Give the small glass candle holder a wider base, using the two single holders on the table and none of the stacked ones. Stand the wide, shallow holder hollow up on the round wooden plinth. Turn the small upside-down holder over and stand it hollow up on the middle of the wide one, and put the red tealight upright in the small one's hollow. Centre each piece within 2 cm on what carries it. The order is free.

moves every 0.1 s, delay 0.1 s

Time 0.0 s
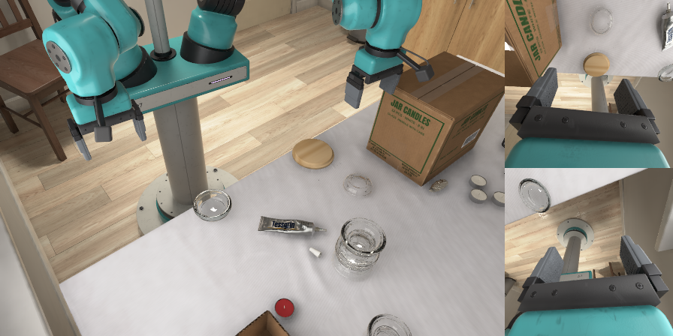C545 R437611385500600500415500447094 L568613428500600500415500447094

hold
L498501500
L495502499500499500500
L490503497499497501500
L484504496499496501500
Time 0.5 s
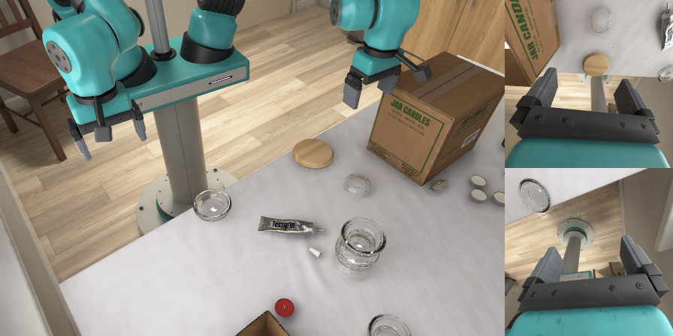C545 R437611385500600500415500447094 L567614428500600500416500446094

L476506495498494501500
L470508492498492501460
L464511491498491502460
L458513490497490503460
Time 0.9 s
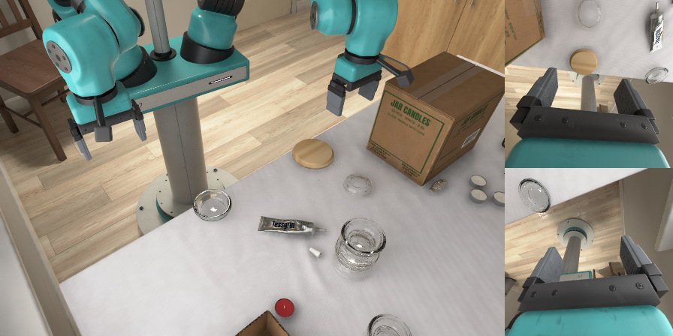C545 R437611385500600500415500447094 L555617425498600497421497438089

L456514490496489503460
L455515490497488502461
L455516490497488502500
L456517490496489503500
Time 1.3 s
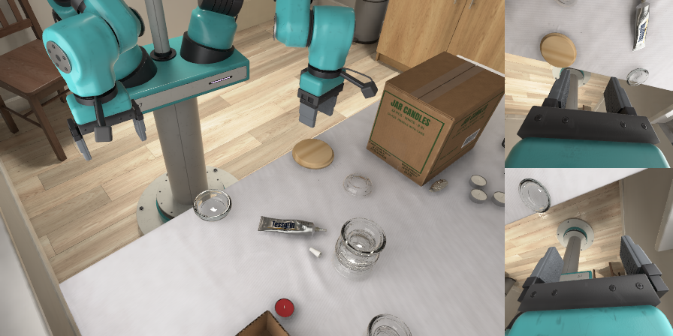C545 R437611385500600500415500447094 L536623420496600492433491426053

L457517490496489503500
L458517490497489503500
L458517489497489503500
L458519489497489503500
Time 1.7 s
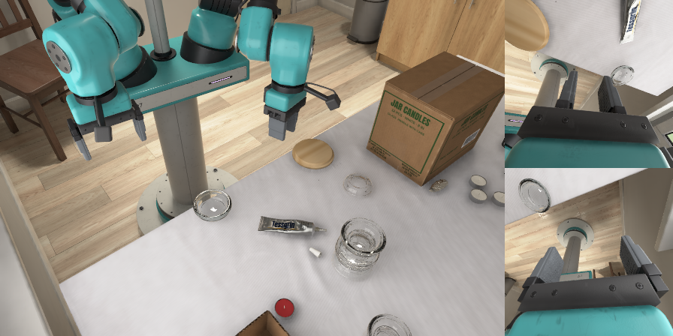C545 R437611385500600500415500447094 L517631415494599486447485416036

L457520488496489502500
L458521488496489502500
L459523489497489503500
L460527488497488503500
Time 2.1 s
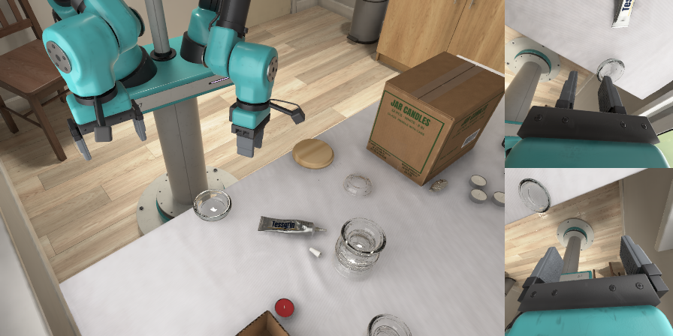C545 R437611385500600500415500447094 L499640410494598480463479410036

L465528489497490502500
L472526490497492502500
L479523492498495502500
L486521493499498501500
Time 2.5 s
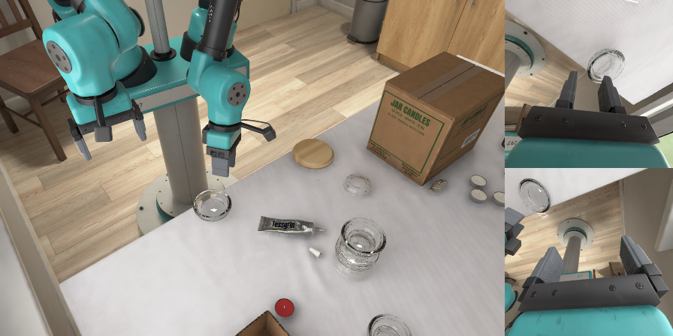C545 R437611385500600500415500447094 L485651406494597476477475406036

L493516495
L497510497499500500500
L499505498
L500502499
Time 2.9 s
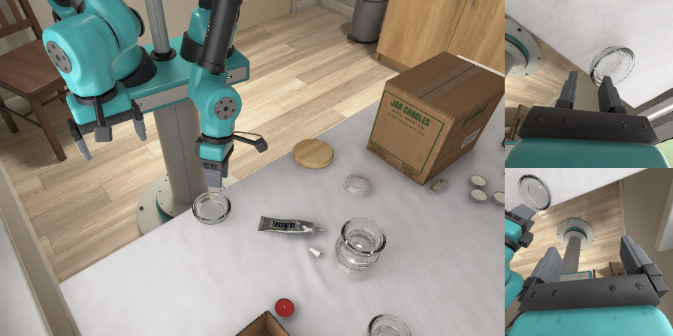C545 R437611385500600500415500447094 L482657404494597475478474406036

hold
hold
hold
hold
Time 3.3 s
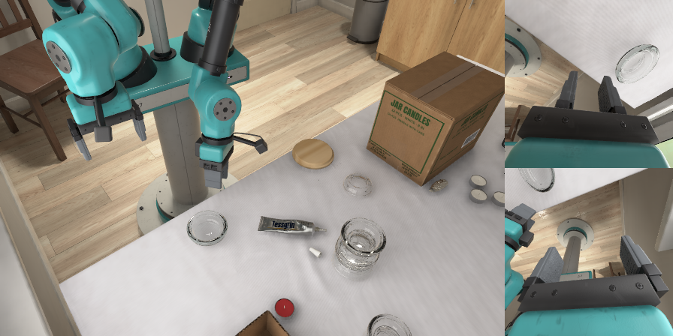C545 R437611385500600500415500447094 L482658404494597475478474406036

hold
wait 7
L500500498
L499500494
L499500488
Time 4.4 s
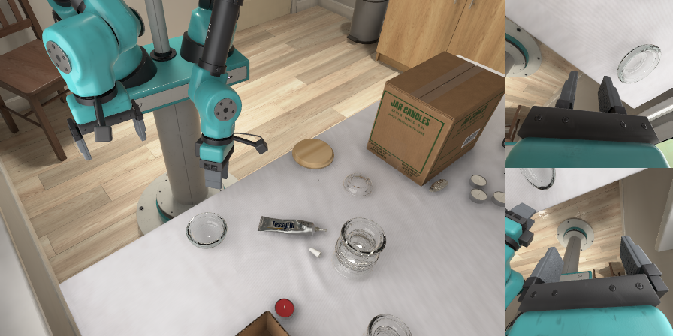C545 R437611385500600500415500447094 L482658403494597475478474406036

L499499483
L499499480
L499500478
L499502477
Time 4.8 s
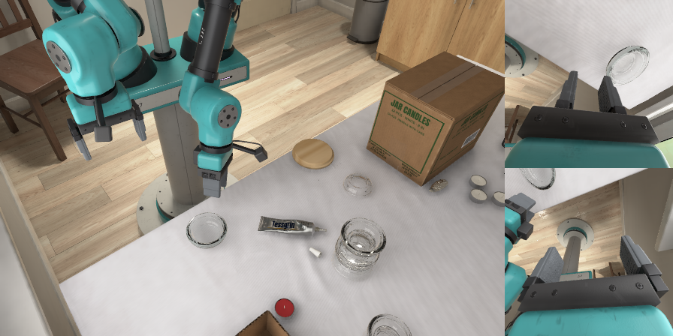C545 R437611385500600500415500447094 L481657395494597475478474406036

L498503477
L498507480
L498512484
L498515489
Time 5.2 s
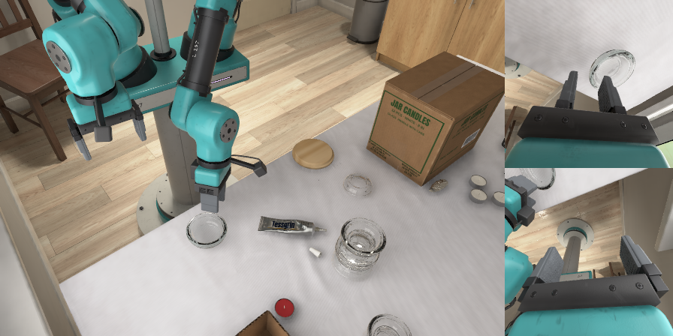C545 R437611385500600500415500447094 L481660386494597475478474406036

L499516492
L499513496
L500508498
L500504499
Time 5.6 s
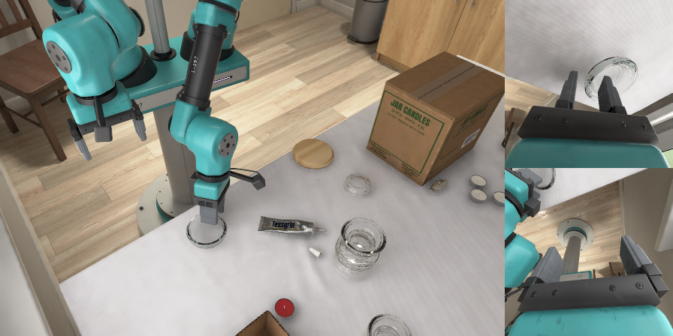C545 R437611385500600500415500447094 L480666383494597475478474406036

hold
L500500500
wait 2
L501502500
L502503499500500500492
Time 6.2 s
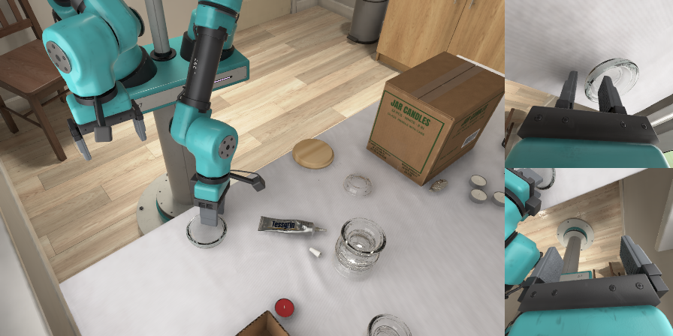C545 R437611385500600500415500447094 L480667383494597475478474406036

L501503499
L500501500500500500492
L500500500500500500492
L501500500500500500492
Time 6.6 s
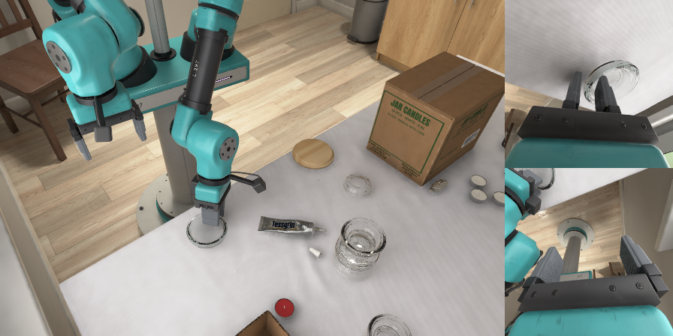C545 R437611385500600500415500447094 L481667383494596474477474406024

L500500500500500500492
L500501500
hold
L500501500501500500493
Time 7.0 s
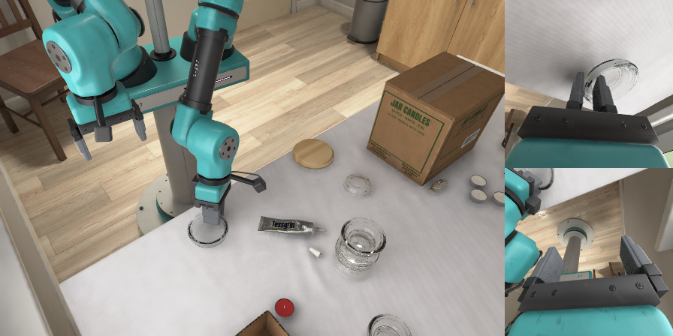C545 R437611385500600500415500447094 L481667383494596474477473406017

hold
hold
hold
L500500501
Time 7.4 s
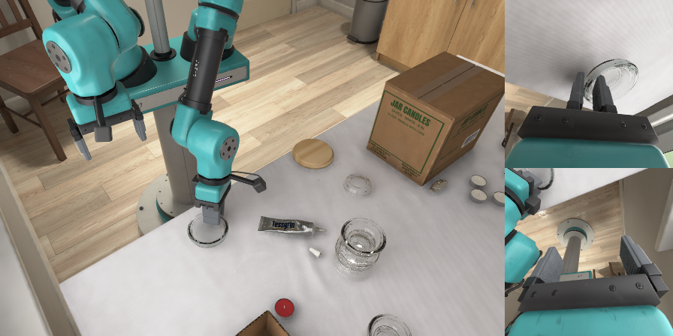C545 R437611385500600500415500447094 L481667383494596474478474406017

L500498501
L501495501
L501493501
L500491501
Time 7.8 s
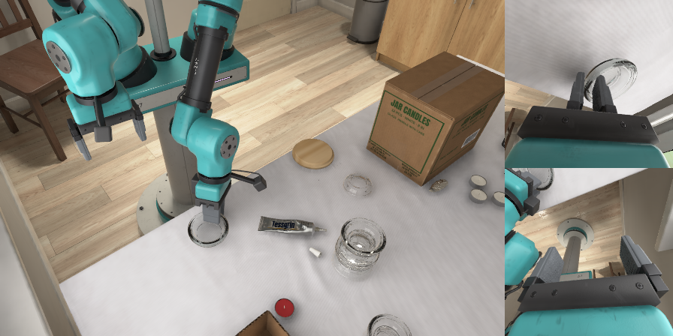C545 R437611385500600500415500447094 L481666383494597475477474406017

L500491501
L501491501499500500492
L501491501
L501492501
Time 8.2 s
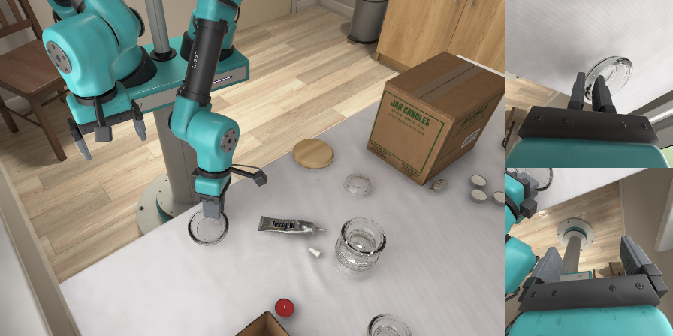C545 R437611385500600500415500447094 L481662384494597475478474406015

L501494501
hold
hold
hold
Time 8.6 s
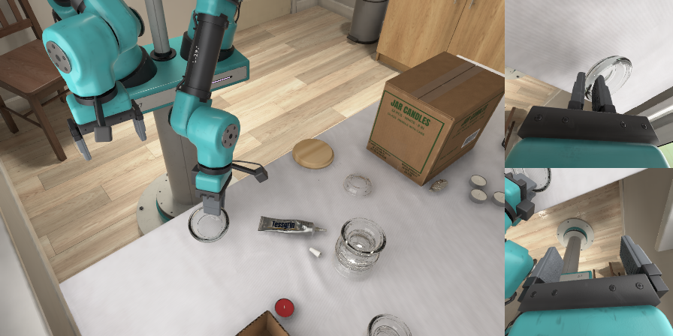C545 R437611385500600500415500447094 L481661384494596474477474406015

L500498501
L501497502
L503495503
L506493505
L509491508
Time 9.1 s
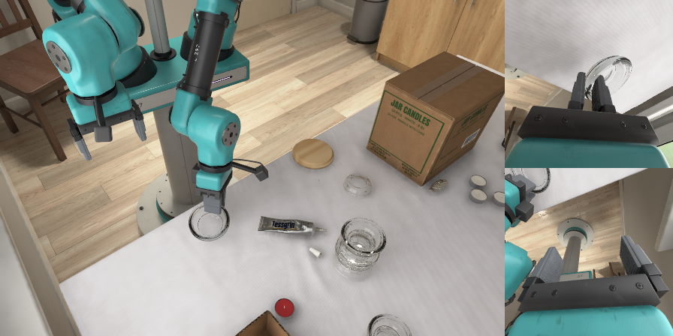C545 R437611385500600500415500447094 L482660385494596474477474406015

L511491511
L515491514500501500500
L518491516499502501500
L520492518498504501500
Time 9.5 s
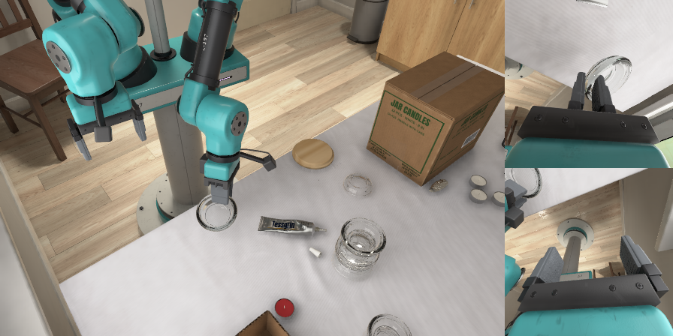C545 R437611385500600500415500447094 L487656390494596474477474406015

L522492520497506501500
L523493521497507502500
L523494522497507502500
L524495522497507502500
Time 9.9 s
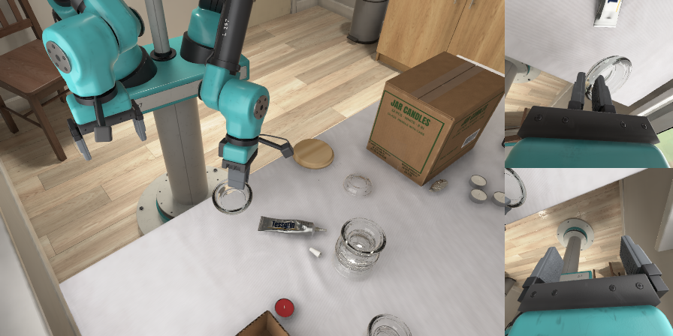C545 R437611385500600500415500447094 L496653398490595471470470409015

L525495522498506502500
L524496522498506501500
L524497522497507501500
L524498522497507502500
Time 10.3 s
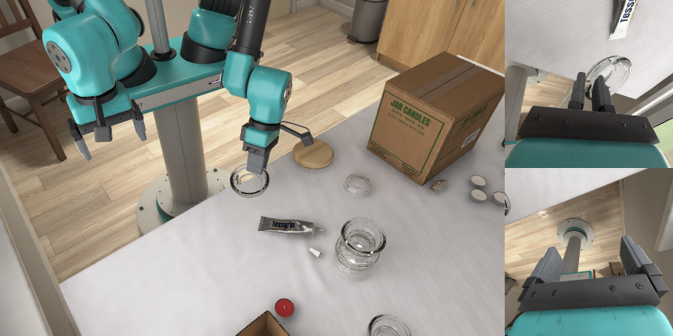C545 R437611385500600500415500447094 L506651408485594469462465414015

L524498522498507502500
L525498522498507501500
L525500522497506501500
L525500522497506502500
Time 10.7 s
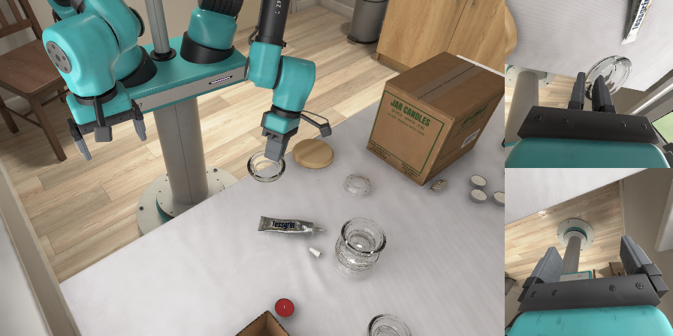C545 R437611385500600500415500447094 L517650418479592467454461420015

L525499522498507502500
L524500521498507502500
L524502522497507502500
L524502522497507502500
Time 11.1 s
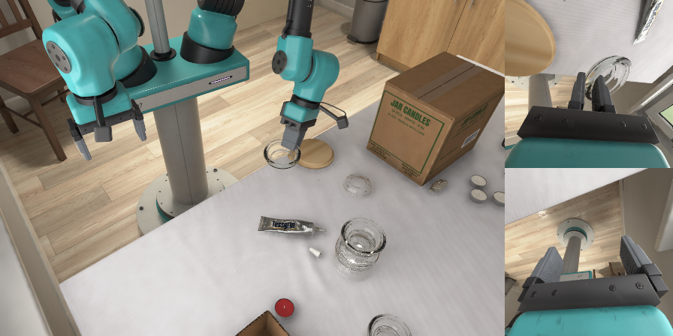C545 R437611385500600500415500447094 L528650428474590466448457427015

L524502521497507502500
L524504521498506501500
L523506520498505501500
L521507519
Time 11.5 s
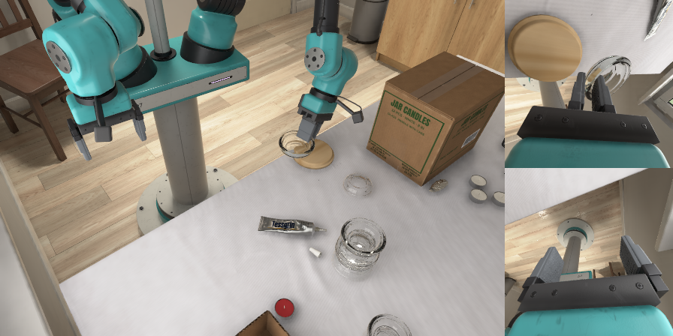C545 R437611385500600500415500447094 L538652437468588465442452434015

L520508518
L517508515
L514509512
L510508508
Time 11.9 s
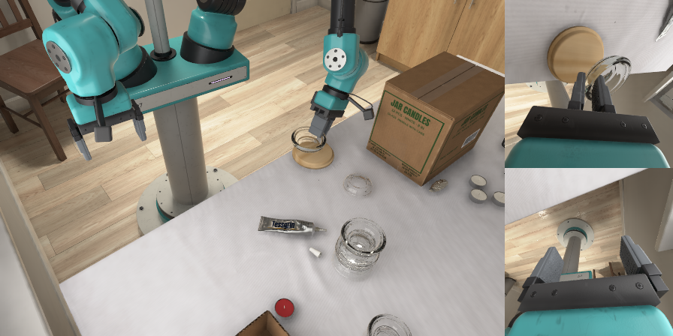C545 R437611385500600500415500447094 L546655445467587465440451436015

L507508506
L503505504
L502503502
L501501501
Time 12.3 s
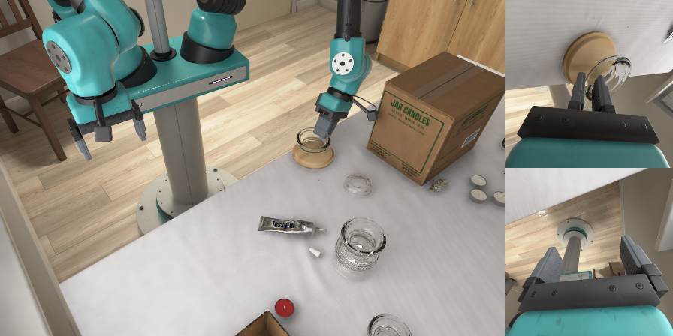C545 R437611385500600500415500447094 L550659448467587465440452436015

hold
hold
hold
L501500500
L502502500
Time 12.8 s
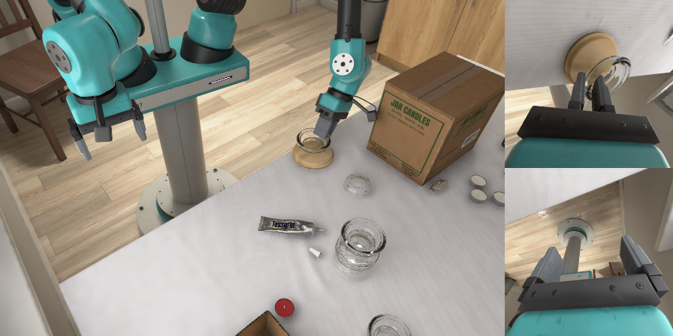C545 R437611385500600500415500447094 L550659448467588465440452436015

L502504500
L502504500
L501503500
L501503500
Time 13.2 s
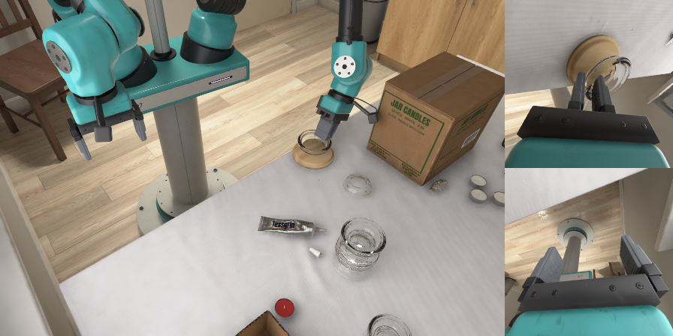C545 R437611385500600500415500447094 L551661448467587465440452436015

L500503500
L500503500
hold
L501501500
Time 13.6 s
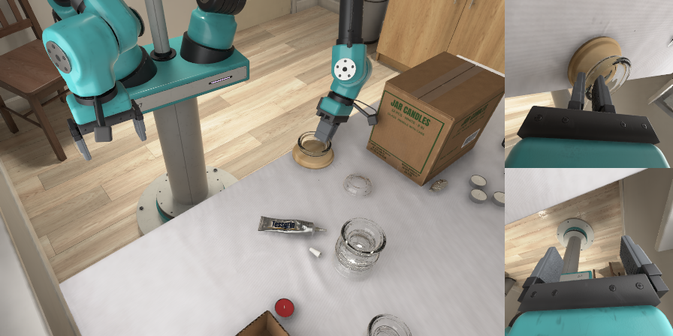C545 R437611385500600500415500447094 L551662448467588465440452436015

hold
L501501500
L500501500
L500501500
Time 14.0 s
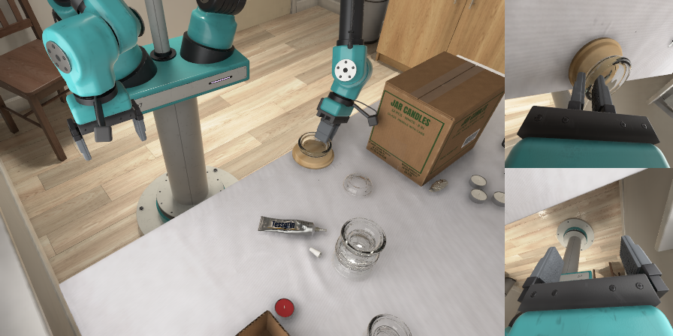C545 R437611385500600500415500447094 L551663448467588465440452436015

L500501500
L500502499
L500499500
hold
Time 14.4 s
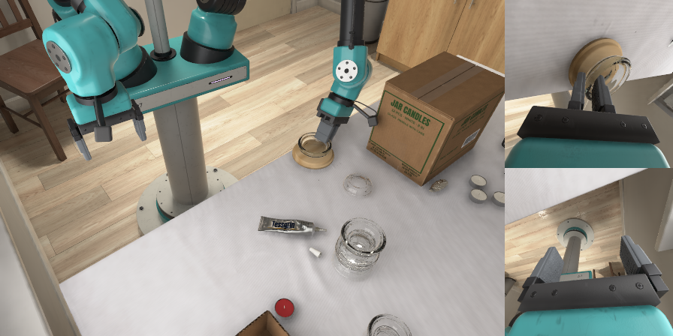C545 R437611385500600500415500447094 L551663448466587464441451436015

hold
hold
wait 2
L500501499500501500516
hold
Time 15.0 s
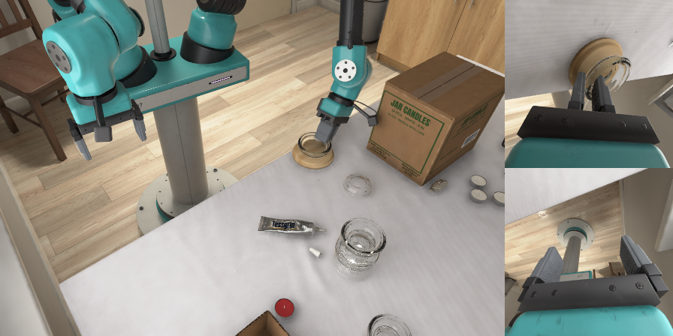C545 R437611385500600500415500447094 L551663448467588465440452436015

L500501500
hold
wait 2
L501499500
L501496500
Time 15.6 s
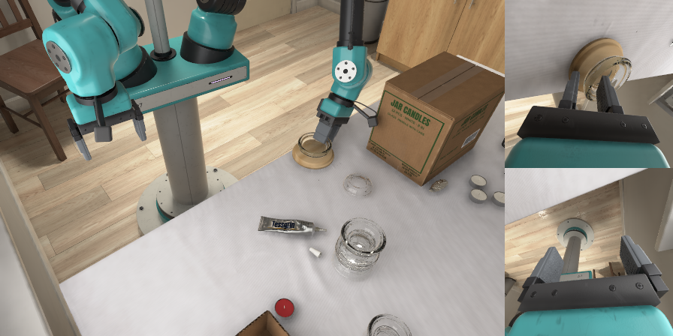C545 R437611385500600500415500447094 L551663448466587465440452436031

L501492501
L501489501502500498500
L501485500504502495500
L501482498506503493500
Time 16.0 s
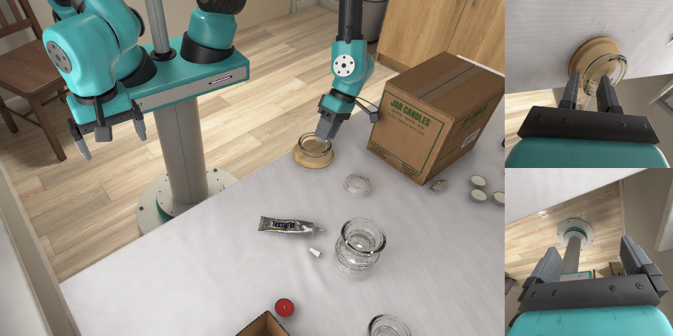C545 R437611385500600500415500447094 L552659448468589467439454436031

L502480494508503491500
L503479489510504489540
L505480483510504488540
L507485479510504488540
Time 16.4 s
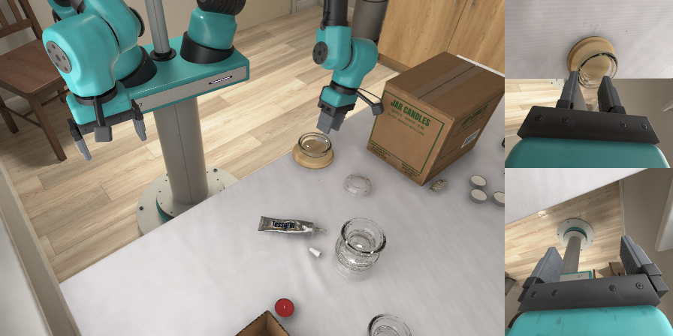C545 R437611385500600500415500447094 L553650445480596481430472435039

L508490476510504488540
L509493475510504489540
L509496474508503491532
L510499473506502493500
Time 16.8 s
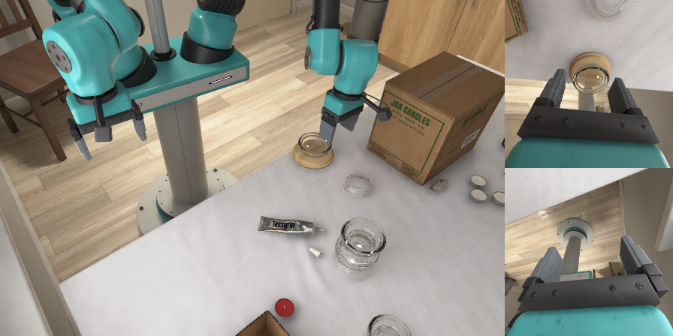C545 R437611385500600500415500447094 L557646435495600496423494437075

L511502475
L512505476500501499500
L513508477
L513511478500500500500
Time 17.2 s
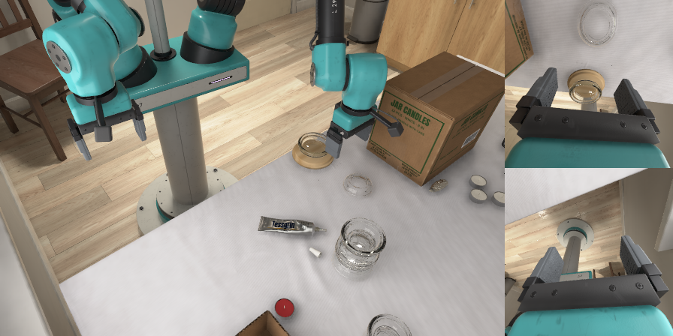C545 R437611385500600500415500447094 L562647424500600500422500438094

L513514479
L512518481
L511521485
L510524488
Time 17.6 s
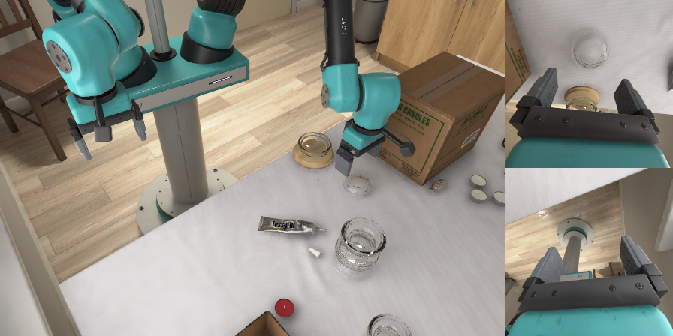C545 R437611385500600500415500447094 L567654415499600500422500438094

L507522492
L504520495
L503517497
L502514498
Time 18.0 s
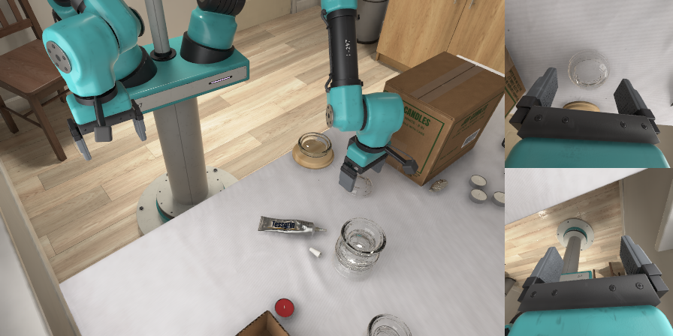C545 R437611385500600500415500447094 L570663412499600500422500438094

L501508499
L500505500
hold
hold
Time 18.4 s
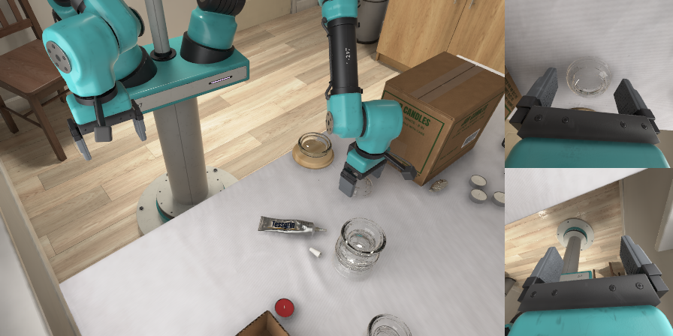C545 R437611385500600500415500447094 L570666412500600500422500438094

hold
L500501500500500500494
L499503500
L499505500
L499506500
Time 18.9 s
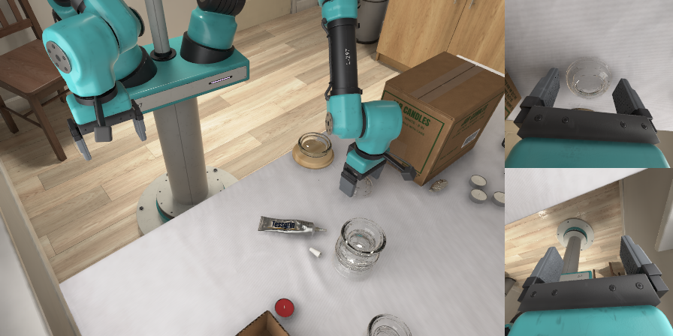C545 R437611385500600500415500447094 L570667412500600500422500438088

L499506500
L500505499
L500504499
L500503500
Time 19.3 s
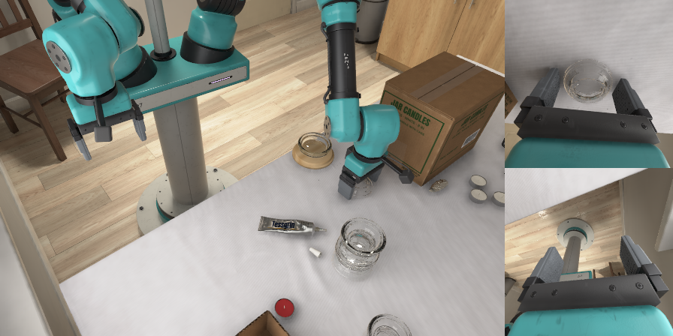C545 R437611385500600500415500447094 L570670411500600500422500438088

hold
L501501500
L501502500
hold
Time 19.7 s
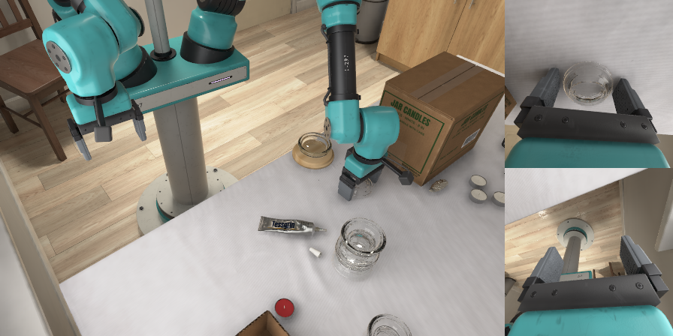C545 R437611385500600500415500447094 L570670411500600500422500438088

L499501500
L499501500
L499502500
hold
L500500500
hold
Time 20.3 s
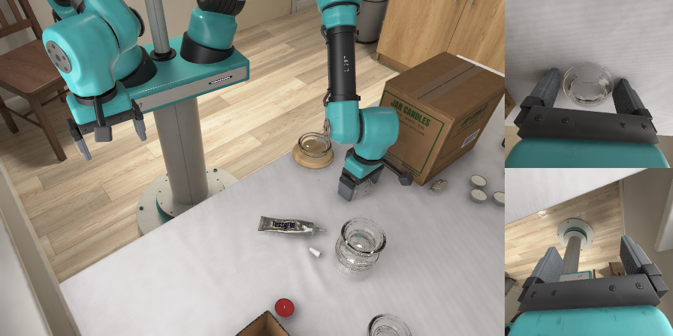C545 R437611385500600500415500447094 L570671411500600500422500438088

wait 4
L499500500500500500494
L500500501
L500500501500500500494
hold
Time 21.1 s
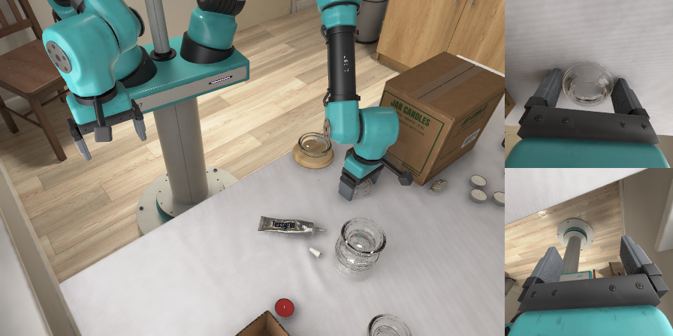C545 R437611385500600500415500447094 L570671412500600500422500438082

L500500500500500500494
hold
L500500500500500500494
hold
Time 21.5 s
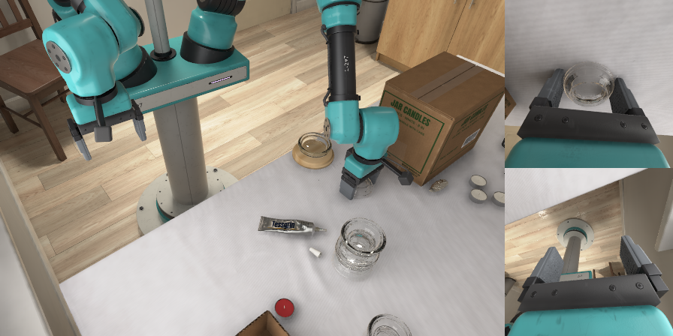C545 R437611385500600500415500447094 L570671412500600500422500438074

L500500500500500500494
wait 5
L500498500
L500496500
L500493499
L499491499
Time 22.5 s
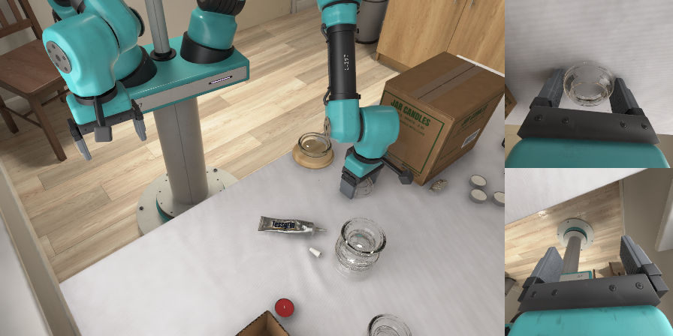C545 R437611385500600500415500447094 L570670412500600500422500438074

L499490500
L499489500
L499490500
L500491500
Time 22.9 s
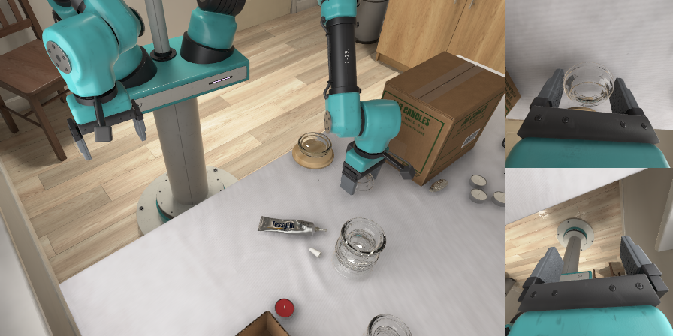C545 R437611385500600500415500447094 L570665411500600500422500438074

L500493500
L500494500
hold
hold
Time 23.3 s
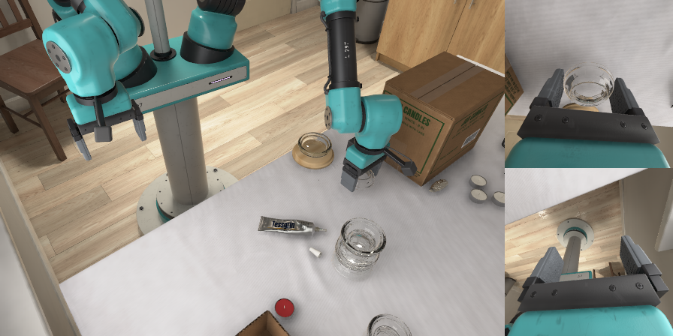C545 R437611385500600500415500447094 L569663412500600500422500438074

hold
R501500500 L500499500
R502501500501501500500 L499498500
R503501500503502499500 L498497500
R505501501504503499500 L498496500
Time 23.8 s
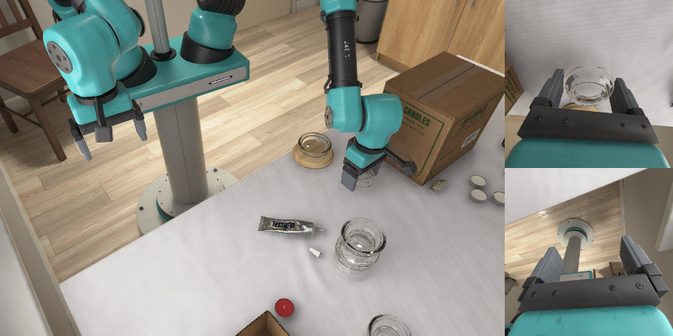C545 R437612385500600501415500448094 L569662412500600500422500438074

R507501501505503499500 L498494500
R509502501506504499500 L497492500
R510503501507505498500 L495490500
R511503502508506497500 L495489500
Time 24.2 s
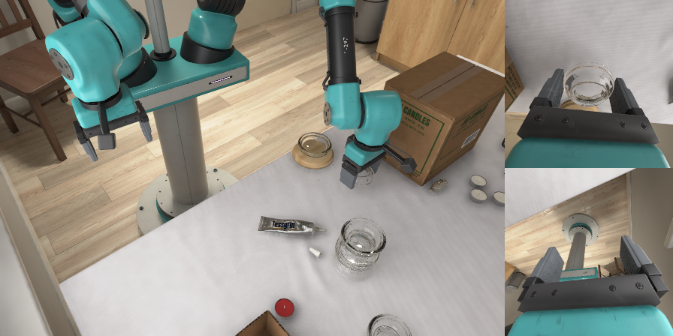C545 R440612385502600508412505453094 L568660412500600500422500438074

R513503501510507497500 L494488499
R516503501511508497500 L492488499500500501500
R519505501513509497500 L489487498497500504500
R519504501514510497500 L488486498494501508500
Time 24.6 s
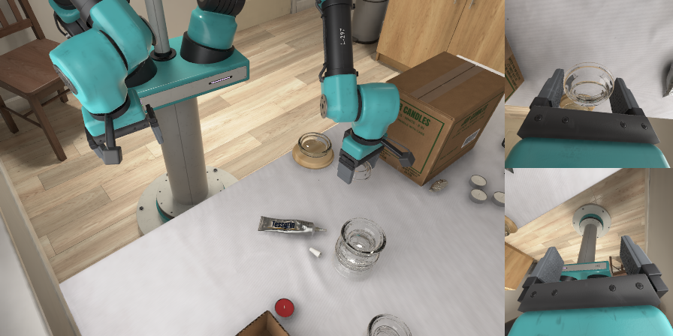C545 R446614386507597522408515463094 L565655411499600500422499438074

R519504502514510497500 L487484497493501511500
R519503503514510497500 L486484497492501512500
R520503504514510496500 L486485497492501512500
R520502503514510496500 L486486497492501513500
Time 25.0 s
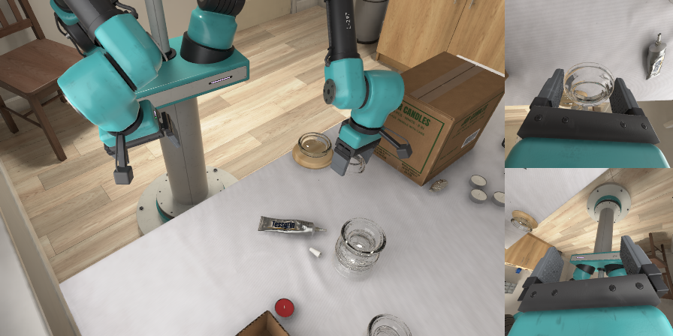C545 R454615387516590540405525482094 L560649410485598490422482440074

R520502503514510496500 L485487497492501513500
R520502503514510496500 L484487497492501513500
R520503503514510496500 L484487497491501513500
R520503503514511497500 L484487497491501513500
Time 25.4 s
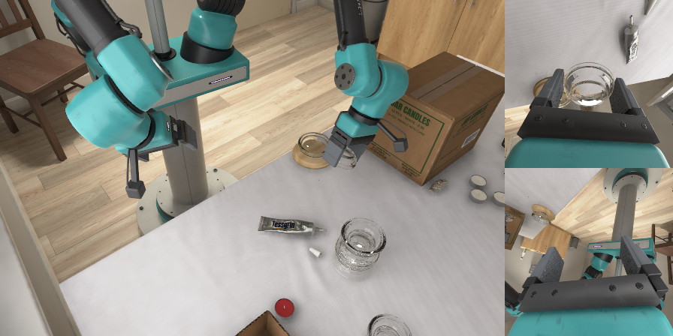C545 R463616389528579554405532502094 L553643409468592478427461444074

R520502503514511497500 L483487498492501513500
R521502503514510496500 L482487498492501513500
R521502503514510496500 L483487498492501513500
R520502504514510496500 L483487497491501513500
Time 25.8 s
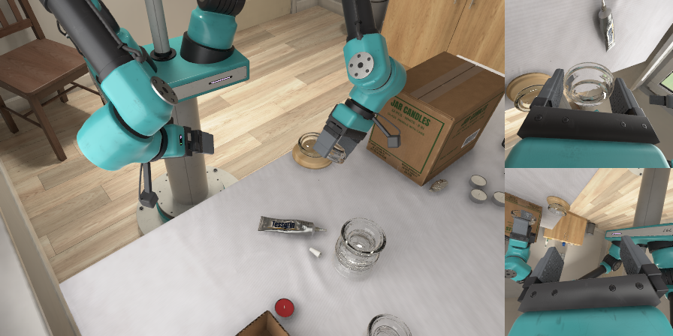C545 R472617390540565564409533524094 L546638407451581468435442451074

R520501505514510496500 L483489497491501512500
R520501504514510496500 L483490498492501512500
R520501504514510496500 L482489498492501513500
R520501504514510496500 L481489497491501513500
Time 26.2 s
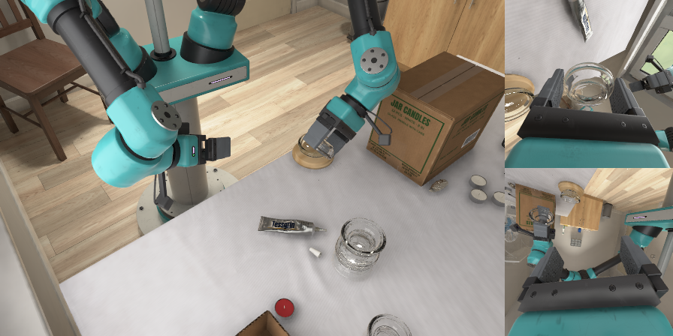C545 R481618392554548569416530544094 L538633406438566459446425461074

R519501504514511496500 L481489498491501513500
R519502503514511497500 L482489498492501513500
R518501504514510497500 L483489498492501513500
R519501505514510496500 L483490498491501513500
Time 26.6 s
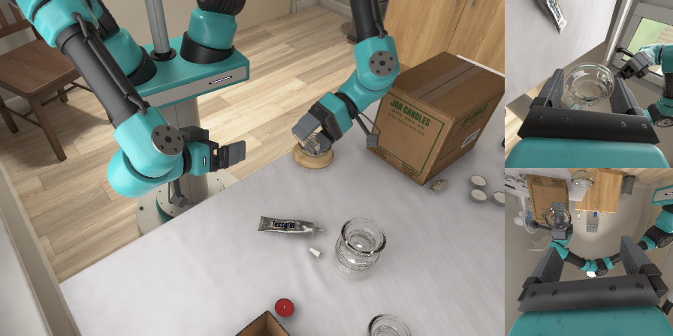C545 R490618394567531568426523563094 L530628405427548452461412472074

R518500505514510496500 L483490498491501513500
R519500505514510496500 L482490498492501512500
R518500505513510497500 L484491498492501511500
R516500505511509497500 L486492498493501511500
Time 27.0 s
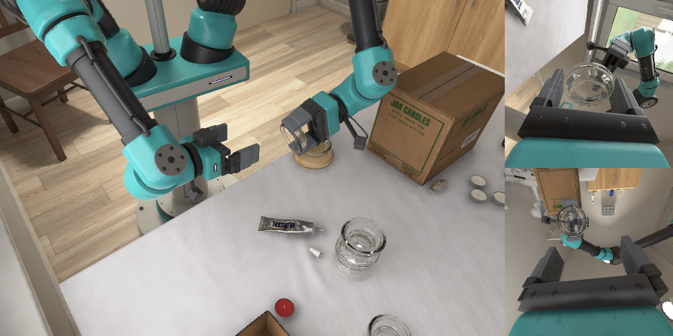C545 R498619396577513562437512577094 L522623404419527448478404484074

R513500505510507497500 L488494499494501510500
R512500505509506497500 L489494499494500508500
R510500504505504499500 L491495499495500507500
R508500503 L492495499496501506500
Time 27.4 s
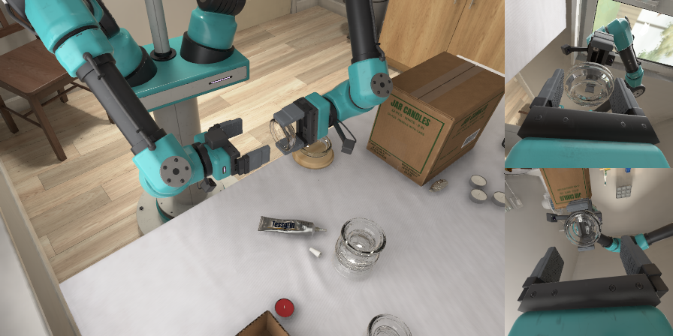C545 R504619399584501554446501584094 L516620403416510447491401494074

R506500503500500500500 L494496500497501505500
R505501503 L495497500498500504500
L496499500498500503500
R502500501
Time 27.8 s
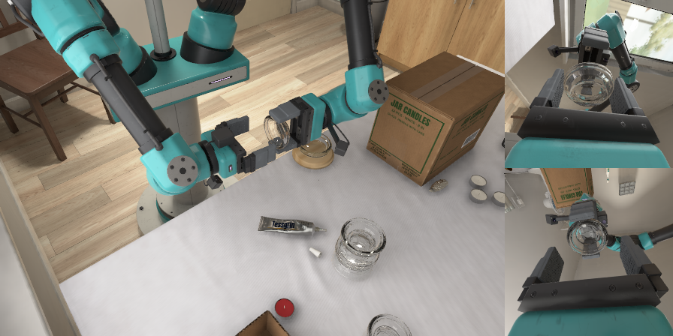C545 R507619400585500553447500585094 L513619403415501447499400499074

L499500501
hold
hold
hold
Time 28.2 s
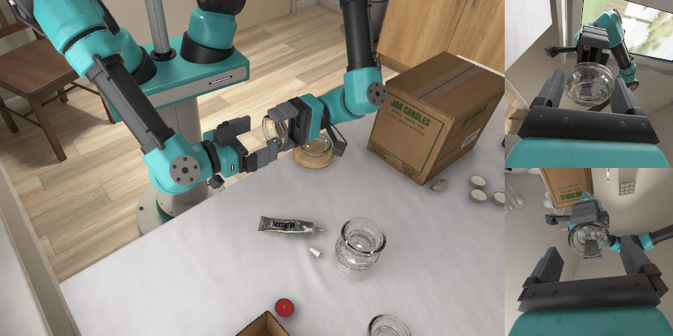C545 R508619400585500553447500585094 L513619403415500447500400500074

R501500500500500500492
R502500501
R504500503
R506500504
R507500504
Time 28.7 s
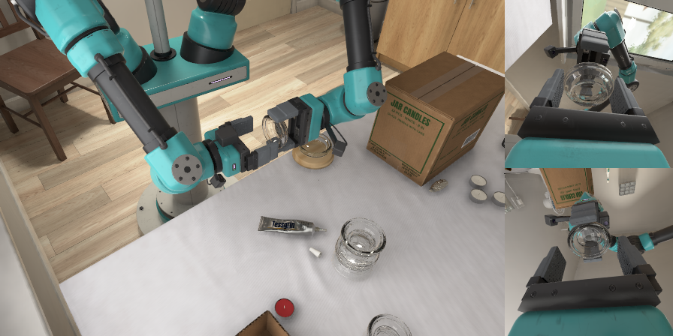C545 R509619401585500553447500585086 L513619403415500447500400500074

R507500504
R507500505
R507500505
R506500503
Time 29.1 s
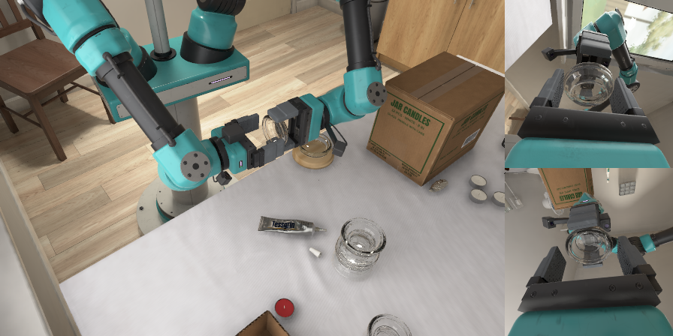C545 R512619403585500553447500585086 L513619403415500447500400500074

R504500501
hold
hold
hold
R500501501500500500492
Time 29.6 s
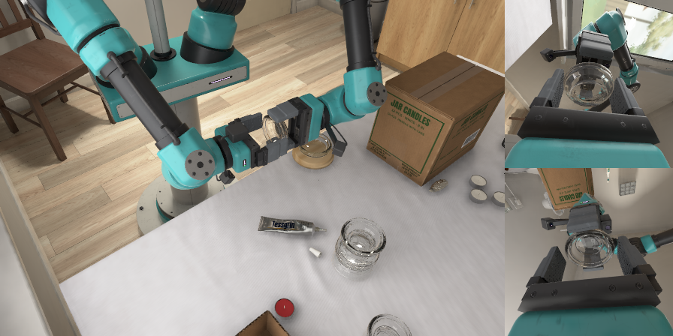C545 R514619404585500553447500585086 L513619403415500447500400500074

hold
R500500500500500500492
R500500500
R500500500500500500492
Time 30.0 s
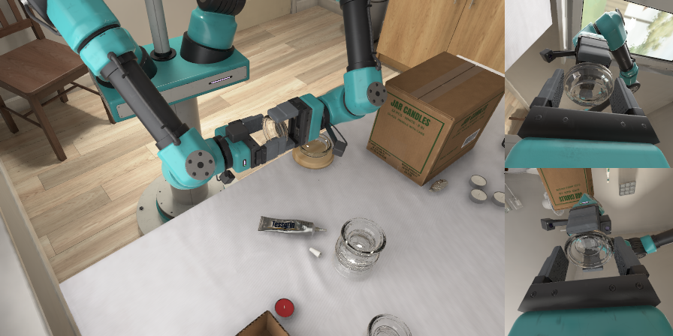C545 R514619404585500553447500585076 L513619403415500447500400500074

hold
R500500500500500500492
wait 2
L500500500500500500520
hold
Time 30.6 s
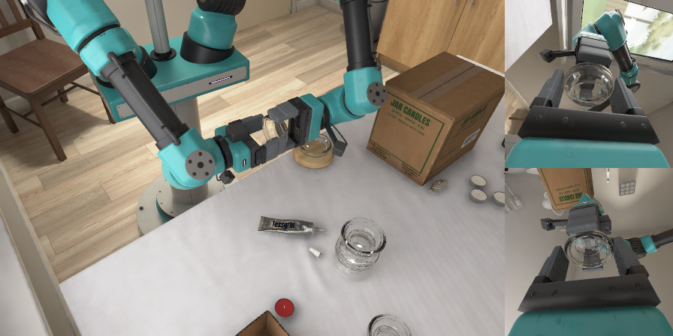C545 R514619404585500553447500585075 L513619403415500447500400500075

hold
hold
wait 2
L502500500
L504500502
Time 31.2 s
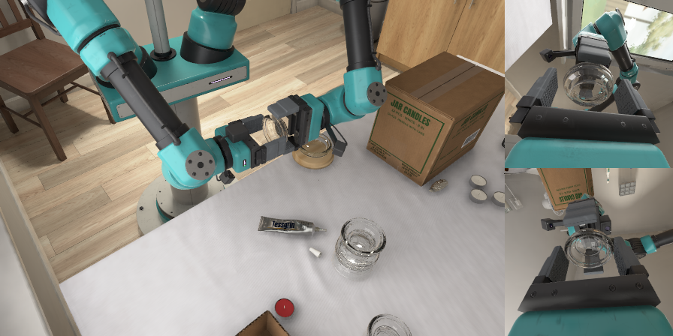C545 R514619404585500553447500585075 L513619403415500447500400500094

L507500504
L511500507
L514500509
L514498510
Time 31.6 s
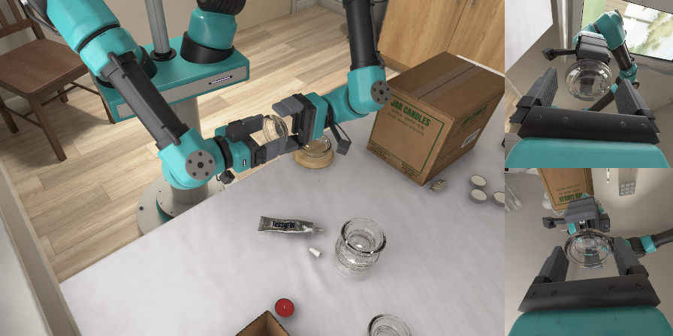C545 R514619404585500553447500585075 L516619405415500447500400500094

L511498507
L506499504
hold
hold
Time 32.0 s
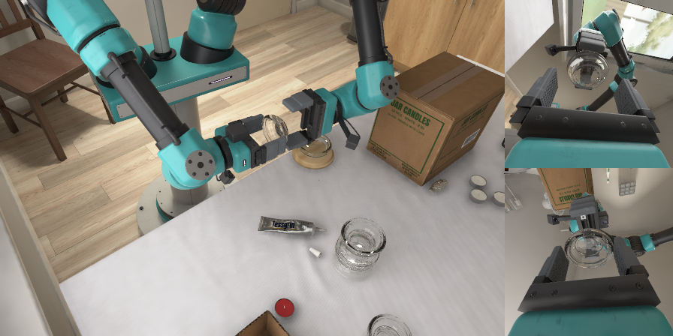C545 R514619404585500553447500585075 L520618408415500447500400500094

hold
L499499501
L498497504
L496494508
L495491513
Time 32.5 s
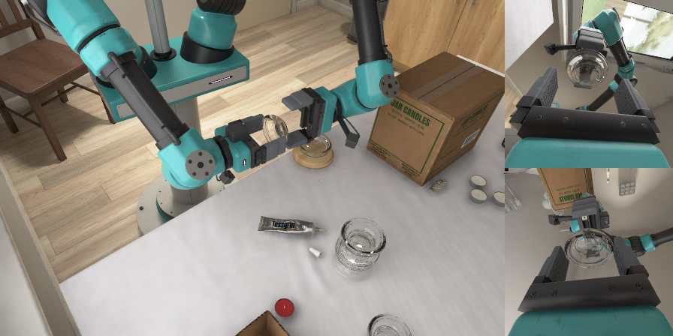C545 R514619404585500553447500585075 L520617409415500447500400500094

L496487520
L497485525
R501500500 L499483531
R502501501499500501500 L501483534
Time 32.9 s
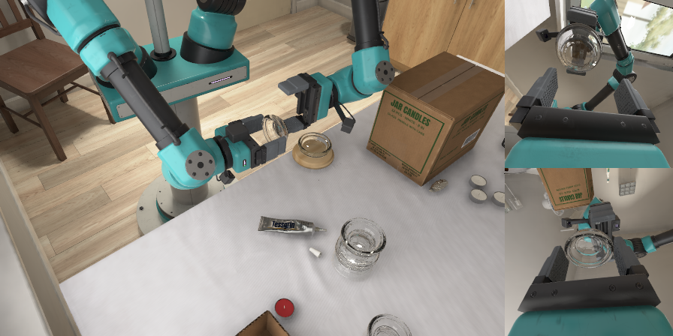C545 R514619404585500553447500585075 L518612417415500447500400500094

R502502502498499502500 L504483538
R502503503496498502500 L506484540
R504505504495497503500 L510485540
R505506504494497504500 L513487539
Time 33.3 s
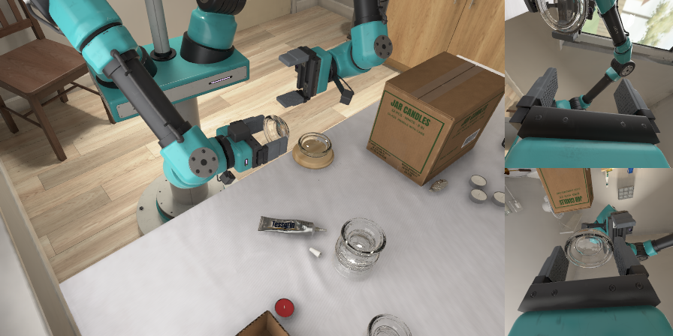C545 R514620405584504554446502584075 L519605433415500447500400500094

R506507506492497506500 L516488540
R507508508491496507500 L518489540
R508508510490495507500 L521491538
R509509511489495508500 L523492538
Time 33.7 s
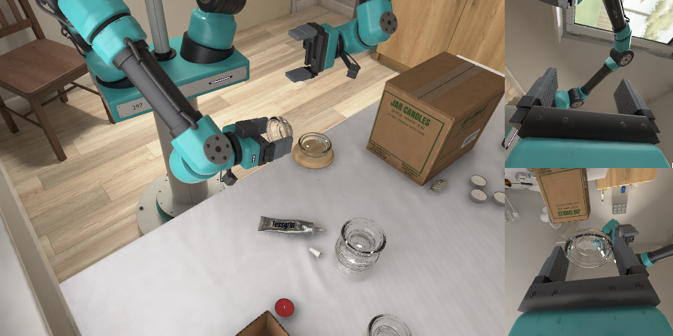C545 R517623407580517557441506581075 L526600450415500447500400500094

R509509512488494510500 L524493537
R510509512487494510500 L525493537
R510509512486494510500 L527494535
R511508513486494510500 L529495534
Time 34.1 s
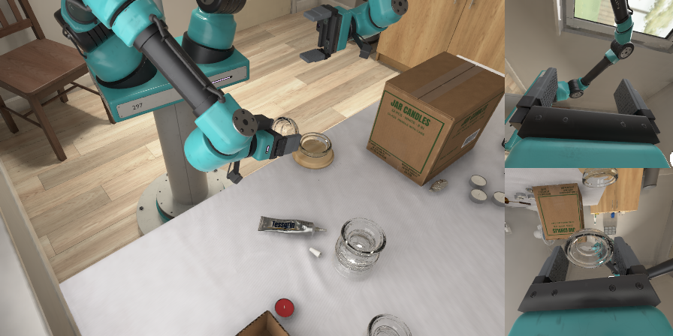C545 R521627412572537559433512574075 L536596467415500447500400500094

R510507512487494510500 L530497532
R510507512487493510500 L533498531
R510507512486493510500 L534498528
R509507512486494510500 L533497525
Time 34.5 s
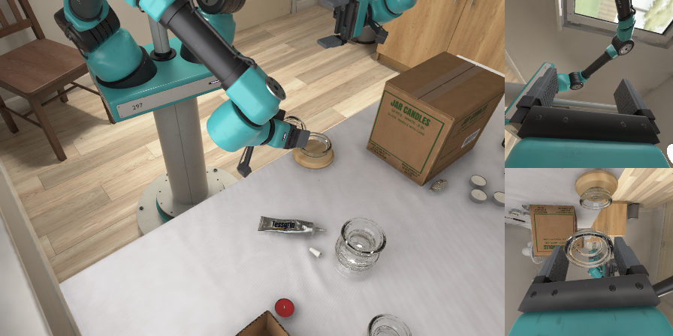C545 R525631418559559556424516564075 L549595481415500447500400500094

R509507513487494510500 L530497521
R510507513487494510500 L526498517
R510506513486494510500 L521500514
R509506512486494510500 L516500510
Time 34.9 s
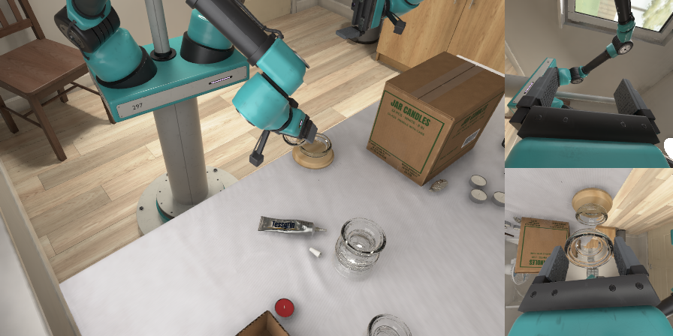C545 R529634423544577546416516553075 L562594491415500447500400500094

R510506512486494510500 L511499506
R510506512487494510500 L506500503
R510507512487493510500 L503500502
R509508511486493510500
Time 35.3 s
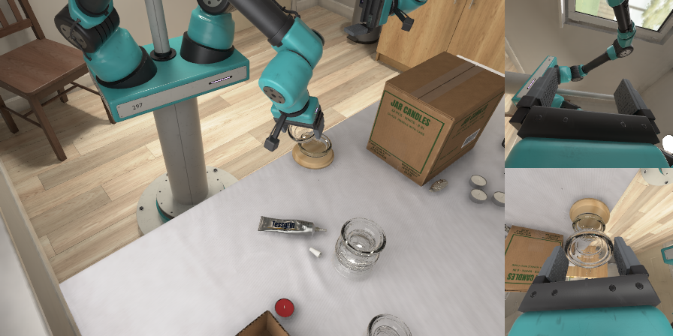C545 R533636428527591532410513541075 L567594494415500447500400500094

R509507510486494510500
R509507511487494510500
R509507510487494510500
R509507510487494509500
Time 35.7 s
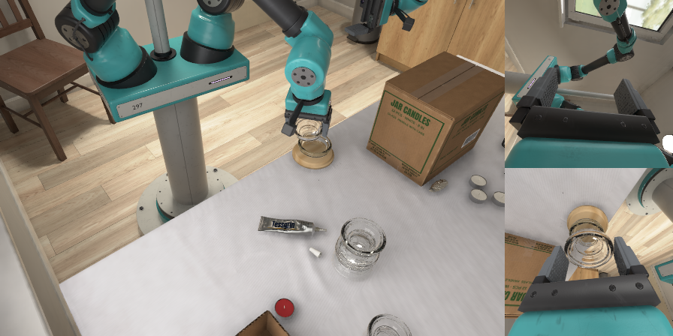C545 R537640433511598515405506530075 L567594495415500447500400500094

R509508510490496506500
R509509511494497504500
R508510510
R508510509
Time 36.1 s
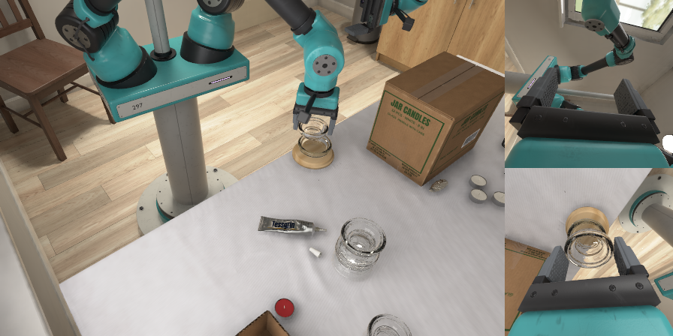C545 R541643437500600500403500523075 L567594495415500447500400500094

R506510507
R504511505
R502509503
R501508503
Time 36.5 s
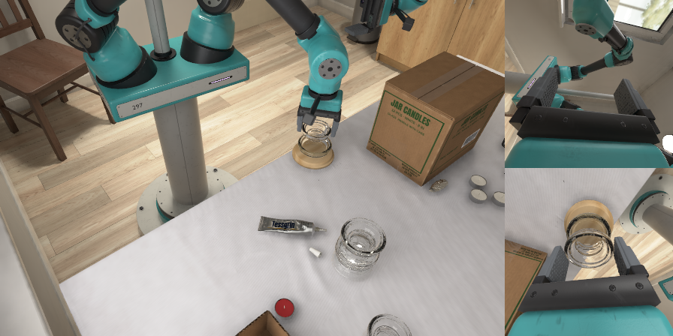C545 R544648441500600500403500523075 L567594495415500447500400500094

R501507502
R500505501
R500503500
R500502500
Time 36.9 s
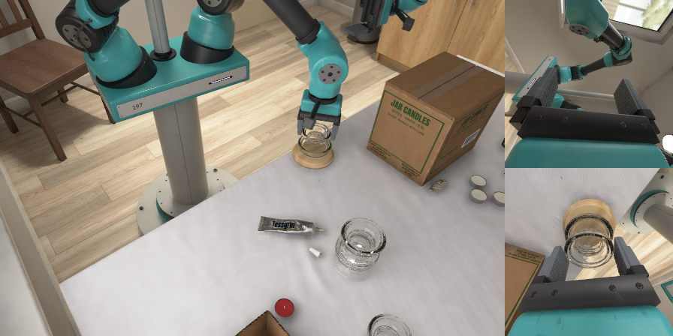C545 R544651442500600500403500523075 L567594495415500447500400500094

hold
hold
hold
R500501500
R500503500
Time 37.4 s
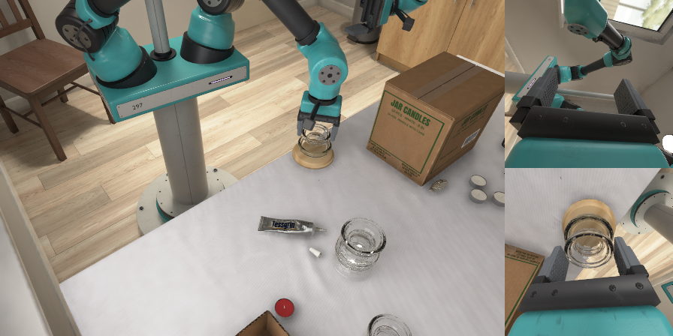C545 R544652442500600500403500523075 L567594495415500447500400500094

R500504500
R500505500
R500506500
R500505500
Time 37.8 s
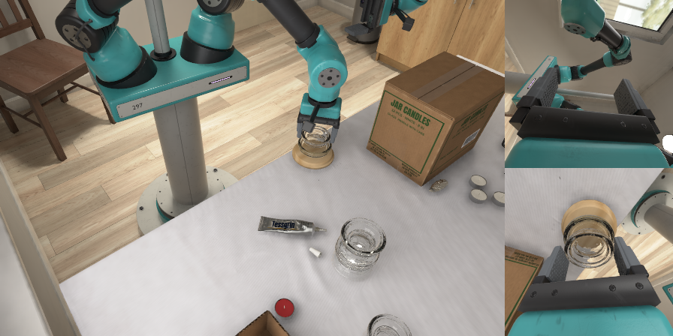C545 R544654441500600500403500523075 L567594495415500447500400500094

R500505500
R500505500
R500505500
R500505500
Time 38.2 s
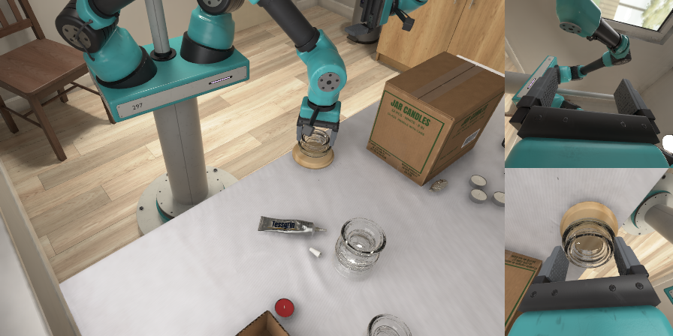C545 R544656441500600500403500523075 L567594495415500447500400500094

R500504500
R500503500
R500503500
hold
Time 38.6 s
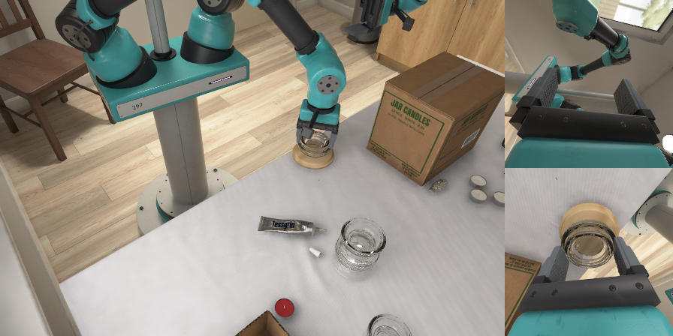C545 R544658441500600500403500523075 L567594495415500447500400500094

R500501500
R500501500
R500502500
hold
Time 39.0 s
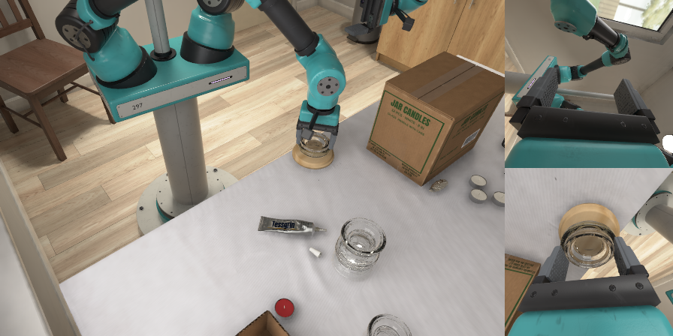C545 R544659441500600500403500523075 L567594495415500447500400500094

R500502500
hold
R500502500
R500500500
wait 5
R500500500500500500514
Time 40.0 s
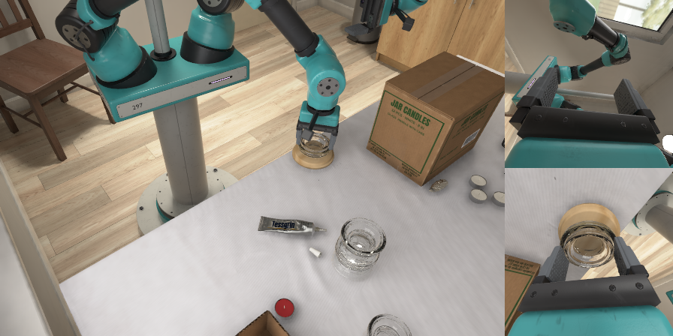C545 R544659442500600500403500523075 L567594495415500447500400500094

R500499499500500500513
hold
hold
hold
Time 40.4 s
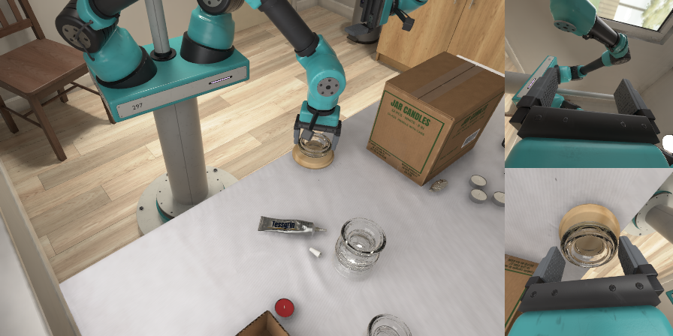C545 R544659441500600500403500523088 L567594495415500447500400500094

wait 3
R500498501
R500496500
R499492498
R498489496
R497486492
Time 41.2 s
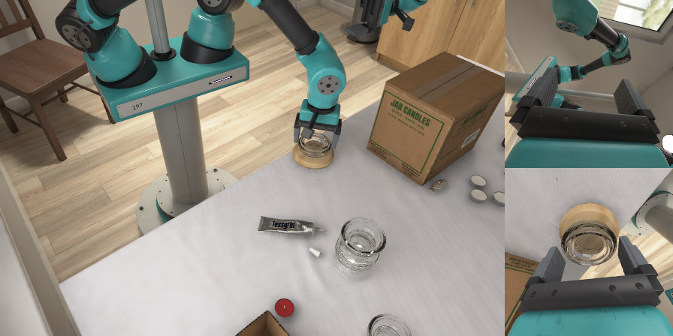C545 R544657441500600500403500523088 L567594495415500447500400500094

R496484487
R493484480498498500500
R490485474496495499500
R488487468494493499500
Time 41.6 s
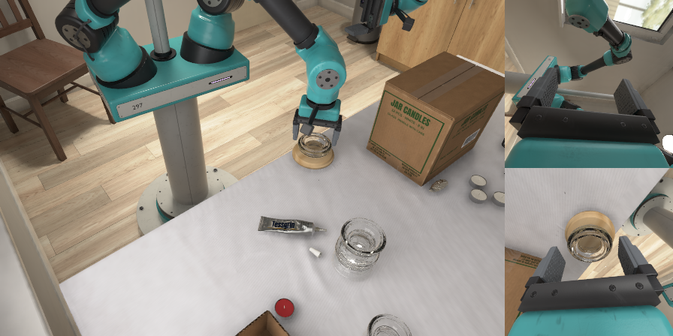C545 R542651436500600499402500522088 L567594495415500447500400500094

R487490464493491499492
R486491461493491499500
R487492461493491499500
R488494460492491499492
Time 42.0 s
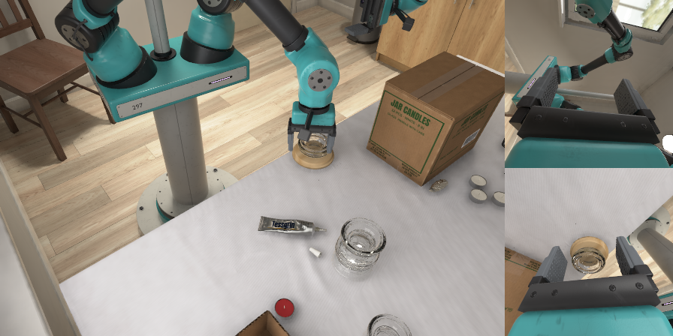C545 R537646420502599490400503509080 L567594495415500447500400500094

R487497460492491499500
R487498459492491499492
R486498458492491498500
R486499459493491498492
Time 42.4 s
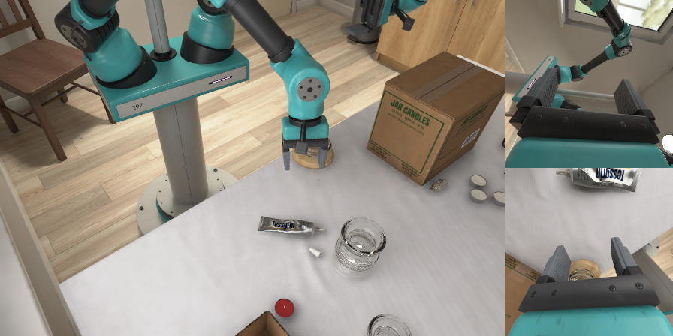C545 R532644402506598479400505495064 L567594495415500447500400500094

R487499460493491499500
R488501460492491499500
R488502459492491499500
R490503459492491499500
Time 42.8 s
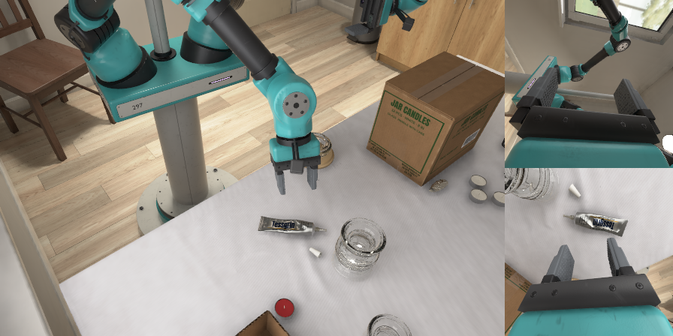C545 R526644385512595470402506480056 L567594495415500447500400500094

R491502460492491498500
R491504460493492498497
R490507459493492499500
R492509459492491499500
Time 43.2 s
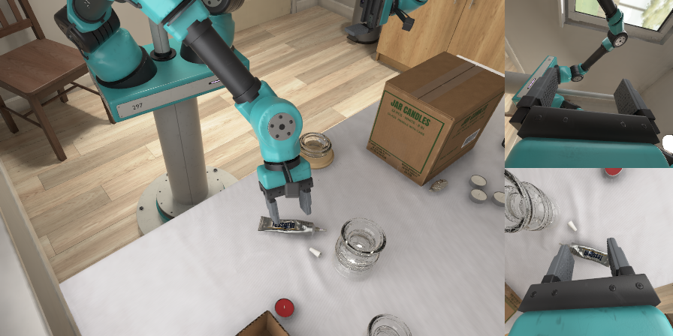C545 R522645367518590461406505467053 L567594495415500447500400500094

R493510459492491498500
R493511460493491498500
R494513462493491499500
R496513466494493499500
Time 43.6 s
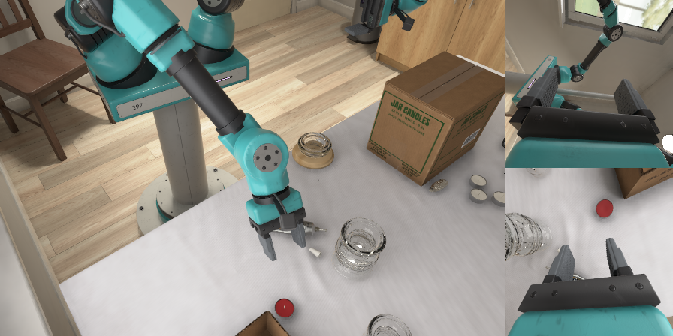C545 R519649349526586455411502454053 L567594495415500447500400500094

R498513470496495499500
R499513476
R501514481
R501512486
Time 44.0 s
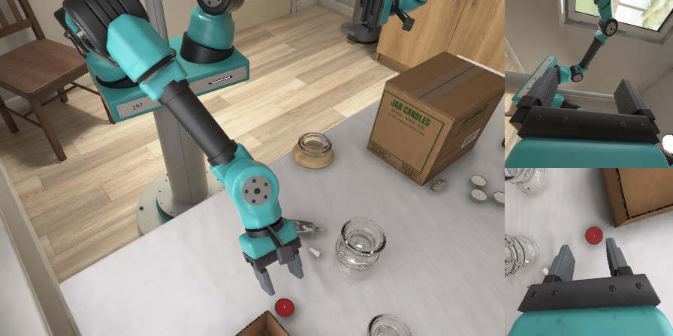C545 R518655336530583452415500447053 L567594495415500447500400500094

R502511490499500500500
R502507494
R502505497
R501501498
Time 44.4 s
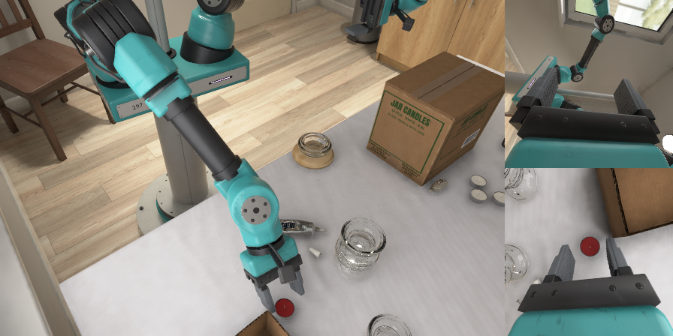C545 R518660331530582452415500447053 L567594495415500447500400500094

hold
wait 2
R501501500
R501503499
R502505497
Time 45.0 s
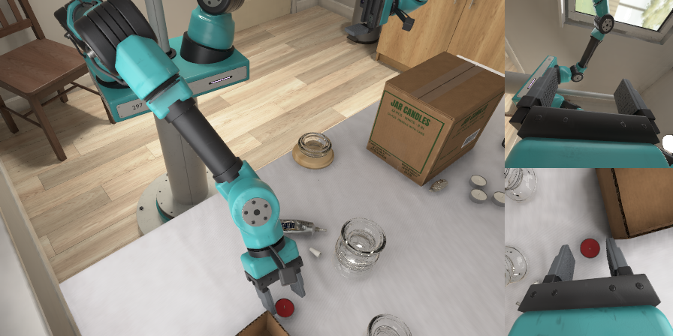C545 R519660331530582451415500447053 L567594495415500447500400500094

R502507496
R502507496
R502506497
R503507497
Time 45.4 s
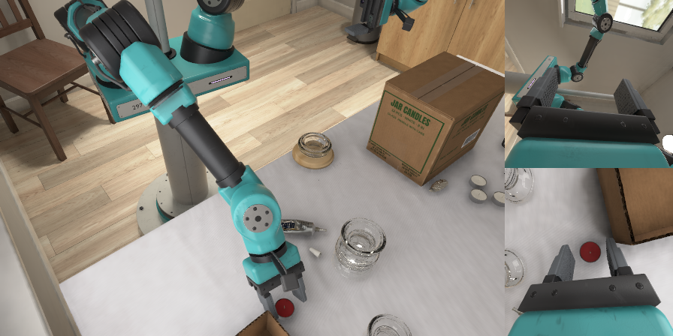C545 R519663329530582451415500447053 L567594495415500447500400500094

R503507496
R502505497
R501503498
hold
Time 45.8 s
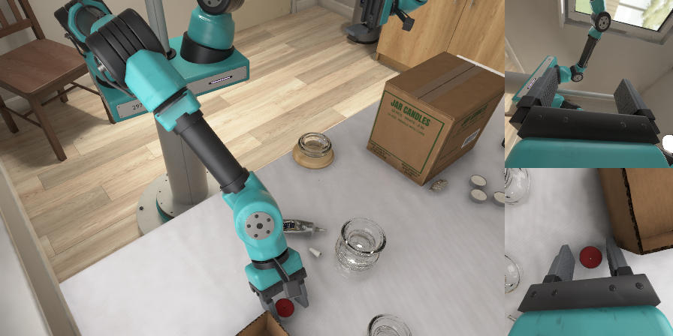C545 R521666328530582451415500447053 L567594495415500447500400500094

hold
hold
hold
R500501499500500500497
hold
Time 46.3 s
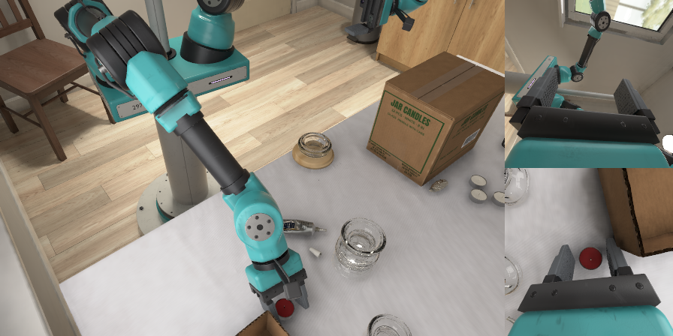C545 R521666328530582451415500447053 L567594495415500447500400500094

R500501500500500500497
hold
R500500500500500500497
hold
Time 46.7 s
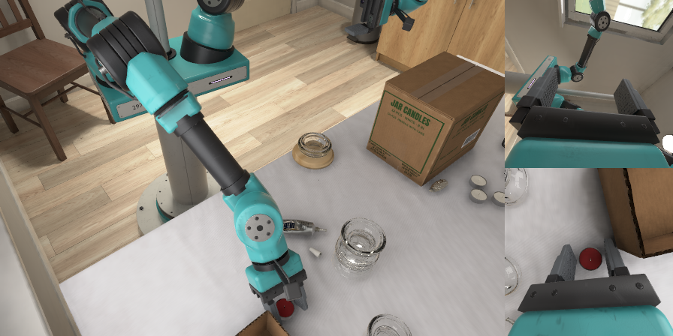C545 R521667328530582451415500447045 L567594495415500447500400500094

R500500500500500500497
hold
R500500500500500500497
hold
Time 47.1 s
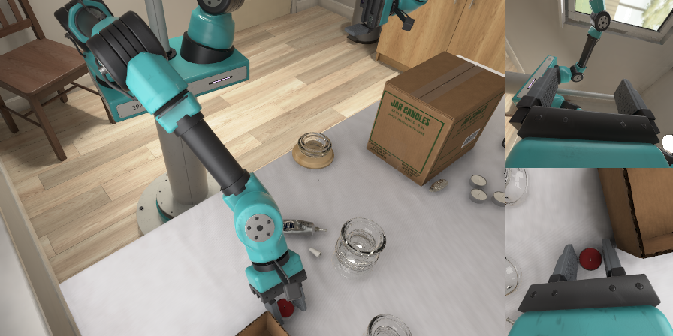C545 R521667328530582451415500447039 L567594495415500447500400500094

R500500500500500500497
hold
R500500500500500500497
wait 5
R500498501
R500495502
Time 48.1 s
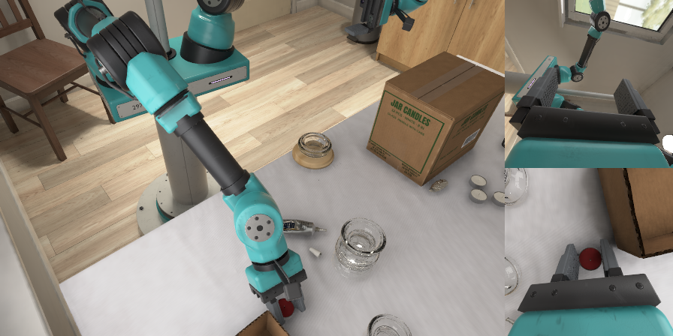C545 R521667328530582451415500447036 L567594495415500447500400500094

R499492504
R498490506
R498488506500500500497
R498489506
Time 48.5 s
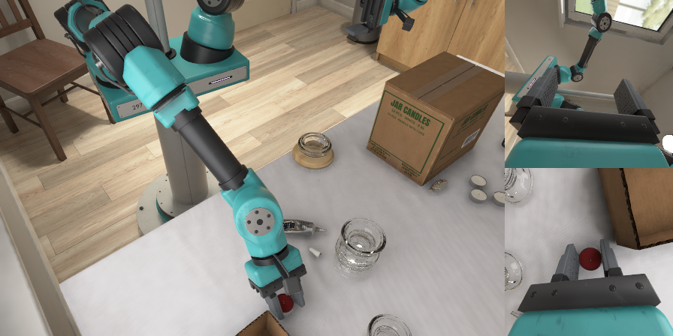C545 R520663329530582451415500447036 L567594495415500447500400500094

R499492505
R499494503
hold
R500499500
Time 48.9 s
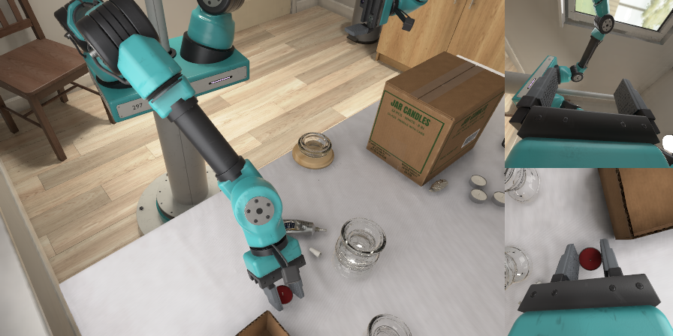C545 R520660331530582451415500447036 L567594495415500447500400500094

hold
hold
R500499502
R500497504
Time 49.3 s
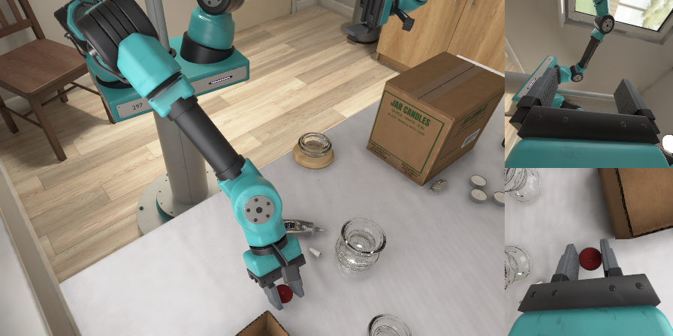C545 R520659331530582451415500447036 L567594495415500447500400500094

R501495508
R501493512
R502491516
R503490520
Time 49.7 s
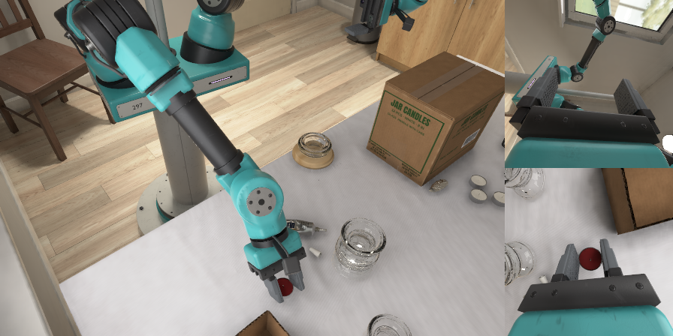C545 R520657335530582451415500447036 L567594495415500447500400500094

R505488525
R506488530
R509489534
R510490536
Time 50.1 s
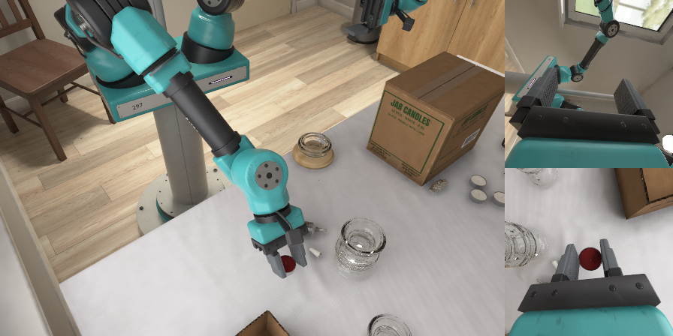C545 R522652346530582451415500447036 L567594495415500447500400500094

R510490538
R509492539
R509493539
R509494540
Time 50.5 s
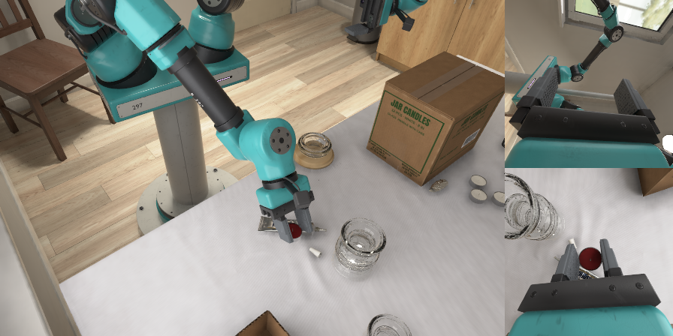C545 R526648362530582451415500447036 L567594495415500447500400500094

R510494541
R510495541
R510496539
R510496539
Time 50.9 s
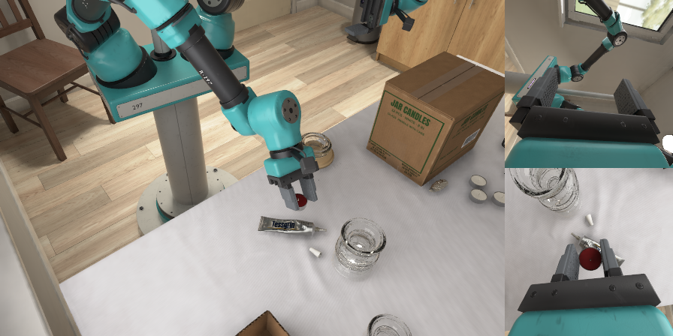C545 R530646380530582451415500447036 L567594495415500447500400500094

R512497539
R513498539
R513499539
R512500539
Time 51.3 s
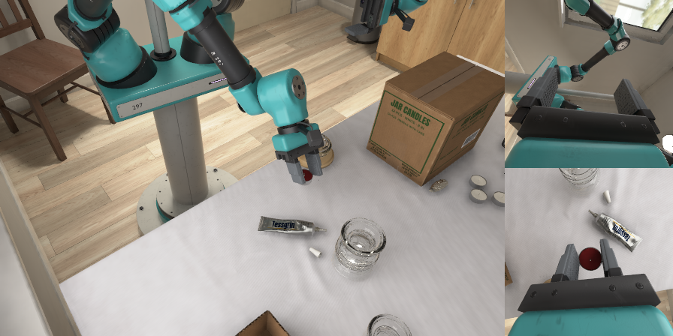C545 R535644397530582451415500447036 L567594495415500447500400500094

R512500539
R512501538
R512502538
R511504539
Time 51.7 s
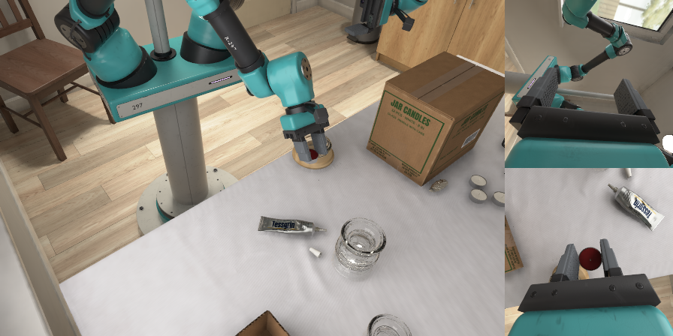C545 R540644414530582451415500447036 L567594495415500447500400500094

R510506536
R510507532
R509508527
R508509523
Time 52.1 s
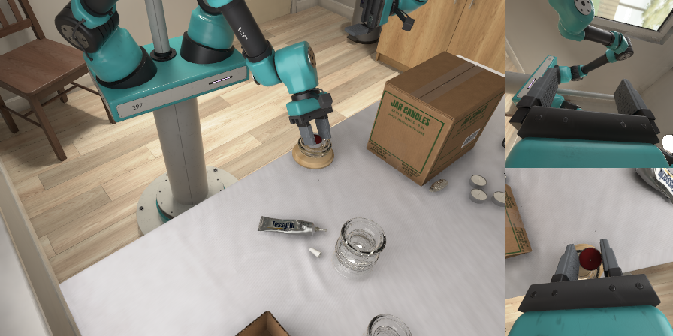C545 R544647429530582451415500447036 L567594495415500447500400500094

R505510516
R503510512
R501507507
R501504505
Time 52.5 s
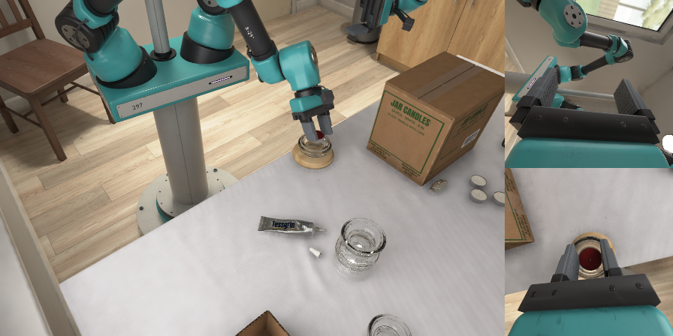C545 R546651437530582451415500447036 L567594495415500447500400500094

R501502503
hold
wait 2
R499501500
R499503501
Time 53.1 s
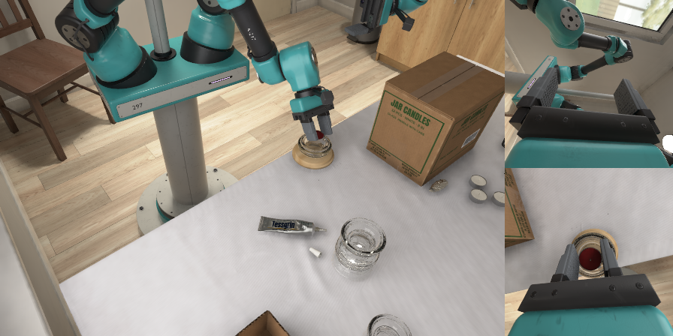C545 R547652439530582451415500447036 L567594495415500447500400500094

R499504501
R499505501
R499505500
R500505500
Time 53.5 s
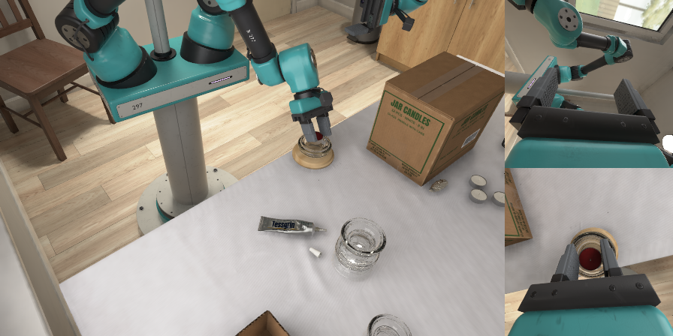C545 R546653439530582451415500447036 L567594495415500447500400500094

R500504500
R500505500
R500505500
R500504500
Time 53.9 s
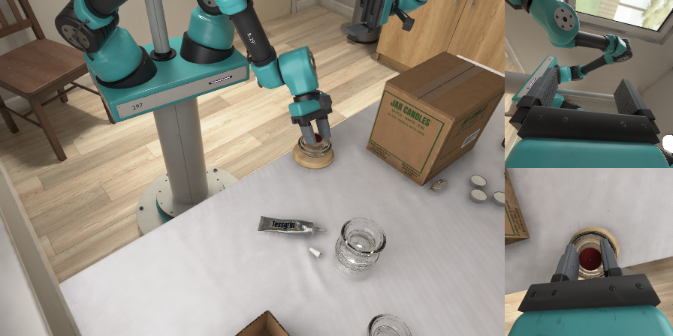C545 R546656439530582451415500447036 L567594495415500447500400500094

R500502500
R500502500
hold
R500502500
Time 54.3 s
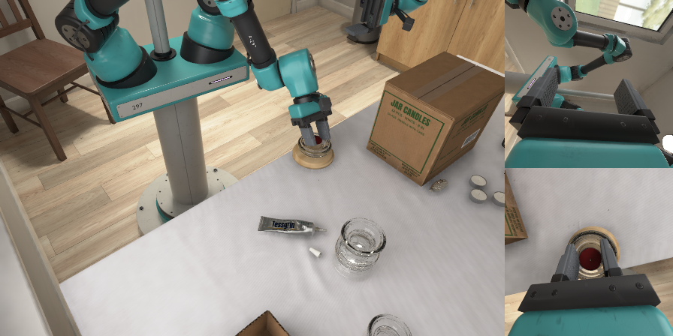C545 R546657439530582451415500447036 L567594495415500447500400500094

R500500500
hold
hold
hold
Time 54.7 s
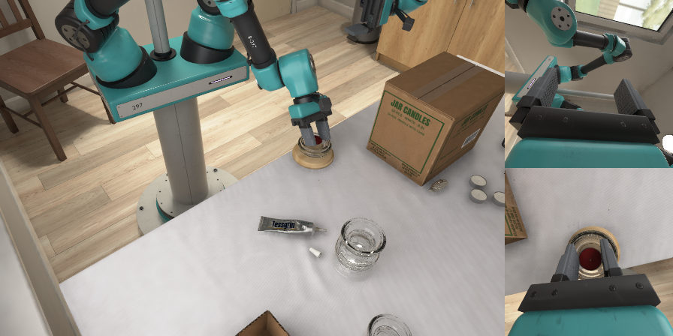C545 R546657439530582451415500447036 L567594495415500447500400500094

hold
hold
R500499499
R500499499500500500514
R500499499500500500505
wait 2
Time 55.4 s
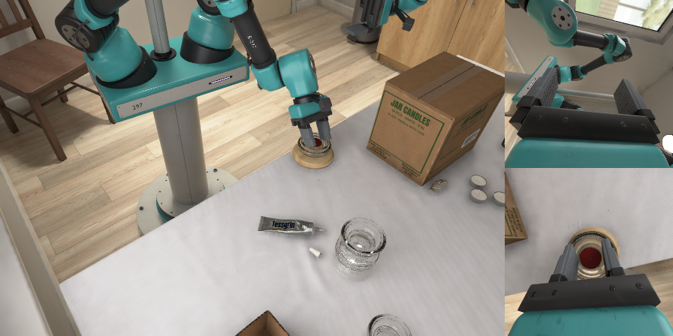C545 R546657439530582451415500447040 L567594495415500447500400500094

hold
R500499500
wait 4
R500499501
R501497501
R501496500
R500495499
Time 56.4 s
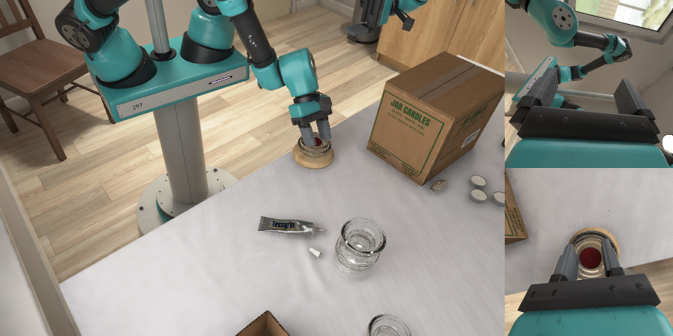C545 R546656439530582451415500447040 L567594495415500447500400500094

R499494499
R499494500
hold
hold
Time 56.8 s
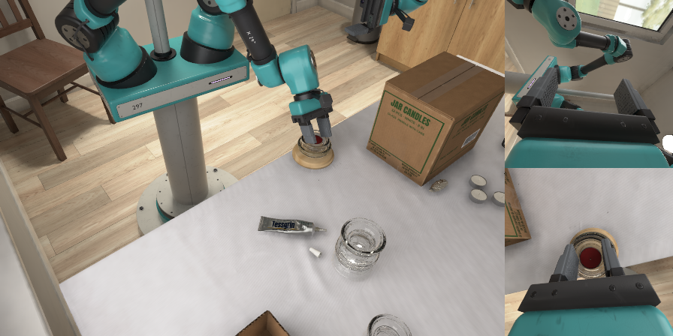C545 R546654439530582451415500447040 L567594495415500447500400500094

hold
hold
R500501500
R500503500
R500504500
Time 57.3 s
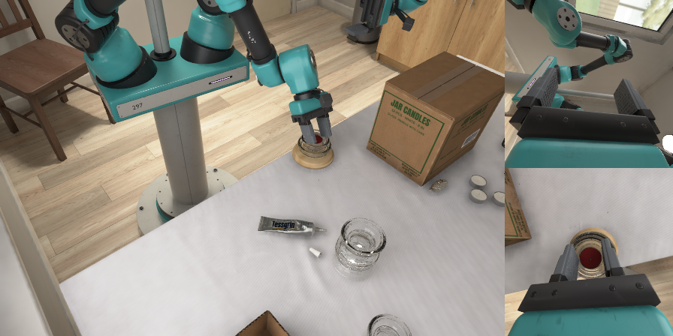C545 R546654439530582451415500447040 L567594495415500447500400500094

R500503500
R500503500
R499502500
R499502500
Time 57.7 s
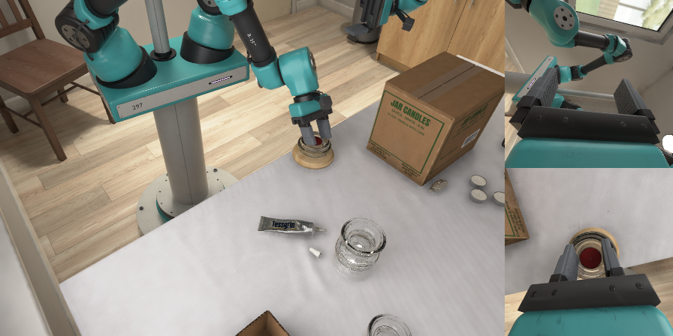C545 R546656439530582451415500447040 L567594495415500447500400500094

hold
R500501500
R501501500
hold
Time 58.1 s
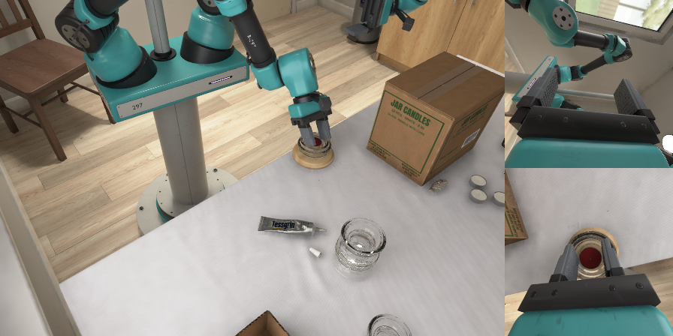C545 R546656439530582451415500447040 L567594495415500447500400500094

R500501500
hold
R500501500
R500502500
hold
R500500500
hold
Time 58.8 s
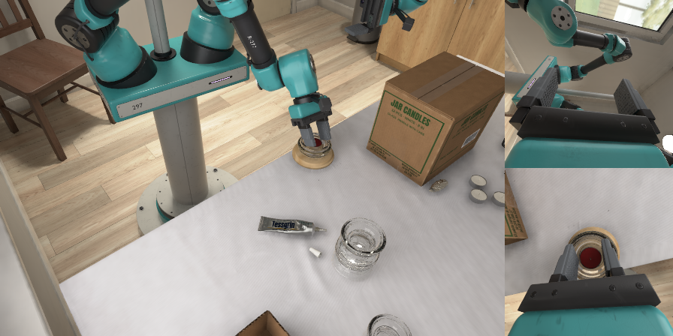C545 R546657439530582451415500447040 L567594495415500447500400500094

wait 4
R500500500500500500497
hold
hold
hold
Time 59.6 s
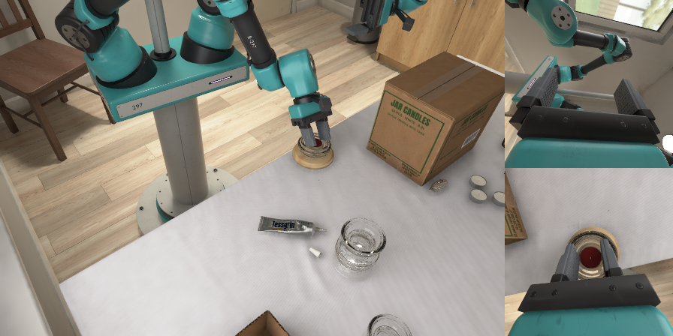C545 R546657439530582451415500447037 L567594495415500447500400500094

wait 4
R500499500
R500498500
R500497501
R499497501
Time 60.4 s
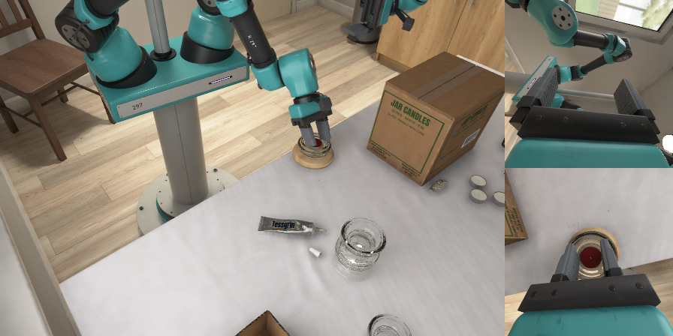C545 R546656439530582451415500447037 L567594495415500447500400500094

R499496501
R499496501
hold
R500499500
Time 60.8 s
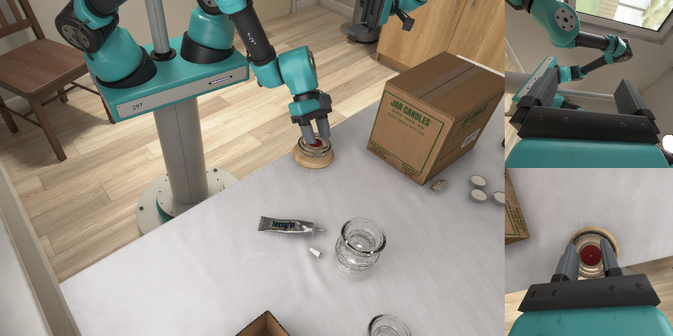C545 R546655439530582451415500447037 L567594495415500447500400500094

hold
hold
R499496500
R498491501
R495483502
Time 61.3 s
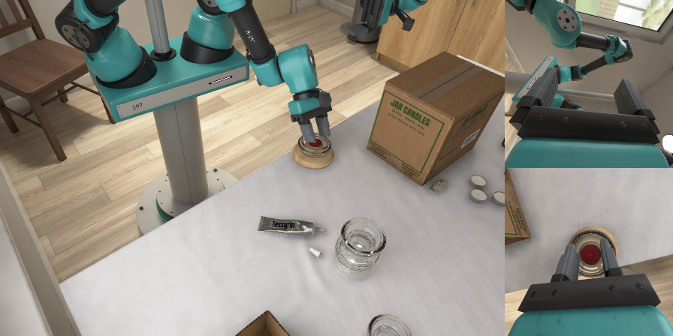C545 R546653439530582451415500447037 L567594495415500447500400500094

R491476502
R485471501
R479470499500500500540
R474473496500500500540
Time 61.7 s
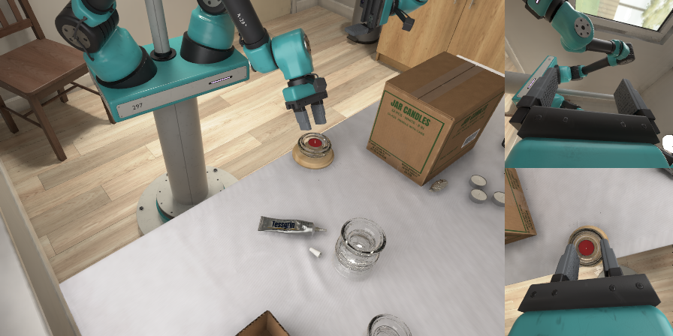C545 R540643440530582451415500447037 L567594495415500447500400500094

R470476494500500500540
R469479493500500500540
R469481493500501500540
R467484492500501501540
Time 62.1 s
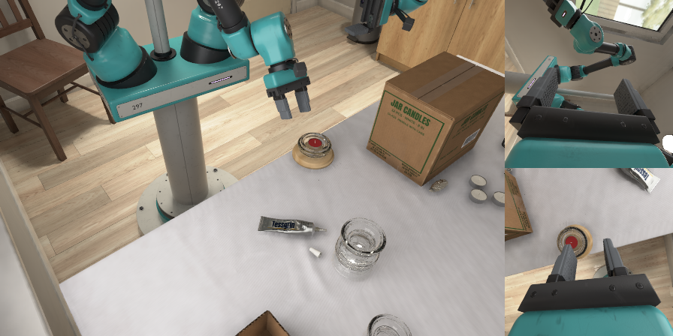C545 R528632437531582451415501447050 L567594495415500447500400500094

R465485492500500501539
R467488491
R473491492
R481495494
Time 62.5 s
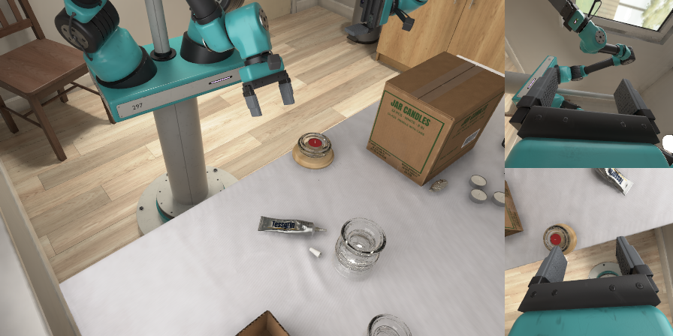C545 R514626434530582451415500447086 L567594495415500447500400500094

R488497496
hold
hold
R500500500
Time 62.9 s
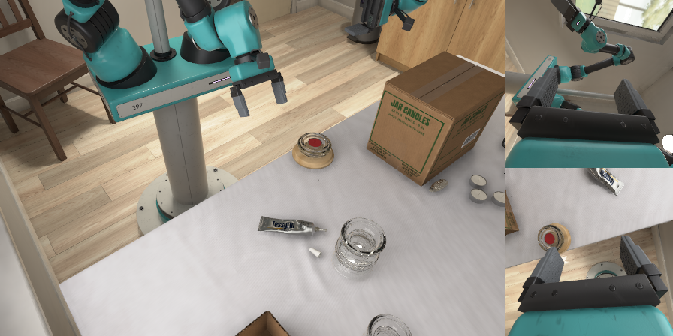C545 R509625432530582451415500447094 L567594495415500447500400500094

hold
hold
hold
hold
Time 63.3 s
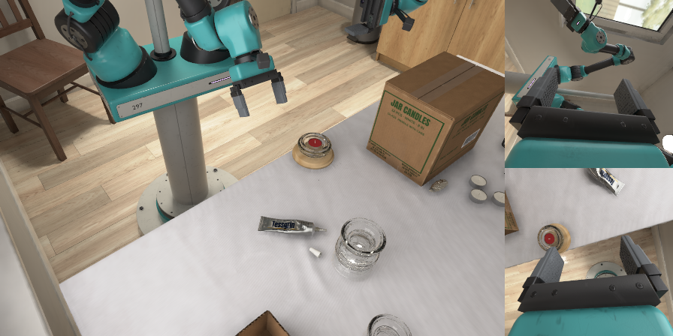C545 R509625432530582451415500447094 L567594495415500447500400500094

hold
hold
hold
hold
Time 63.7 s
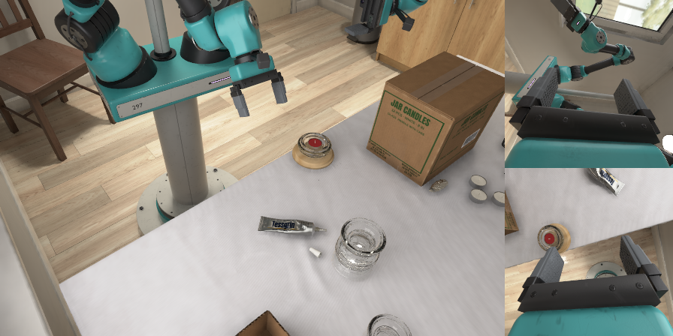C545 R509625432530582451415500447094 L567594495415500447500400500094

done
